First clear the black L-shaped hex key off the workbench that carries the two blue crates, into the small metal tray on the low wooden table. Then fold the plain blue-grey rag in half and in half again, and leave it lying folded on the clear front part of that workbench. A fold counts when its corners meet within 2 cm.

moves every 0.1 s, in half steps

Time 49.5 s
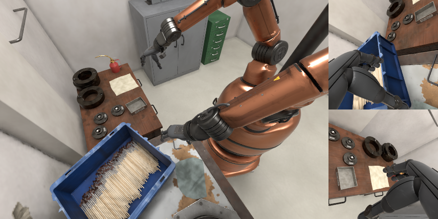C554 R479621412501600501405500532081t513490603i518589604m503590605r489590602e574544415 L508630314499600500595501467081t513510603i518411604m503411605r489410602e587533307

hold
Lm500501500
Li498500500m500516499r500509501
Li496500500m500537488r500536496
Li496500500m501547468r502554473
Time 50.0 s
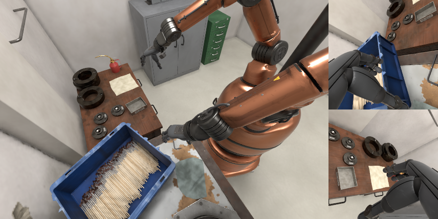C554 R479621412501600501405500532081t513490603i518589604m503590605r489590602e574544415 L508630314499600500595501467079t513510603i516411604m503428603r489422603e587533307

Li497500500m502536463r502545457
Lm501517472r502522462
Lr501504480
Lm500502494r500501493
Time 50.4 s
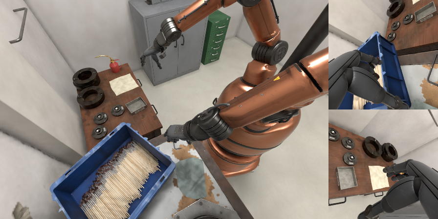C554 R479621412501600501405500532081t513490603i518589604m503590605r489590602e574544415 L508630314499600500595501467061t513510603i513411604m505464566r492467560e587533307

Lm500500496r500500496
Lr500499496
hold
Le504502492
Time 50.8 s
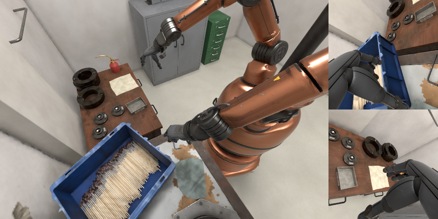C554 R479621412501600501405500532081t513490603i518589604m503590605r489590602e574544415 L508630314500600500595500468061t513511603i513411604m505463562r492466555e587533307

hold
R502498500 L500498502t500497501i500503501
R510498506 L500508512500498500500t500491500i499510499
R522500513500498500500 L499520528500496500500t500489497i500511497
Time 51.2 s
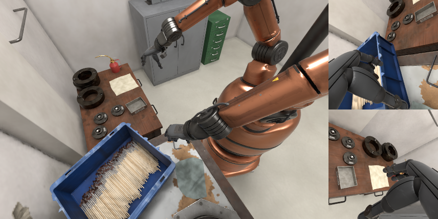C554 R480621412501600501405500532081t513490603i518589604m503590605r489590602e575544415 L508631315499600500595501468056t513507604i513415605m505463562r492466555e587533306

R524500513500496500500 L499520528t500488492i500513488
R518500512 L500512520500498500500t500488487i500511487
R516498510500498500500 L500508512t500489490i500510491
R516498510 L498508512500498500500t501489493i501510496
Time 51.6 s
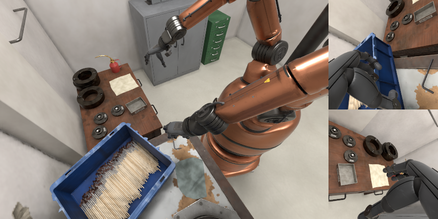C554 R485621415500600501405500530081t513490603i518589604m503590605r489590602e578541417 L508634320500600500595501470031t513491593i513432592m505463562r492466555e584534305

R516500510500498500500 L498510512t501491497i502511499e492504492
R516500510 L500508512500498500500t501488499i501510500e494506488
R516500508500498500500 L500508512t500495499i500503499e494506488
R516498510 L500506510498498500500t500503500i500501500e494506488
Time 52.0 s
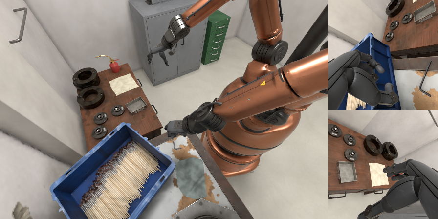C554 R489621417500600501404500528081t513490603i518589604m503590605r489590602e581540419 L508637322500600500596500472014t514479590i514442591m505463562r492466555e583535303

R518500512500498500500 L498506508498496502500t500497500i500501500e498508480
R520500512500496500500 L498508508t500496499i502510497m501500499r500500499e497514472
R522498511 L500514510500498500500t500502500i500502500m501500500r500500501e489518470
R522500513500498500500 L500516510500496498500t501498500i500500501r500500501e487516472
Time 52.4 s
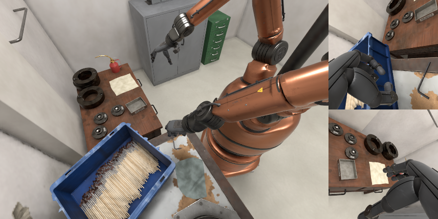C554 R493621420500600501404500526081t513490603i518589604m503590605r489590602e585538421 L508640324500600500597500474012t514480590i515447590m506464562r492466555e581538298

R520500514 L498514508t501493498i501504499m500500499r500500499e487516474
R520500512500496500500 L498512508500498500500t500499500i500499501m499500500r500500499e487516476
R534498519500494500500 L498518510500492502500t500498499i500502499
R557500533500494500500 L498530512500482500500t500502501i499496501m500500501r500500501
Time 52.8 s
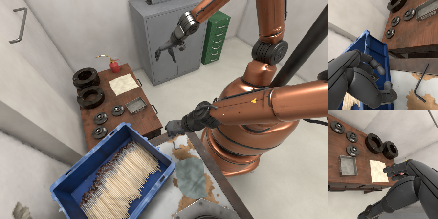C554 R500621424500600501403500523081t513490603i518589604m503590605r489590602e589535424 L507644326500600500598500480009t514476590i515447591m505464562r492466555e578543290

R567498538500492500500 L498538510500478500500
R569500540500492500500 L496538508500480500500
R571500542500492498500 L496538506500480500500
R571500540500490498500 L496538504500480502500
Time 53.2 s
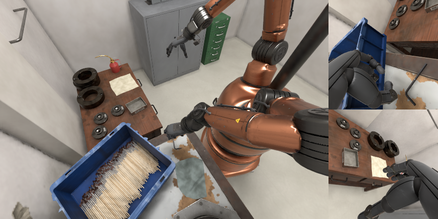C554 R516621433500600500401500517081t513490603i518589604m503590605r489590602e603532433 L506653328500600500600500496010t515477590i515445591m505464562r492466556e569557278

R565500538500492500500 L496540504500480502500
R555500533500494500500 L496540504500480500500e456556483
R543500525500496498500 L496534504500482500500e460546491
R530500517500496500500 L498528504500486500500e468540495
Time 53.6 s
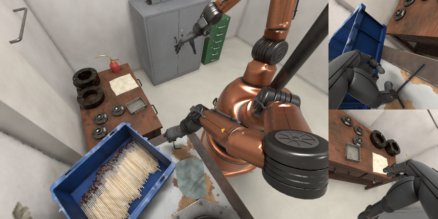C554 R526621439500600500401500512081t513490603i518589604m503590605r489590602e615532440 L506660329500600500600500509010t515477590i515445591m505464562r492466556e559570273

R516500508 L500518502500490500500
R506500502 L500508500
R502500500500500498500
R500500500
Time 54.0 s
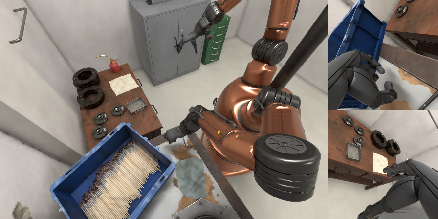C554 R528621440500600500401500511081t513490603i518589604m503590605r489590602e617532442 L506663329500600500599500513010t515477590i515445591m505464562r492466556e557573272

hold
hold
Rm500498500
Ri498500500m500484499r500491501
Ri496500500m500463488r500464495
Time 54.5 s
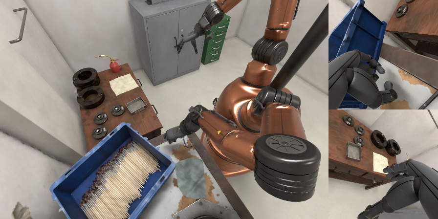C554 R528621440500600500401500511081t513490603i517589604m503580605r489585603e617532442 L506663329500600500599500513010t515477590i515445591m505464562r492466556e557573272

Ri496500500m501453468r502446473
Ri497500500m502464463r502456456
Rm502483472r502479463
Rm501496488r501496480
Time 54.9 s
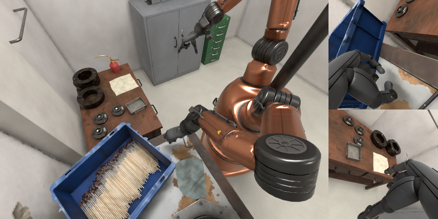C554 R528621440500600500401500511061t513490603i513589604m505537567r491533562e617532442 L506663329500600500599500513010t515477590i515445591m505464562r492466556e557573272

Rm500499494
Rt500501500i500499500m500500496r500500495
R500502490t500508501i499491500 L502486498500502500500
R499508476500498500500t500512496i500487494 L506466496500506500500
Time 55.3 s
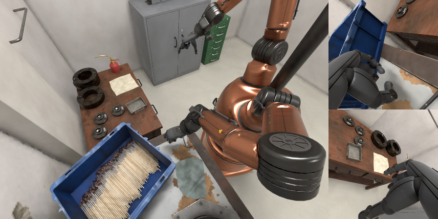C554 R528621438500600500401500511053t513494604i513583604m505537563r491533556e617532441 L506661329500600500599500512010t515477590i515445591m505464562r492466556e558572273

R497516456500496500500t500515490i500485488 L510444492500510500500
R496526436500494500500t500513487i500489488 L514422486500514500500e579394544
R496526434500494500500t500511490i500490493 L514422484500514500500e586386562
R497522446500494500500t501511494i501490497 L514440486500512500500e574410566
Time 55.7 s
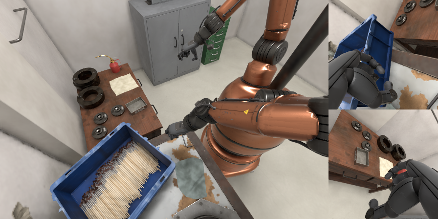C554 R527627425500600500400500507028t513511592i513567592m505537563r491533556e611531435 L508645326500600500600500502010t515477590i515445591m505464562r492466556e573552281

R495518452t501510498i501490499 L512452486500510500500e565440552
R497518452498496500500t501511499i501495499 L512456484500510498500t499503500i499496500e563470521
R497522440498494500500i501495500 L517452462500504498500t499508500i499492500e575506474
R494528424500494500500t500501500i500499500e461502449 L523448437500496500500i499492500e597530448
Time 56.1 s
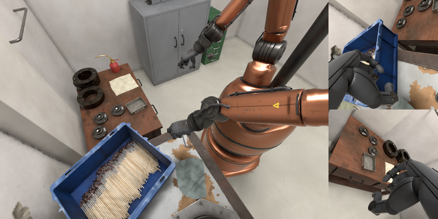C554 R526632413501600500400501502013t514522590i514558591m505537563r491533556e605530425 L512635319500600500600500498018t514481590i514440591m505464562r492466556e588545285

R494532414500494502500t500501498i501492497m500500498r500501498 L528460417500490500500e597540452
R492532416500492502500t500499500i500497500m500500499r500501500 L528474411500486500500e587540464
R492532416498492500500t500502500m500500501 L526484409500484500500e575536474
R494532412498492500500t501507499i501494499m500500499r500499500 L526490405500482498500e568534482
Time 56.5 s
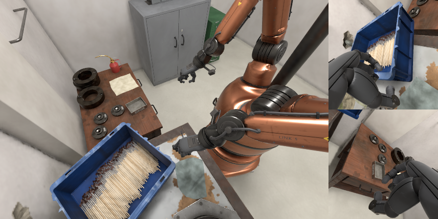C554 R524639394501600500400501497011t514523590i515555591m505537562r491534555e595533417 L517629299500600500600500509022t514485590i514436591m505463562r492466556e608553276

R494532414500492500500t500501501i500501501m500500501r500499500 L526490407500484498500
R494530416500492500500 L524490417500486500500
R494530414498494500500t500498501 L519492438500488500500
R494532414498494500500t500499500e467526443 L513496458498492498500
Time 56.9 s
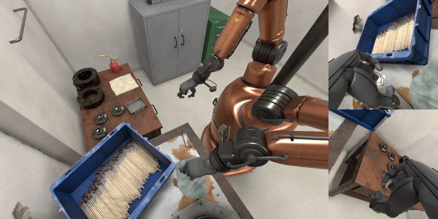C554 R523647375501600500400501491010t514524591i515555592m505537562r491533555e586537406 L522627283500600501598500519022t514485590i514436591m505463562r492466556e619559275

R494534416500492502500e471528439 L505498478
R494534414500492502500e475530439 L502498492500498500500
R494532414500492500500e481532438
R494532416500492500500e485534438
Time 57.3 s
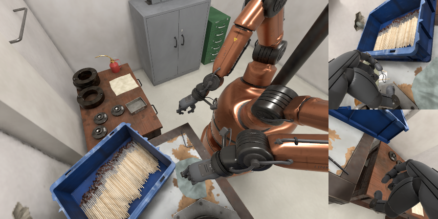C554 R521654356500600501401500485010t514524591i515555592m505537562r491533555e581544392 L523627281500600500598500520022t514485590i514436591m505463562r492466556e621560275

R494532416498492500500e489536438
R494532416498492500500
R494528422500492500500
R496524432500494500500
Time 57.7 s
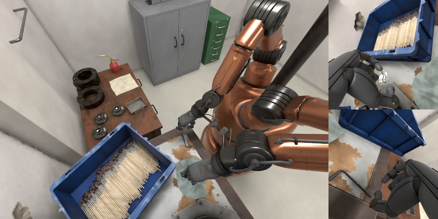C554 R520661338500600500402501479010t514524591i515555592m505537562r491533555e578553378 L523627281500600500598500520022t514485590i514436591m505463562r492466556e620559275

R497518450498496500500
R497510470
R498504486500498502500
hold
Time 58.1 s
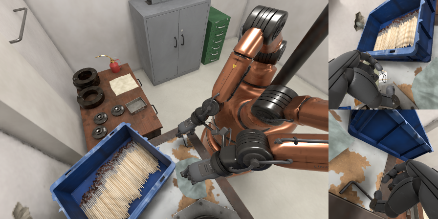C554 R519664332500600500403500477010t514524591i515555592m505537562r491533555e577557374 L523627281500600500598500520022t514485590i514436591m505463562r492466556e620559275

R500500500500500500500
R500498500
hold
R500500500i500499500
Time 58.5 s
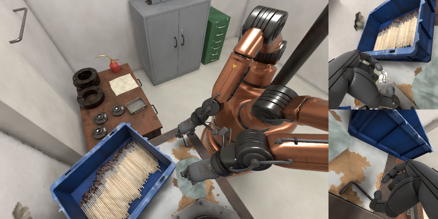C554 R519664332500600500403500478010t514524591i515555592m505537562r491533555e577557374 L523627281500600500598500520022t514485590i514436591m505463562r492466556e620559275

R500516502
R500534502500502500500
R498542502 L500500500
R498542502500502500500
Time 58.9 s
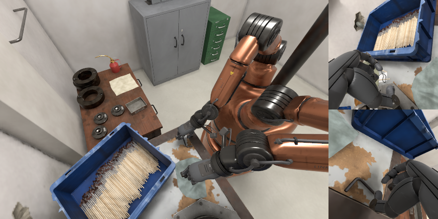C554 R519671333500600500402500479010t514524590i515555592m505537562r491533555e575561372 L523627281500600500598500520022t514485590i514436591m505463562r492466556e620559275

R500536502
R502526500
R500520500
R500518500e494514494
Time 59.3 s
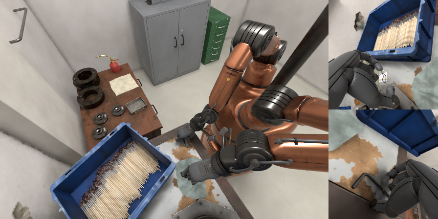C554 R519676333500600500402500479010t514524590i515555592m505537562r491533555e572566371 L523627281500600500598500520022t514485590i514436591m505463562r492466556e620559275

R500512500e498510494
hold
R502506500
Ri499501501
Rt500501501i499502501
R502504500
R502502500
Rt501500501
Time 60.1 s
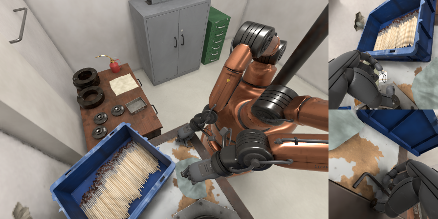C554 R519677333500600500402500479009t514525590i515555591m505537562r491533555e572566370 L523627281500600500598500520022t514485590i514436591m505463562r492466556e620560275

R500502500i500501502
Rt500504500i500496501
hold
Rt500504500i500495500
Ri500495500
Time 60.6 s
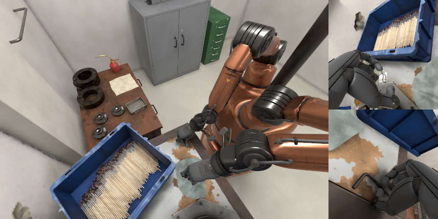C554 R519677333500600500402500479003t514528590i515550591m505537562r491533555e572566370 L523627281500600500598500520022t514485590i514436591m505463562r492466556e620560275

Ri500496500
Rt500499500i500496500
Rt500496500i500496501
Ri500496500
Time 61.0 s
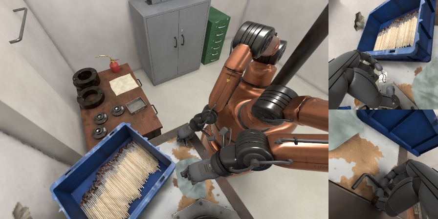C554 R519677333500600500402500479001t514527590i516545591m505537562r491533555e572566370 L523627281500600500598500520022t514485590i514436591m505463562r492466556e620560275

Ri500496500
Rt500503499i500500499m500500499
Rt501507498i501498498m500500498r500501498
Rt501509498i501497498m500500497r500500497
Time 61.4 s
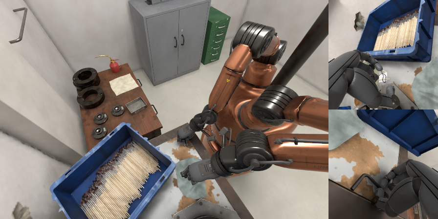C554 R519678333500600500402500479000t515529589i516544590m505537561r491534554e572567370 L523627281500600500598500520022t514485590i514436591m505463562r492466556e620560275

Rt501505499
Rt500505498m500500497r500500498
Rt500505498i500495498r500500498
Rm500500497r500500498
Rr500500498
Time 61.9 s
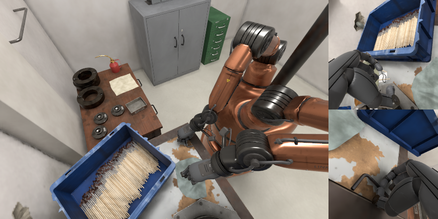C554 R519677332500600500402500479000t514530590i516544591m505537558r491534551e572567370 L523627281500600500598500520022t514485590i514436591m505463562r492466556e620560275

R500498502
R500492502t501506498m500500498r500501498
R500482500
R500474500i501494497m500500498r500501498
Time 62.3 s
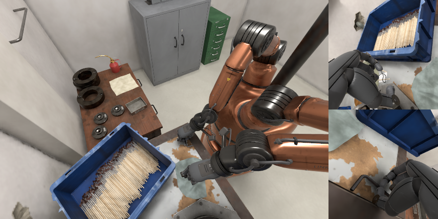C554 R519676333500600500402500479000t514531590i516544591m506537555r491534549e573565371 L522627281500600500598500520022t514485590i514436591m505463562r492466556e620560275

R496466504
R492456510e520470510
R484450520500502500500t501506497i501494496m500501499r500501499e518466516
R471456537498506504500e505472526
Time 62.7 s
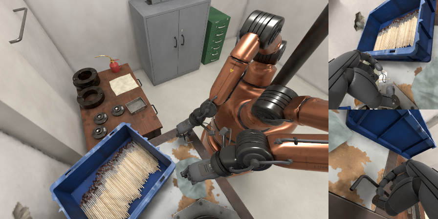C554 R517667335500600500402500480000t514531590i516543592m506537554r491535547e576559373 L523627281500600500598500520022t514485590i514436591m505463562r492466556e620559275

R453470553496508506500
R442486569496512508500
R432496580496516512500
R430498582494516512500
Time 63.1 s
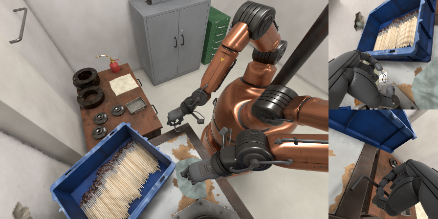C554 R505663349493600498401493489000t514531590i516544592m506538553r491536547e570557384 L523627281500600500598500520022t514485590i514436591m505463562r492466556e620559275

R430498582494516512500e457512559
R430500582494516512500e461516555
R430502582494516512500e463520555
R430506584494518512500e463524555
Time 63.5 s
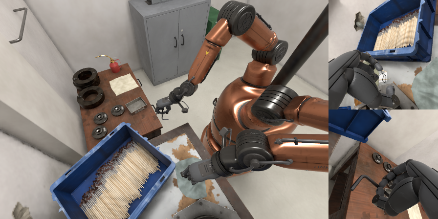C554 R489663367484599494401484501000t514531590i516544592m506538553r491536547e561561396 L523627281500600500598500520022t514485590i514436591m505463562r492466556e620559275

R432510582494518512500e461532559
R430514582494518514500e460540569
R432520580494518514500e462548569
R432524580494516512500e466554567
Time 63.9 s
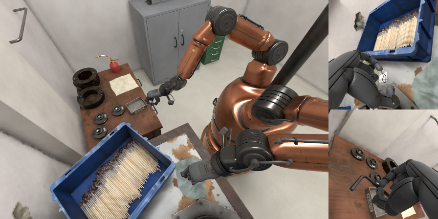C554 R473666385474596493404475516000t514531590i516544592m506538553r491536547e553569410 L523627281500600500598500520022t514485590i514436591m505463562r492466556e620559275

R434530578496514510500e469558559
R436536576496514510500e469570557
R438544576494514510500
R440548573494514510500i502493495m500500499
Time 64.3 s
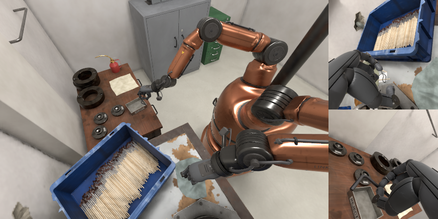C554 R459674402466594493409469527000t514531590i516544592m506538553r491536547e546584423 L523627281500600500598500520022t514485590i514436591m505463562r492466556e620559275

R442548569496514512500
R444548567496514512500
R451542557496512510500
R465530541496508506500
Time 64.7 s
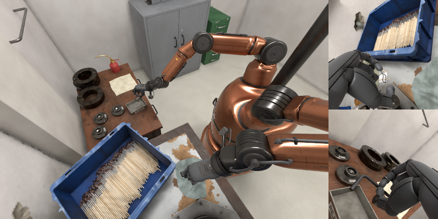C554 R446685417458591494415463537000t514531590i516543592m506538553r491536547e543602427 L522627281500600500598500520022t514485590i514436591m505463562r492466556e620559275

R479516525498504504500
R490506510
hold
hold
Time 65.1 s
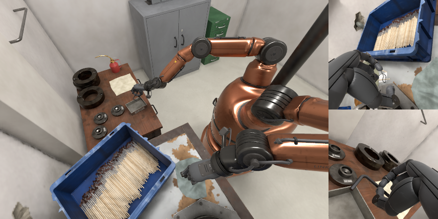C554 R443687420457590494416462539000t514531590i516543592m506538552r491536547e543607428 L523627281500600500598500520022t514485590i514436591m505463562r492466556e620559275

hold
hold
R500502500 L500502500e502508496
R500514500e500512494 L500514500e502520496
R502530498e500528494 L500530500e500532498
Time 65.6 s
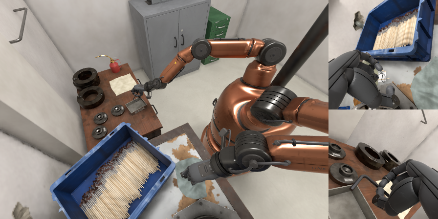C554 R443689420457590494416462539000t514531590i516543592m506538552r491536547e543608427 L523629281500600500598500520022t514485590i514436591m505463562r492466556e620561274

R500540498e500538498 L500540500e500538500
R500540500e500540500 L500540500e500540500
R500530502e500532502 L500532500e502538500
R500514500 L500516500
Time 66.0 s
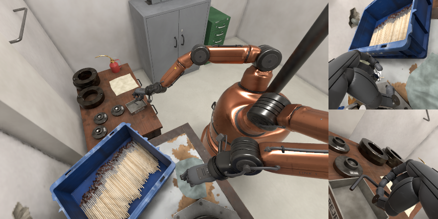C554 R443698420457590494416462539000t514531590i516543592m506538552r491536547e543617427 L522638281500600500598500520022t514485590i514436591m505463562r492466556e620570274

hold
Rt500505498
hold
hold
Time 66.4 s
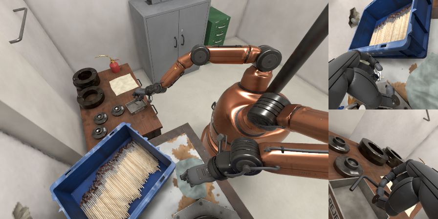C554 R443698420457590494416462539000t514530590i516543592m506538552r491536547e543617427 L522638281500600500598500520022t514485590i514436591m505463562r492466556e620570274

R494516508506498504500
R486534514514496506500
R482546518518494506500
R484546516518494508500
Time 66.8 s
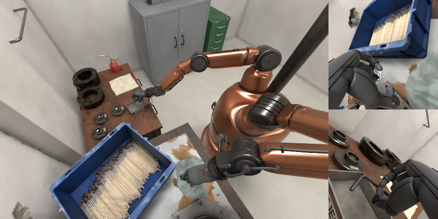C554 R441704423454589501416456532000t514530590i516543591m506538552r491536547e543627425 L522638281500600500598500520022t514485590i514436591m505463562r492466556e620570274

R490540510512496506500
R494532506504498502500
R498530502
R500530500
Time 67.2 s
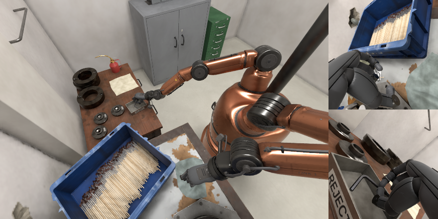C554 R439713424452588505416453528000t514530590i516543591m506538552r491536547e545639423 L522638281500600500598500520022t514485590i514436591m505463562r492466556e620570274

R500528502
R500526502
R500516500
hold
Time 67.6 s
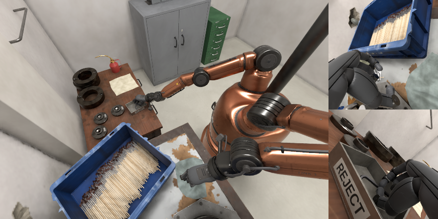C554 R439718424452588505416453528000t514530590i516543591m506538552r491536547e548649420 L522638281500600500598500520022t514485590i514436591m505463562r492466556e620570274

R500500500
hold
hold
Rt500504499i501494496
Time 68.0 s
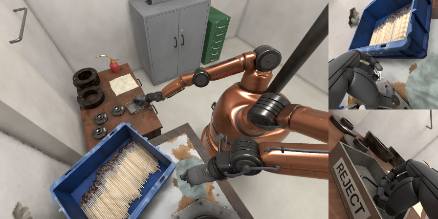C554 R439718424452588505417453528000t514530590i516543591m506538552r491536547e548650419 L522638281500600500598500520022t514485590i514436591m505463562r492466556e620570274

Rt500501500i500498499
Rt500499500i500501500
Rt500497500i500503500
Rt500495500i499505500
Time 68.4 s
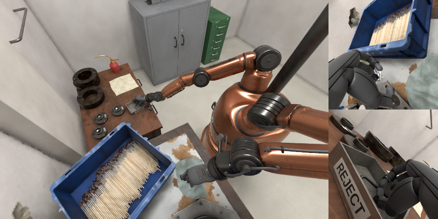C554 R439718424452588505417453528000t514529591i516545592m506538552r491536547e548650419 L522638281500600500598500520022t514485590i514436591m505463562r492466556e620570274

Rt500497500i499506500m500500501r500500501
Rt501500500m500499505r500499504
Rt500502500r500498505
Ri500501500m500500505r500498506
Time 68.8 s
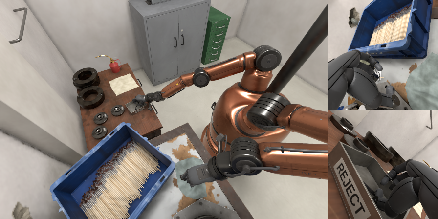C554 R439718424452588505417453528003t515528591i515550592m506537557r491534551e548650419 L522638281500600500598500520022t514485590i514436591m505463562r492466556e620570274

Rt500501500m500500505
Rm500500502r500500503
Rm500500502r500500502
R500496500m500500502
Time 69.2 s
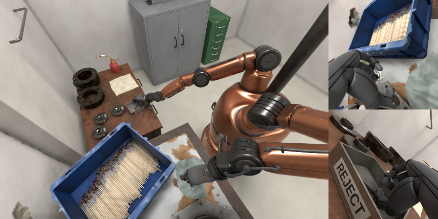C554 R439718424452588505417453528003t515528591i515551592m506537560r491534555e548650419 L522638281500600500598500520022t514485590i514436591m505463562r492466556e620570274

R500478500
R500458500
R506446500
R514442498
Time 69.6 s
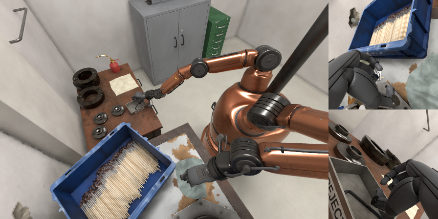C554 R439710424452587505417452528003t515528591i515551592m506536562r491534555e544636424 L522638281500600500598500520022t514485590i514436591m505463562r492466556e620570274

R528440497
R542438499
R542448499e502412520
R532466497
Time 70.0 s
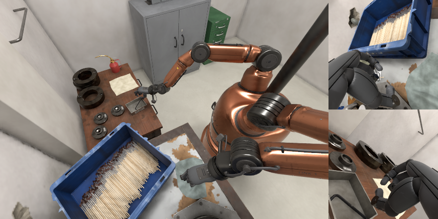C554 R448696424451587504417452528003t515528591i515551592m506537562r491534555e543615430 L522638281500600500598500520022t514485590i514436591m505463562r492466556e620570274

R516484498
R504494500
hold
hold
R500498500 L502496500
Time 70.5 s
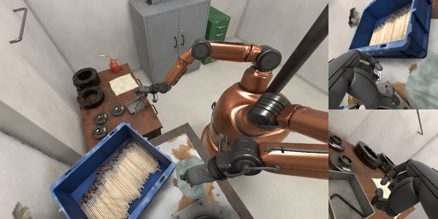C554 R449695424452588505417453528003t515528591i515551592m506537562r491534555e544611430 L522638281500600500598500520022t514485590i514436591m505463562r492466556e620570274

R500492502e500492500 L502490500e502492500
R502482502e500482500 L500482500e500482500
R500472500e500474500 L500474500e498472500
R500466500e500468500 L500468500e500466500
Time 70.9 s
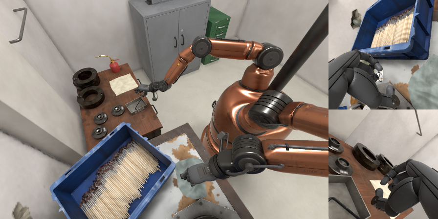C554 R449690424452588504417453528003t515528591i515551592m506537562r491534555e544607430 L522633281500600500598500520022t514485590i514436591m505463562r492466556e621567274

R500460500e500460500 L500460500e502462500
R502452500e500454500 L502452500e504462500
R500450500e502452502 L502450500e504460502
R500456500e500458500 L500456500e502460502
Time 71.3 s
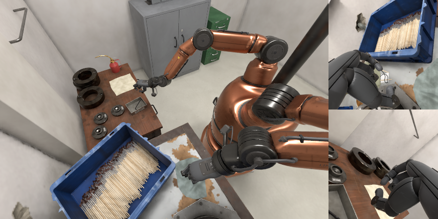C554 R449680424452588505417453528003t515528591i515551592m506537562r491534555e544597430 L523622281500600500598500520022t514485590i514436591m505463562r492466556e621558275

R500464500e500464500 L500462500e500462500
R500464500e500464500 L500464500e500462498
R500460500e500460500 L500460500e500460500
R502458500e500458500 L500458502e500460500
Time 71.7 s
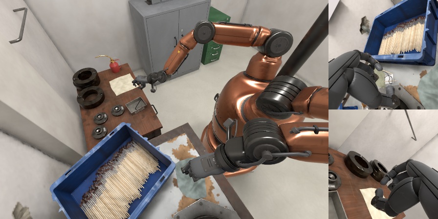C554 R449671424452588504417453528003t515528591i515551592m506537562r491534555e544589430 L522614281500600500598500520022t514485590i514436591m505463562r492466556e621550275

R502462500e500460500 L500460500e500460500
R500458500e500460500 L500458500e500460500
R500460500e500460500 L500460500e500460500
R500462500e500462500 L502462500e500460500
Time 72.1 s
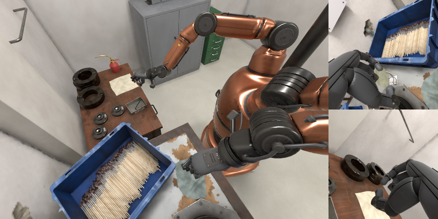C554 R449662424452588505417453528003t515528591i515551592m506537562r491534555e544580430 L522605281500600500598500520022t514485590i514436591m505463562r492466556e621541275

R500460500e500460500 L502460500e500460500
R500460500e500460500 L500460500e500460500
R500458500e500458500 L500458500e500460500
R500460500e500460500 L500460500e500460500
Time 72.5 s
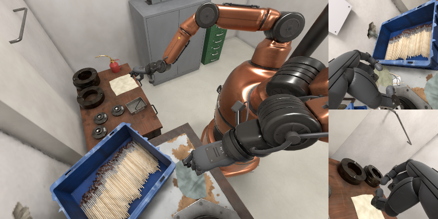C554 R449653424452588504417453528003t515528591i515551592m506537562r491534555e544571430 L522596281500600500598500520022t514485590i514436591m505463562r492466556e621532275

R500460500e500460500 L500460500e500460500
R502460500e500460500 L500458500e500460500
R500458500e500458500 L500458500e500460500
R500458500e500460500 L502460500e500460500
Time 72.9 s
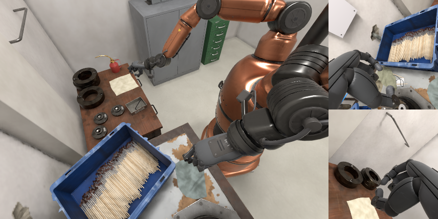C554 R449644424452588505417453528003t515528591i515551592m506537562r491534555e544562430 L522587281500600500598500520022t514485590i514436591m505463562r492466556e621523275

R500458500e500460500 L502460502e500460500
R502460500e500460500 L500460500e500460500
R500462500e500462500 L500460500e500460500
R500460500e500462500 L500460500e500460500
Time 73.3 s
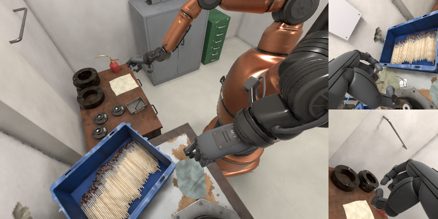C554 R449636424452588505417453528003t515528591i515551592m506537562r491534555e544553430 L523578281500600500598500520022t514485590i514436591m505463562r492466556e621514275

R500460500e500462500 L500462500e500460500
R500464500e500464500 L500464500e500460500
R502472500e498470500 L502470500e498462498
R502480502e498478500 L502480500e498470498
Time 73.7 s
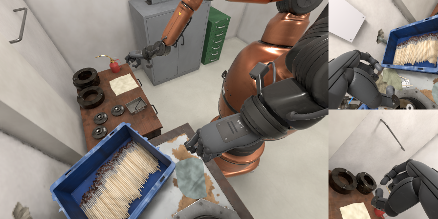C554 R449629424452588504417453528003t515528591i515551592m506537562r491534555e544545430 L523571281500600500598500520022t514485590i514436591m505463562r492466556e621505274

R500488500 L500490500e498484500
R500496500
hold
hold
hold
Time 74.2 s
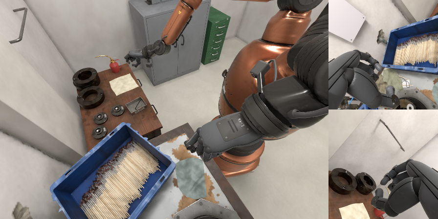C554 R449628424452588505417453528003t515528591i515551592m506537562r491534555e544544430 L522570281500600500598500520022t514485590i514436591m505463562r492466556e620503274

hold
Lt500501501i500500502
Lt500504506i499495508
Lt501512512i498486512
Lt500520512i499481511
Lt501520507i500482504
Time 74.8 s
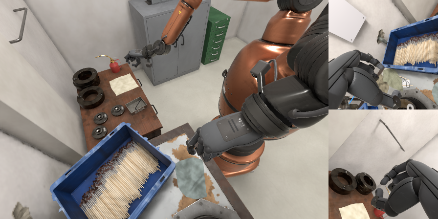C554 R449628424452588505417453528003t515528591i515551592m506537562r491534555e544544430 L522570281500600500598500520041t514496602i511422604m505463562r492466556e620503274

Lt499515501i501490500
Lt499507499i501495499
hold
Lt499501500
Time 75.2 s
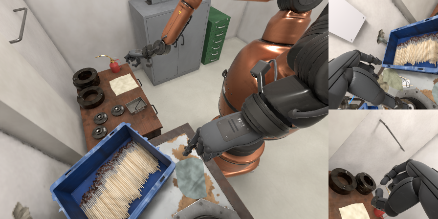C554 R449628424452588505417453528003t515528591i515551592m506537562r491534555e544544430 L522570281500600500598500520060t513510603i512411604m505463562r492466556e620503274

Ri500501500
Rt500496504i499505505
Rt500485512i497517513
Rt500473514i497530513
Rt499468509i499531506
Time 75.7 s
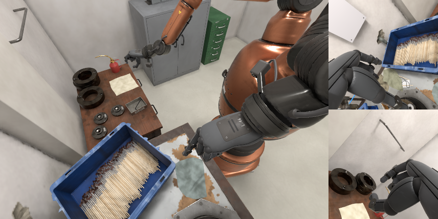C554 R449628424452588505417453528025t515515602i512568605m506537562r491534555e544544430 L522570281500600500598500520061t513510603i513411604m505463562r492466556e620503274

Rt499475502i501519500
Rt498486498i501509498
hold
hold
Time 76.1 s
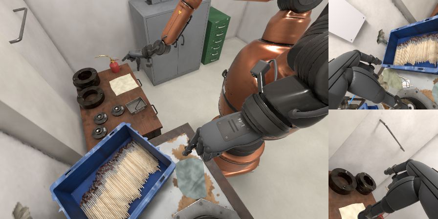C554 R449628424452588505417453528060t513490603i513588604m506537562r491534555e544544430 L522570281500600500598500520061t513510603i513411604m505463562r492466556e620503274

hold
R516498488500498498500t500512501i500493501 L498486488492500502500t500493501i500508502
R533498475498494496500t500516501i500488501e504480516 L491474474484498502500t500488501i500512501
R551494459498490492500i500488501e509468522 L485466462476500503500t500488501i500511501
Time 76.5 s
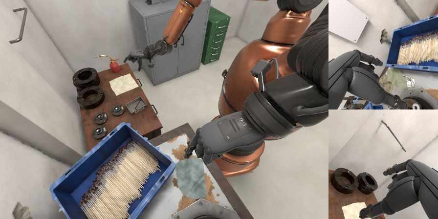C554 R453628421453588503415454527048t513499605i513582605m506537562r491534555e544541432 L521568278499600494598502521051t513504604i513418605m505464562r492466556e620502276

R569496446498488488500t500511500i500487500e510460520 L479460456470502501500t500488500i500512500
R577496438498488488500t500511500i500487500e510464518 L473466459470504499500t500488500i500512500
R578496436496486488500t500507500i500489500e510466514 L467478463470506495500t500488500i500512500
R580496436496486488500t500504500i500495500 L461498471474510493500t500490500i500509500m500500499r500500499
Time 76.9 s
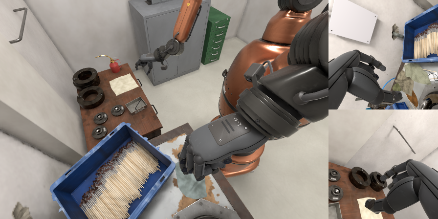C554 R469627408461592497409462519027t513512605i513566605m506537562r491534555e547533435 L516561268500596472598505517029t513490605i513433605m505463562r492466556e614496279

R580494436496486488500t500502500i500497500 L459514477478514491500t500498500i500504500m499500500r500500499
R578496434498486486500t500502500 L461534479484514486500t500499500m499500500r501500500
R580498434498486486500i500496500e506482502 L466550481488514486500t501494499i501508499m500499500r501500500e426486506
R580496434496486486500t500499500i499500500 L470568483494516486500t501481496i502520495m501500498r500500498e430504492
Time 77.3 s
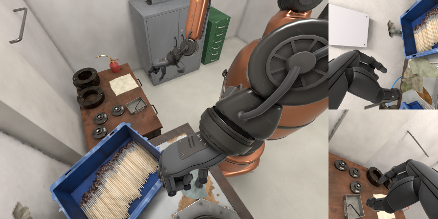C554 R488626393471595491405472510023t513514605i513563605m506537562r491534555e548527435 L507568263505591459600497506022t513485605i513438605m505463562r492466555e599491281

R578498436496486488500t500501500 L476582485500516484500t499500500i500498500m501500500r499500500e439528471
R574500428496484488500i500501500 L484592486504516486500t499505501i499492501
R570506424498484486500 L492600490510514488500
R564514418498486486500 L500600494512510490500r500500501
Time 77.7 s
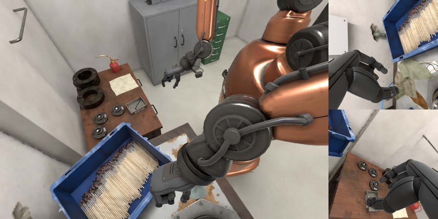C554 R504626377481597485402481500023t513515605i513563605m506537562r491534555e548525430 L503588260510591461599486494020t512483605i513438605m506463562r491466555e588502271

R558522417496488488500 L506600498514508490500
R546530413496490490500e487526438 L512598502516508492500
R536536411498492492500 L518598504518506494500
R528542407498492492500 L524598503520504496500
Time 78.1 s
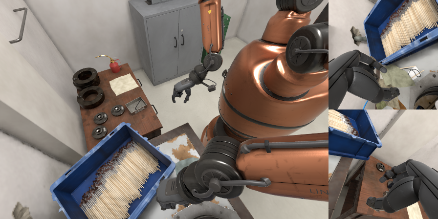C554 R515633358490598482401488492023t513515605i513563605m506537562r491534555e545531417 L505611260515595471597480486022t512485605i513437605m506463562r491466555e586519261

R520546408498492494500 L526596507522502497500
R514550410498494494500 L530594513524500499500e511570476
R510550410498494494500 L534592515524498501500
R510552410498492494500 L538592517524496503500
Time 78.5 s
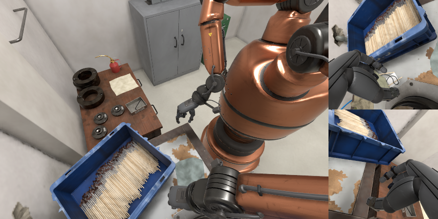C554 R519644337496598480401493487023t513515605i513563605m506537562r491534555e544543402 L512632263516598488597482482022t512485605i513437605m506463562r491466555e588535255

R510552410498494494500e514554428 L540590519526494505500
R510550410498494494500e524546415 L541586525528492509500
R510550410498492496500e530548419 L541584529526490511500e526546495
R510548416498494496500e532554431 L537572527524488511500e544574503
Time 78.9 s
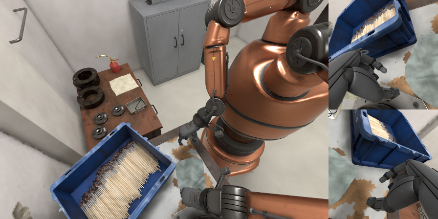C554 R521656317501598479402498482023t513515605i513563605m506537562r491534555e549555384 L521652269509599509599492486022t512485605i513437605m506463562r491466555e595551253

R506542428498496496500e533552443 L529554523520488510500e564588508
R507530446498496496500 L524538517516490508500e552566511
R505520466498496498500 L516526514510494508500e532542509
R500506484 L508512508e518522506
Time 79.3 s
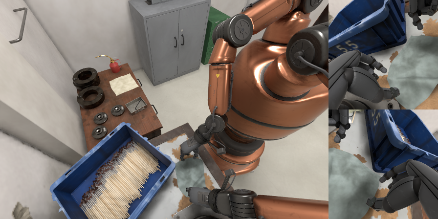C554 R522663305505598479402500479023t513515605i513563605m506537562r491534555e555564374 L525661273503598521600499492022t512485605i513437605m506463562r491466555e606565255

L502504502502498500500e506506502
hold
R500500502
R502504502 L500502502
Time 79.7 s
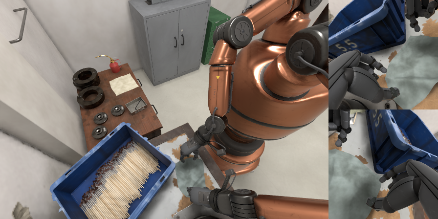C554 R522663304505597478402500479023t513515605i513563605m506537562r491534555e555564374 L526662273502597522600500493022t512485605i513437605m506463562r491466555e606566255

R504520502 L496520500e492516502
R506536502 L492536498e484530504
R506540502 L494538498e490534506
R504534502 L496532496e492528506
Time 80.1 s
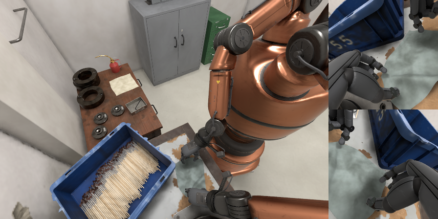C554 R523670304505597478402500479023t513515605i513563605m506537562r491534555e557570373 L525669273502597523600500493022t512485605i513437605m506463562r491466555e604572256

R502526500 L498524498e486516502
R500522500 L500520500e484506500
R500514502 L500514500e488502500
R502508502 Le494502500
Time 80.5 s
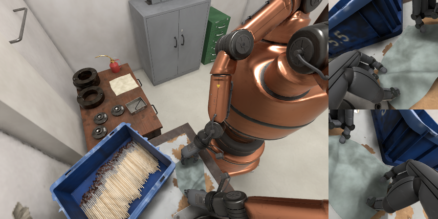C554 R523674304505597478402500479022t514515604i513563605m506537562r491534555e559574372 L524672273501597522600500493022t513485605i513437605m506463562r491466556e602574256

hold
Rt498500500
Ri500499500 Lt500497499
Rt499506499i500494499 L502508500t500492499i500505500r500500499
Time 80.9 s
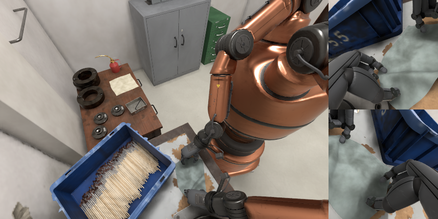C554 R523674304505597478402500479022t514515604i513563605m506537562r491534555e559574373 L524672273501598522600500493022t513485604i513438605m506463562r491466555e601573256

Rt500511498i501490498m500500497r500500498 Lt501487498i501509499m500500497r500500497
Rt500514498i501488498 Lt501486498i501512498
Ri501490498r500500497 Lt501489498i501511498
R500506500t499508499i501493499m500500497 Lt500493499i500507499m500500497r500500498
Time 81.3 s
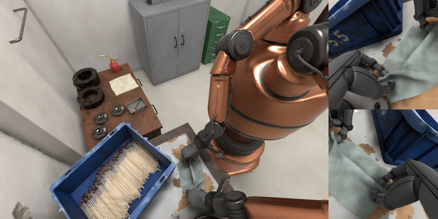C554 R524674304505597478402500479003t515528602i514550603m506537559r491534553e559574373 L524673273501597522600500493001t515470602i514450603m506463559r491466553e602574256

Rr500500498 Lt499498500i500502500r500500498
Rt499500501i500500501m500500497r500500498 Lt498502501i499498501m500500497r500500498
R500504500t498498501i499502501 Lr500500498
Rt498496501i499504501m499500500r501500500 Lt498504501i499496501m499500500r500499500
Rt498494502i499506502m499500506r500500505 Lt499506502i499495502m500500504r500500503
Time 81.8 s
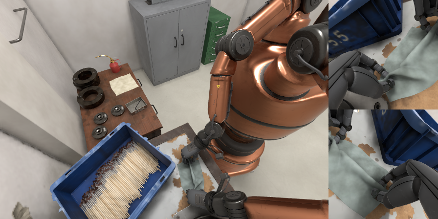C554 R523674304505597478402500479000t515530602i514549603m506537556r492534551e559574372 L524673273501597522600500493000t514469602i514451603m506463556r491466550e602574256

Rt498493502i499507502m500500504 Lt499507502i499495502m500500504r500500505
Ri499505502m500500505 Lt499504502i499497502m500500505
Rt499501500i500499500m500500502r500500501 Lt499499500i500499500
Rt500506499i501493498m500500499r500500498 Lt500493499i501505499m499500500r500500499
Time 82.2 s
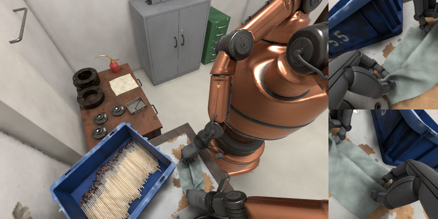C554 R523674304504597478402499479005t514527603i513552605m505536561r492534555e559574372 L524672273501598522600500493003t514472604i513450604m505464561r491466555e602574256

Rt500510498i501490497m500500497 Lt500489497i501509497m500500497r500500497
Rr500500497
Rt499506498i500495498m500500497 Lm500500497r500500498
Ri501495498r500500498 Lt500494498m500500497r500500498
R500506500t499506498m500500497r500500498 Lr500500498
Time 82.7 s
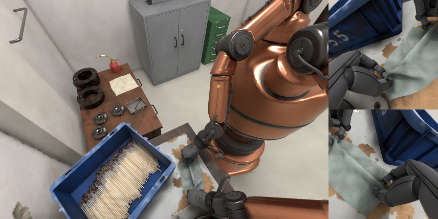C554 R523674304504597478402500479000t514534602i514546603m505536557r492534552e559574372 L524673273501597522600500493000t514466602i514453603m505463557r492466551e602574256

Rr500500498 Lm500500497r500500498
Rm500500497r500500498 Li501506498r500500498
Rr500500498 Lm500500498r500499498
R500504500r500501498 Lt500493498m500499498r500499498
R500502500m500501499 L502502502
Rm500501499r500501499 Lr500499499
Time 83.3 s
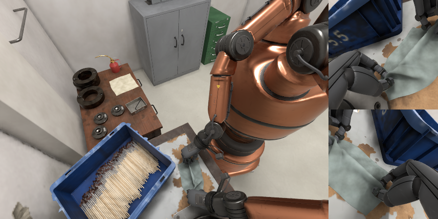C554 R523674304505597478402500479000t514534602i514546603m505537554r492534548e559574372 L524673273502598522600500493000t514466603i514453603m505463553r491465548e602573256

Ri501494498r500501499 Li501507498r500499499
hold
Rr500501499 L500502500
Rr500501499 Lt500492497
hold
Li501507497
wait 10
R502486504500498496500 L504486504500498498500
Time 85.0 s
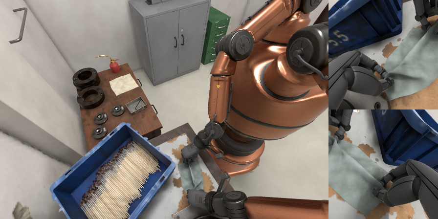C554 R523674304505597478402500479000t514534602i514546603m505537553r492536547e559574372 L524673273502597522600500493000t514466603i514454604m505462553r491464547e602573256

R502472506500496494500 L506472508500498494500
R502464508500496492500 L508464512500496492500
R506464512502496490500 L510464514502494492500
R510468516502494490500 L518468518502494490500
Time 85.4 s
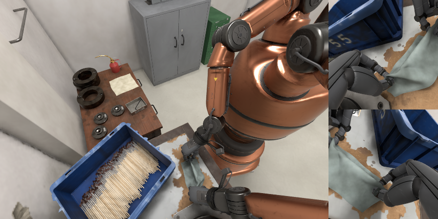C554 R524668305510597478403505476000t514534602i514546603m505537553r492536547e555566376 L526667275505597522600496496000t514466603i514454604m505462553r491464547e591557253

R514476520502492490500 L525474521502492490500e454434503
R517480524502492490500 L527478523502490490500e486460502
R521484526502490490500 L533484527502490490500e510478500
R523488525502490490500 L535486529504492490500e514484500
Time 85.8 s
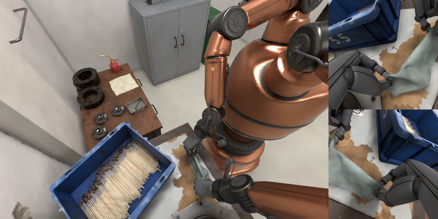C554 R528663311520596481406513470000t514534602i514546603m505537553r492536547e551559381 L532661280512596524599487503000t514466603i514454604m505462553r491464547e586547254

R527488527502490490500 L537486531504490490500e514482500
R529486533504488488500 L541484537502488488500e514478500
R533484537504486486500 L549482541502488484500e512482502
R535482537502486486500 L549484541504486484500
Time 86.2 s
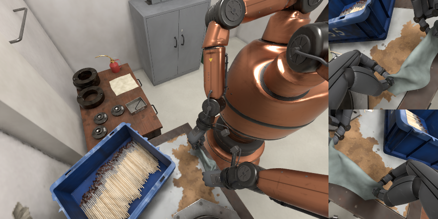C554 R534660317528595484410521463000t514534602i514546603m505537553r492536547e548552386 L541658287518595527597479510000t514466603i514454604m505462553r491464547e589543254

R531484533502488486500 L543486535504488488500
R525488527504490488500 L533488527502492490500
R516492518502494492500 L522492517502494494500
R508496508 L510496508
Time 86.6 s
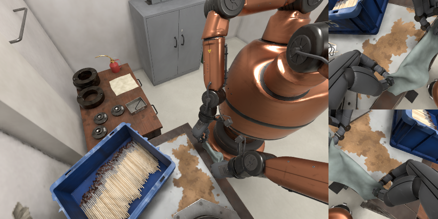C554 R541657324539592488415530456000t514534602i514546603m505537553r492536547e547547390 L550655294524592531594470518000t514466603i514454604m505462553r491464547e591540254

hold
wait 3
R500500500
hold
hold
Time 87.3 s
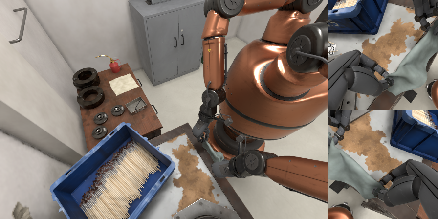C554 R541657324539591488416530456000t514534602i514546603m505537553r492536547e547547390 L550655295524592531594470518000t514466603i514454604m505462553r491464547e591540254

hold
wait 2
R510504512502494496500e504492490 L514504514502496494500
R523512523504490492500 L529510525502490490500
R527514529504488488500 L539514533504488490500
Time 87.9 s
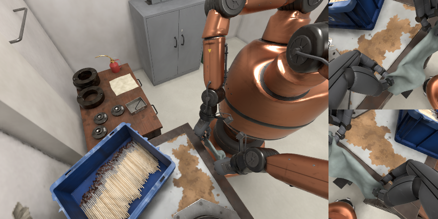C554 R545659328543590492419535452000t514534602i514546603m505537553r492536547e547546389 L554657298527590533591465522000t514466603i514454604m505462553r491464547e592542254

R527516529506488488500 L541516535504488488500
R521522522504490490500 L531524529504490490500e528544497
R510530514502494492500 L518532518504494492500e526550499
R496534504 L502534506
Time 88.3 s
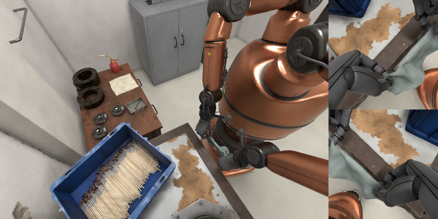C554 R548664332550587497425542448000t514534602i514546603m505537553r492536547e549546385 L560663304531587538587458526000t514466603i514454604m505462553r491464547e598551253

R488534494 L488532496
R476528487 L472526487
R464518481e562510399 L462516481
R457506473 L459510477
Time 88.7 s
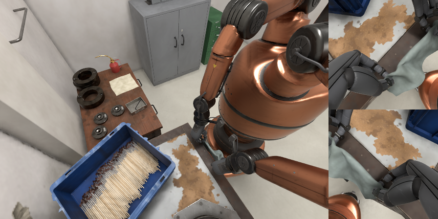C554 R541669329550587498425542448000t514534602i514546603m505537553r492536547e557549369 L554668301531587538587458526000t514466603i514454604m505462553r491464547e593556253

R457504475 L457506477
R457504479 L457504479498498500500e472500503
R460506481 L458504481
R461504479 L460506481
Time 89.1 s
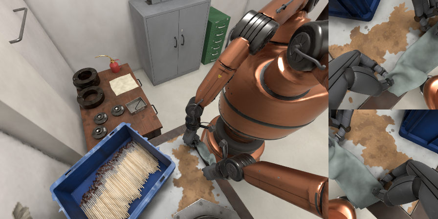C554 R532670324550586498425542449000t514534602i514546603m505537553r492536547e565556361 L544669296531587538587458527000t514466603i514454604m505462553r491464547e585555254

R461504479 L461506479
R460504481498498502500 L461504479
R462504483 L462502481
R464504483500500500500 L464502483
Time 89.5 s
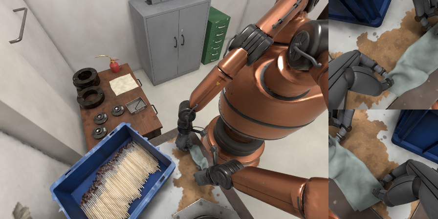C554 R524671321550587498425541448000t514534602i514546603m505537553r492536547e566566361 L537670292531587538587458527000t514466603i514454604m505462553r491464547e578554255

R470504485 L470504485
R484502490 L482502492500500502500
hold
R500498500 L502498500500500500500t500495499i501505499m500500502r500500502e508502498
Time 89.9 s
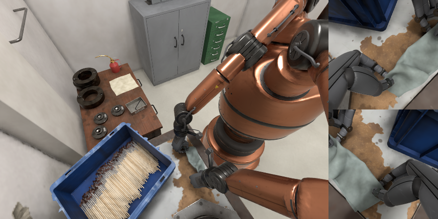C554 R520672318550587498425542448000t514534602i514546603m505537553r492536547e566573363 L532671290530588538587458527000t514466603i514454604m505462553r491464547e575555256

L502498500t499503501i499498501m500503504r500502505e510506498
R500496500498500504500t500503499i500497499m500500502r500499502 L502496502498500504500t499509501i499493501m500501508r500501505
R500492500496500508500t499494501i499505501m500498504r500499504 L502494502496500508500t499512501i499490501r500501505
R500492500492500514500t498489502i498510502m500499508r500498508 L500494500494500514500r500501504
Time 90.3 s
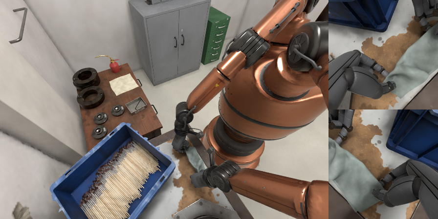C554 R520671318546589496424537447000t514532603i514548604m505536556r492535549e566570362 L532670290527589536589462527007t513475604i513446605m505464561r492466553e581557255

R496494498490500518500t499487502i499512502 L496494500492502518500t500507501i500494501m500500502r500501503
R490494498491500524500i499509501 L490494498491500524500t500504500m500500501
R490498500491502526500m500500502r500500502e457468543 L488494496489500526500m500500501
R506510510492502518500m500500501e434488584 L494492496492506518500
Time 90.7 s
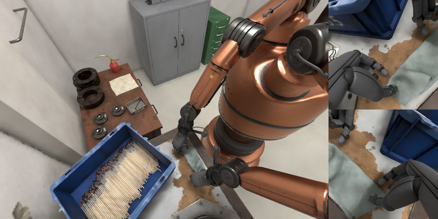C554 R519671318530595489418519446014t513521604i513558605m505536562r492534555e561562366 L530669289511595529594480529014t513480604i513442606m505464562r492466555e596566254

R508498508494500514500e427510614 L498488500496510508500
R496470502496498514500e439516623 L498486502498514504500
R488452502492498520500e455522615 L500482502498520504500
R498456510491500522500 L502480502498524504500t500502500i499498499
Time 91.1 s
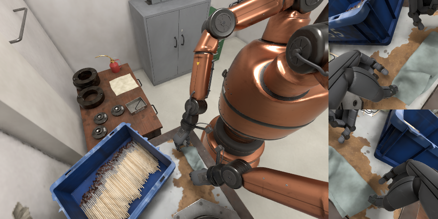C554 R518665319518597485417506444015t513520605i513559605m505536562r492534556e547565391 L530665289511596526597484517015t513480604i513442606m505464562r492466555e596563254

R507456532490500516500 L502480506498528506500t500505500i499494499
R516454566496500508500 L500484508498532506500i500495500
R520456588 L500490510498532506500
R522462591e492464598 L500494508498534506500
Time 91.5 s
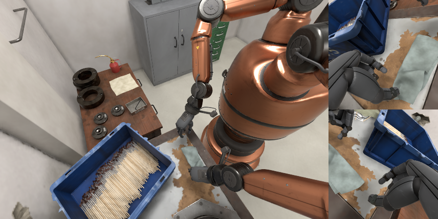C554 R521655333512598482417499445015t513520605i513559605m505536562r492534556e543563414 L530662291512597521599489493022t512484604i513437605m505464562r492466555e592556253

R524464589e498460588 L502496506498534506500
R522466585e504460582 L502496508496534506500
R518472570 L500496510496534506500
R511480546 L500498510498534506500
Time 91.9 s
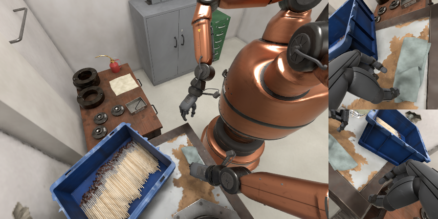C554 R526648350512598481417500445015t513520605i513559605m505536562r492534556e544555432 L530662293512598515594493467022t512485604i513437605m505464562r492466555e586552254

R507492524e507500532 L500500510498534506500
R502496508e504506518 L502498510498534506500
Re500500500 L502498512498534506500
L502498512496534506500
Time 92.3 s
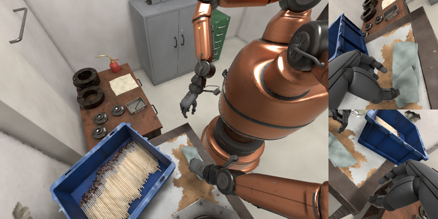C554 R526648352512598482417500444015t513520605i513559605m505536562r492534556e545555436 L530662295511599510582497443022t512485604i513437605m505464562r492466555e580551255

R500500500 L500498510496534506500
L500496510498534506500
L502498512498534506500
L504500512498534506500
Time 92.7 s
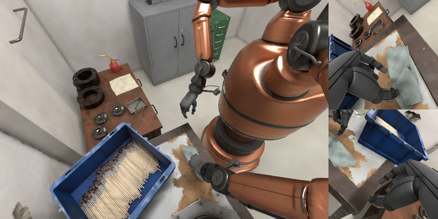C554 R526647352512598482417500444015t513520605i513559605m505536562r492534556e545555436 L530661297508600506565499424022t512485604i513437605m505464562r492466555e576549256

L502500512498534506500
L502498510496532506500
L502498510496532506500
L502498510498534506500
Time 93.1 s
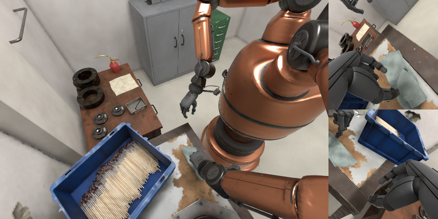C554 R526648352512598482417500444015t513520605i513559605m505536562r492534556e545555436 L531661299504600502543500410022t512485604i513437605m505464562r492466555e572550257

L500498510498532506500
L500498508498526506500
L500498506498518504500
L502498504500512502500
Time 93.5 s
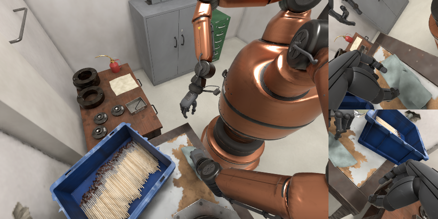C554 R526648352512598482417500444015t513520605i513559605m505536562r492534556e545555436 L530661301500600500526500404022t512485604i513437605m505464562r492466555e570550258

L502500502500506500500
hold
hold
L498514506
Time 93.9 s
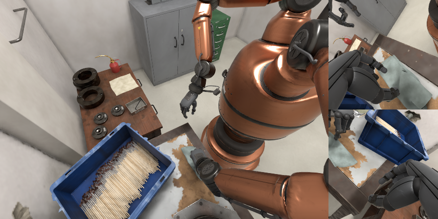C554 R526647352512598482417500444015t513520605i513559605m505536562r492534556e545555436 L530661301500600500525500403022t512485604i513437605m505464562r492466555e569550258

L494528512500502500500
L492532514
L494532512
L498528506
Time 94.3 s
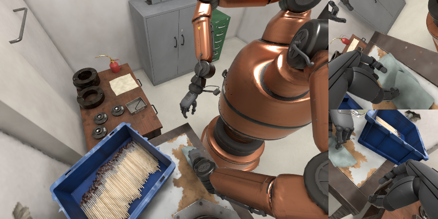C554 R526648352512598482417500444015t513520605i513559605m505536562r492534556e545555436 L529669304500600500524500403022t512485604i513437605m505464562r492466555e568557258

L500522502
L500518502
L500518500
L500510500
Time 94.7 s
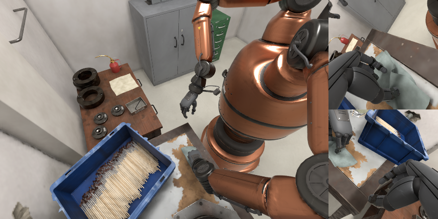C554 R526647352512598482417500444015t513520605i513559605m505536562r492534556e545555436 L529672304500600500524500403022t512485604i513437605m505464562r492466555e568562259

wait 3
L502506498t500497500i500503500
Lt501492499i501508499m500500498r500500499
Lt501487498i501513498m500500497r500500497
L500506498t501487497i501513497
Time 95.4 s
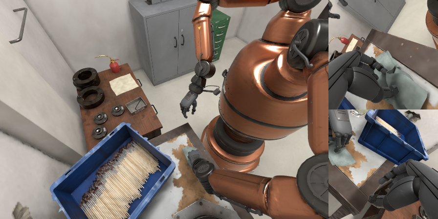C554 R526648352512598482417500444015t513520605i513559605m505536562r492534556e545555436 L529672304500600501524500403013t513479604i513443604m505464561r492466554e568562259

L500506500t501490498i501510498m500500497
Li500504499m500500497r500500498
Lt500500501i500499501r500500498
Lm500500497r500500498
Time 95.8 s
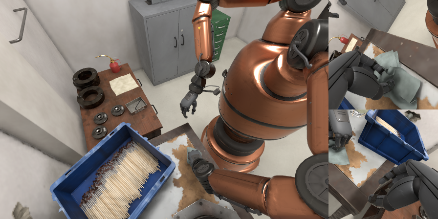C554 R526647352512598482417500444015t513520605i513559605m505536562r492534556e545555436 L529673304500600500524500403000t514470602i514452602m506464557r492466551e568563259

Lt499503502i499497502r500499498
Lt499501501i499499501m500499499
Lt500496500i500503500m500499499
Lt500494499i501506499m500499499r500499499
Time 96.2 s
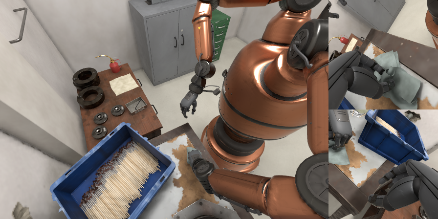C554 R526647352512598482417500444015t513520605i513559605m505536562r492534556e545555436 L529673304500600500524500403000t513470603i514452603m506463555r492465549e568562259

Lt500494498i501506498m500499498r500499498
Lt500494498i501506498
Lt500494498i501506498
Lr500499499
hold
Lt500493498i501507498
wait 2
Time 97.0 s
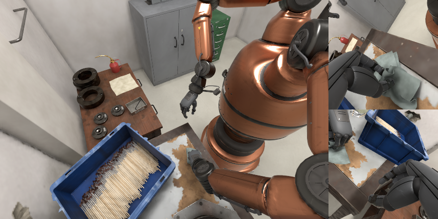C554 R526647352512598482417500444015t513520605i513559605m505536562r492534556e545555436 L529673304500600500524500403000t514468603i514454604m506462553r491464547e568562259

Le510508498
L502502498
Lt500492498
hold
Li501508497
Lt500492497
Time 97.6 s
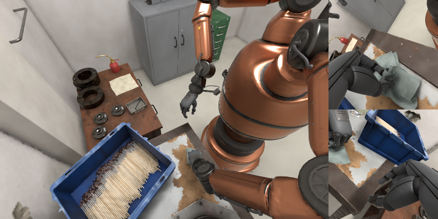C554 R526647352512598482417500444015t513520605i513559605m505536562r492534556e545555436 L529673304500600500524500403000t514467603i514454604m506462553r491464547e569563258

L500500500
L502492500496494500500
L506482502494484498500
L510472504490476496500
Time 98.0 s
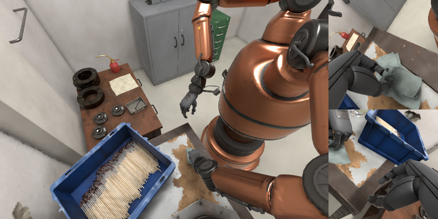C554 R526648352512598482417500444015t513520605i513559605m505536562r492534556e545555436 L530670304502600497532496405000t513467603i514454604m506462553r491464547e569560258

L512466504488472496500
L510470504492476496500
L508478504494480496500e506476496
L510484506496482496500e514488494
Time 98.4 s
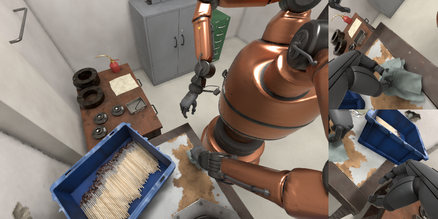C554 R526648352512598482417500444015t513520605i513559605m505536562r492534556e545555436 L532664305505599491547490412000t513467603i514454604m506462553r491464547e570552257

L510486506496482498500
L512486506496476496500
L514486508496468494500
L516484504494466494500
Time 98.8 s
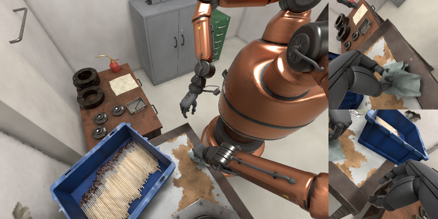C554 R526648352512598482417500444015t513520605i513559605m505536562r492534556e545555436 L536661306511599490563486424000t513467603i514454604m506462553r491464547e584557254

L518484506494464494500e576542498
L518486508494464494500e562536503
L518486508494464494500
L520484506494464494500e544526507
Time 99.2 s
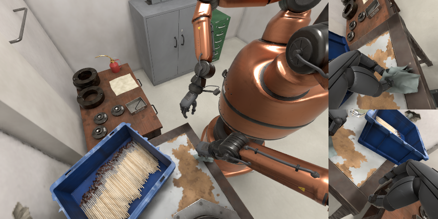C554 R526648352512597482417500444015t513520605i513559605m505536562r492534556e545555436 L539658308518598490579480442000t513467603i514454604m506462553r491464547e599566254

L522484505494466494500e530514505
L520486508496466494500e516506504
L520486510496464492500e502498500
L520486508496466492500e498494498
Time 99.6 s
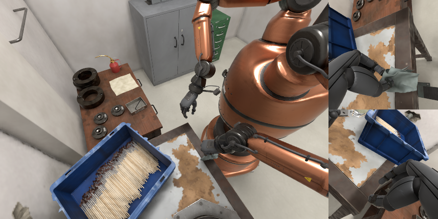C554 R526647352512598482417500444015t513520605i513559605m505536562r492534556e545555436 L545654309526596492591473469000t513467603i514454604m506462553r491464547e603567255

L518488506496470494500e496494498
L514492504496476496500e494496498
L508494502498486496500e494496498
L504496502498494498500e496498498
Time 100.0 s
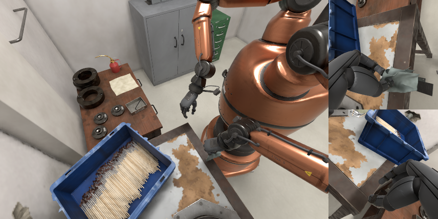C554 R526647352512598482417500444015t513520605i513559605m505536562r492534556e545555436 L547653310530595495594469483000t513467603i514454604m506462553r491464547e602566255

Le498498498
hold
L500500500500500500500
hold
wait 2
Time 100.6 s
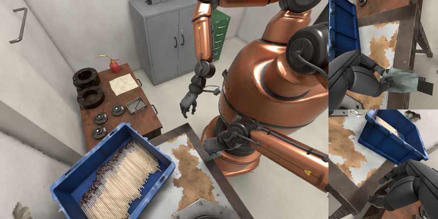C554 R526648352512598482417500444015t513520605i513559605m505536562r492534556e545555436 L547653310530595494594469484000t513467603i514454604m506462553r491464547e602566255

L506500502500492498500
L510502504502484498500
L514506504502478496500e508510502
L518508506500472494500e494506500
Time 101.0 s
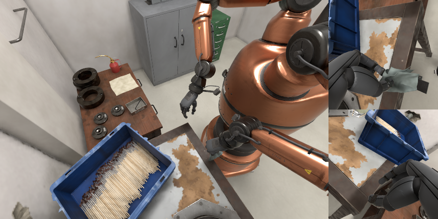C554 R526647352512598482417500444015t513520605i513559605m505536562r492534556e545555436 L550654311533594500594467497000t513467603i514454604m506462553r491464547e604569255

L520508506500468494500e490506502
L520508506502466494500e494504500
L520508506502466494500e496508502
L522508505500466494500e494510502
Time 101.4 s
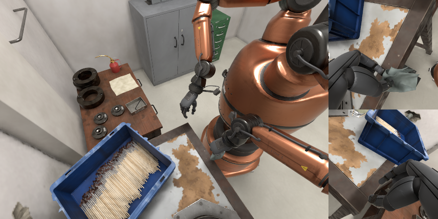C554 R526647352512598482417500444015t513520605i513559605m505536562r492534556e545555436 L555656312537593510590462520000t513467603i514454604m506462553r491464547e602570256

L520508506500466494500e488508502
L516510506500470494500e488508500
L512514504500476494500e492510500
L510520502502484496500e488510504
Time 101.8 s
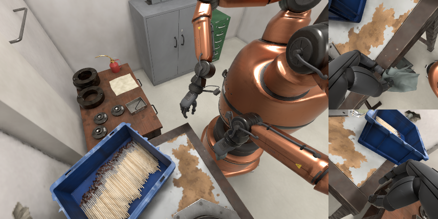C554 R526647352512598482417500444015t513520605i513559605m505536562r492534556e545555436 L558659314538591518582458539000t513467603i514454604m506462553r491464547e600572256

L502528498e484508502
L492536494500498500500e480512502
L478530489
L468522483
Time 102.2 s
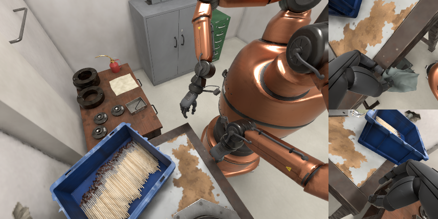C554 R526647352512598482417500444015t513520605i513559605m505536562r492534556e545555436 L555665312538591519581458540000t513467603i514454604m506462553r491464547e596574256

L460514481
L455508479
L455504477
L457504479
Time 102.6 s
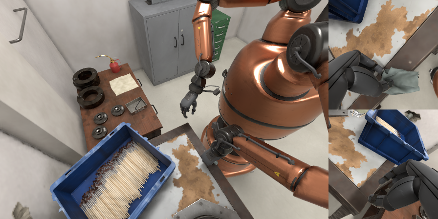C554 R526648352512598482417500444015t513520605i513559605m505536562r492534556e545555436 L545667307538591519581458540000t513467603i514454604m506462553r491464547e591574256

L459504479e468490501
L459504479
L457504479
L459504479
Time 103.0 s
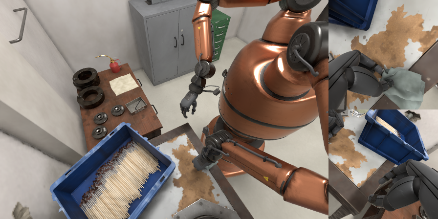C554 R526648352512598482417500444015t513520605i513559605m505536562r492534556e545555436 L536669303538591519581458540000t513467603i514454604m506462553r491464547e584572257

L460504481
L459504479
L459504479
L462504481
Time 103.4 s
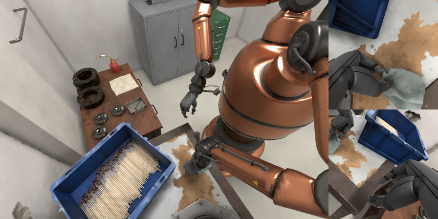C554 R526648352512598482417500444015t513520605i513559605m505536562r492534556e545555436 L527670298538591519581458540000t513467603i514454604m506462553r491464547e579571257

L464502483
L468502485e474494505
L482502490
hold
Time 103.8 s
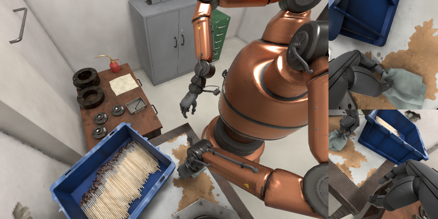C554 R526648352512598482417500444015t513520605i513559605m505536562r492534556e545555436 L521670295538591519581458540000t513467603i514454604m506462553r491464547e574571258

L502498500t501495498i501505498m500500501r500501502
L502496500t500503500i499498500m500500504r500502505
L500496500498500504500t500507501i499493501m500501505r500501506
L500494500496500508500t500511502i499489502m500501507r500502506
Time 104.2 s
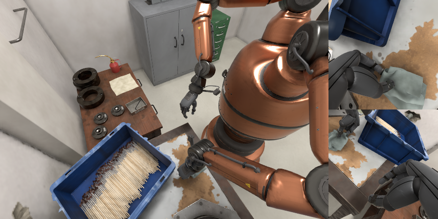C554 R526648352512598482417500444015t513520605i513559605m505536562r492534556e545555436 L521670295536592518582460540002t513471603i513450604m506463557r492465552e575570258

L500494500492500512500r500501504
L498494498490500518500t500507501i500493501m500501503r500501503
L492494496489500524500i500497500m499500502e518510500
L490492496487500524500e512502498
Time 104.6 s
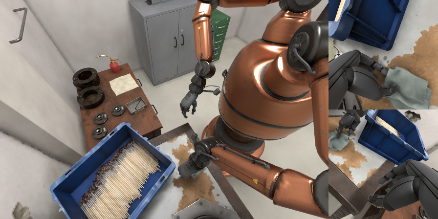C554 R526647352512598482417500444015t513520605i513559605m505536562r492534556e545555436 L520669294524596512586473543014t513479605i513442606m506464561r492466555e579572258

L494476498492500516500m500500501e508488496
L500460498e506470492
L510448496e510458490
L520444494e520450488
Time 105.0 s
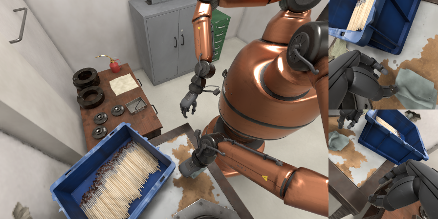C554 R526648352512598482417500444015t513520605i513559605m505536562r492534556e545555436 L520659294517598509588481544015t513480605i513442605m505463562r492466556e581567256

L528442487e528442487
L532442485e542452489
L532450489
L524460491
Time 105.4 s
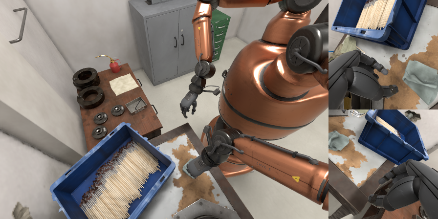C554 R526647352512598482417500444015t513520605i513559605m505536562r492534556e545555436 L527648291517598509588481544015t513480605i513442605m506463562r492466556e589556254

L512476494
hold
hold
hold
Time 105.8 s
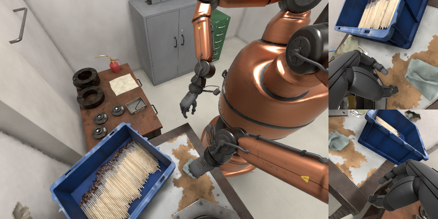C554 R526648352512598482417500444015t513520605i513559605m505536562r492534556e545555436 L528646290517598509588481544015t513480605i513442605m506463562r492466556e591553253

hold
hold
hold
hold
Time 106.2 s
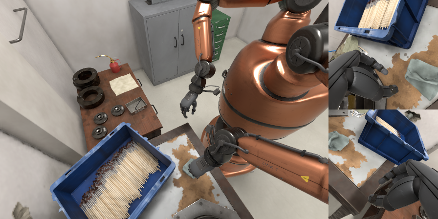C554 R526648352512598482417500444015t513520605i513559605m505536562r492534556e545555436 L528646290517598509588481544015t513480605i513442605m506463562r492466556e591553253

hold
hold
hold
hold
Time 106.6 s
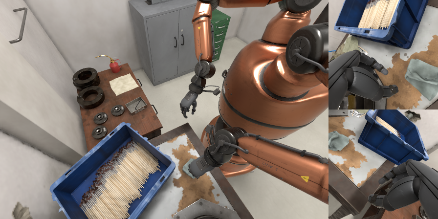C554 R526648352512598482417500444015t513520605i513559605m505536562r492534556e545555436 L528646290517598509588481544015t513480605i513442605m506463562r492466556e591553253

done
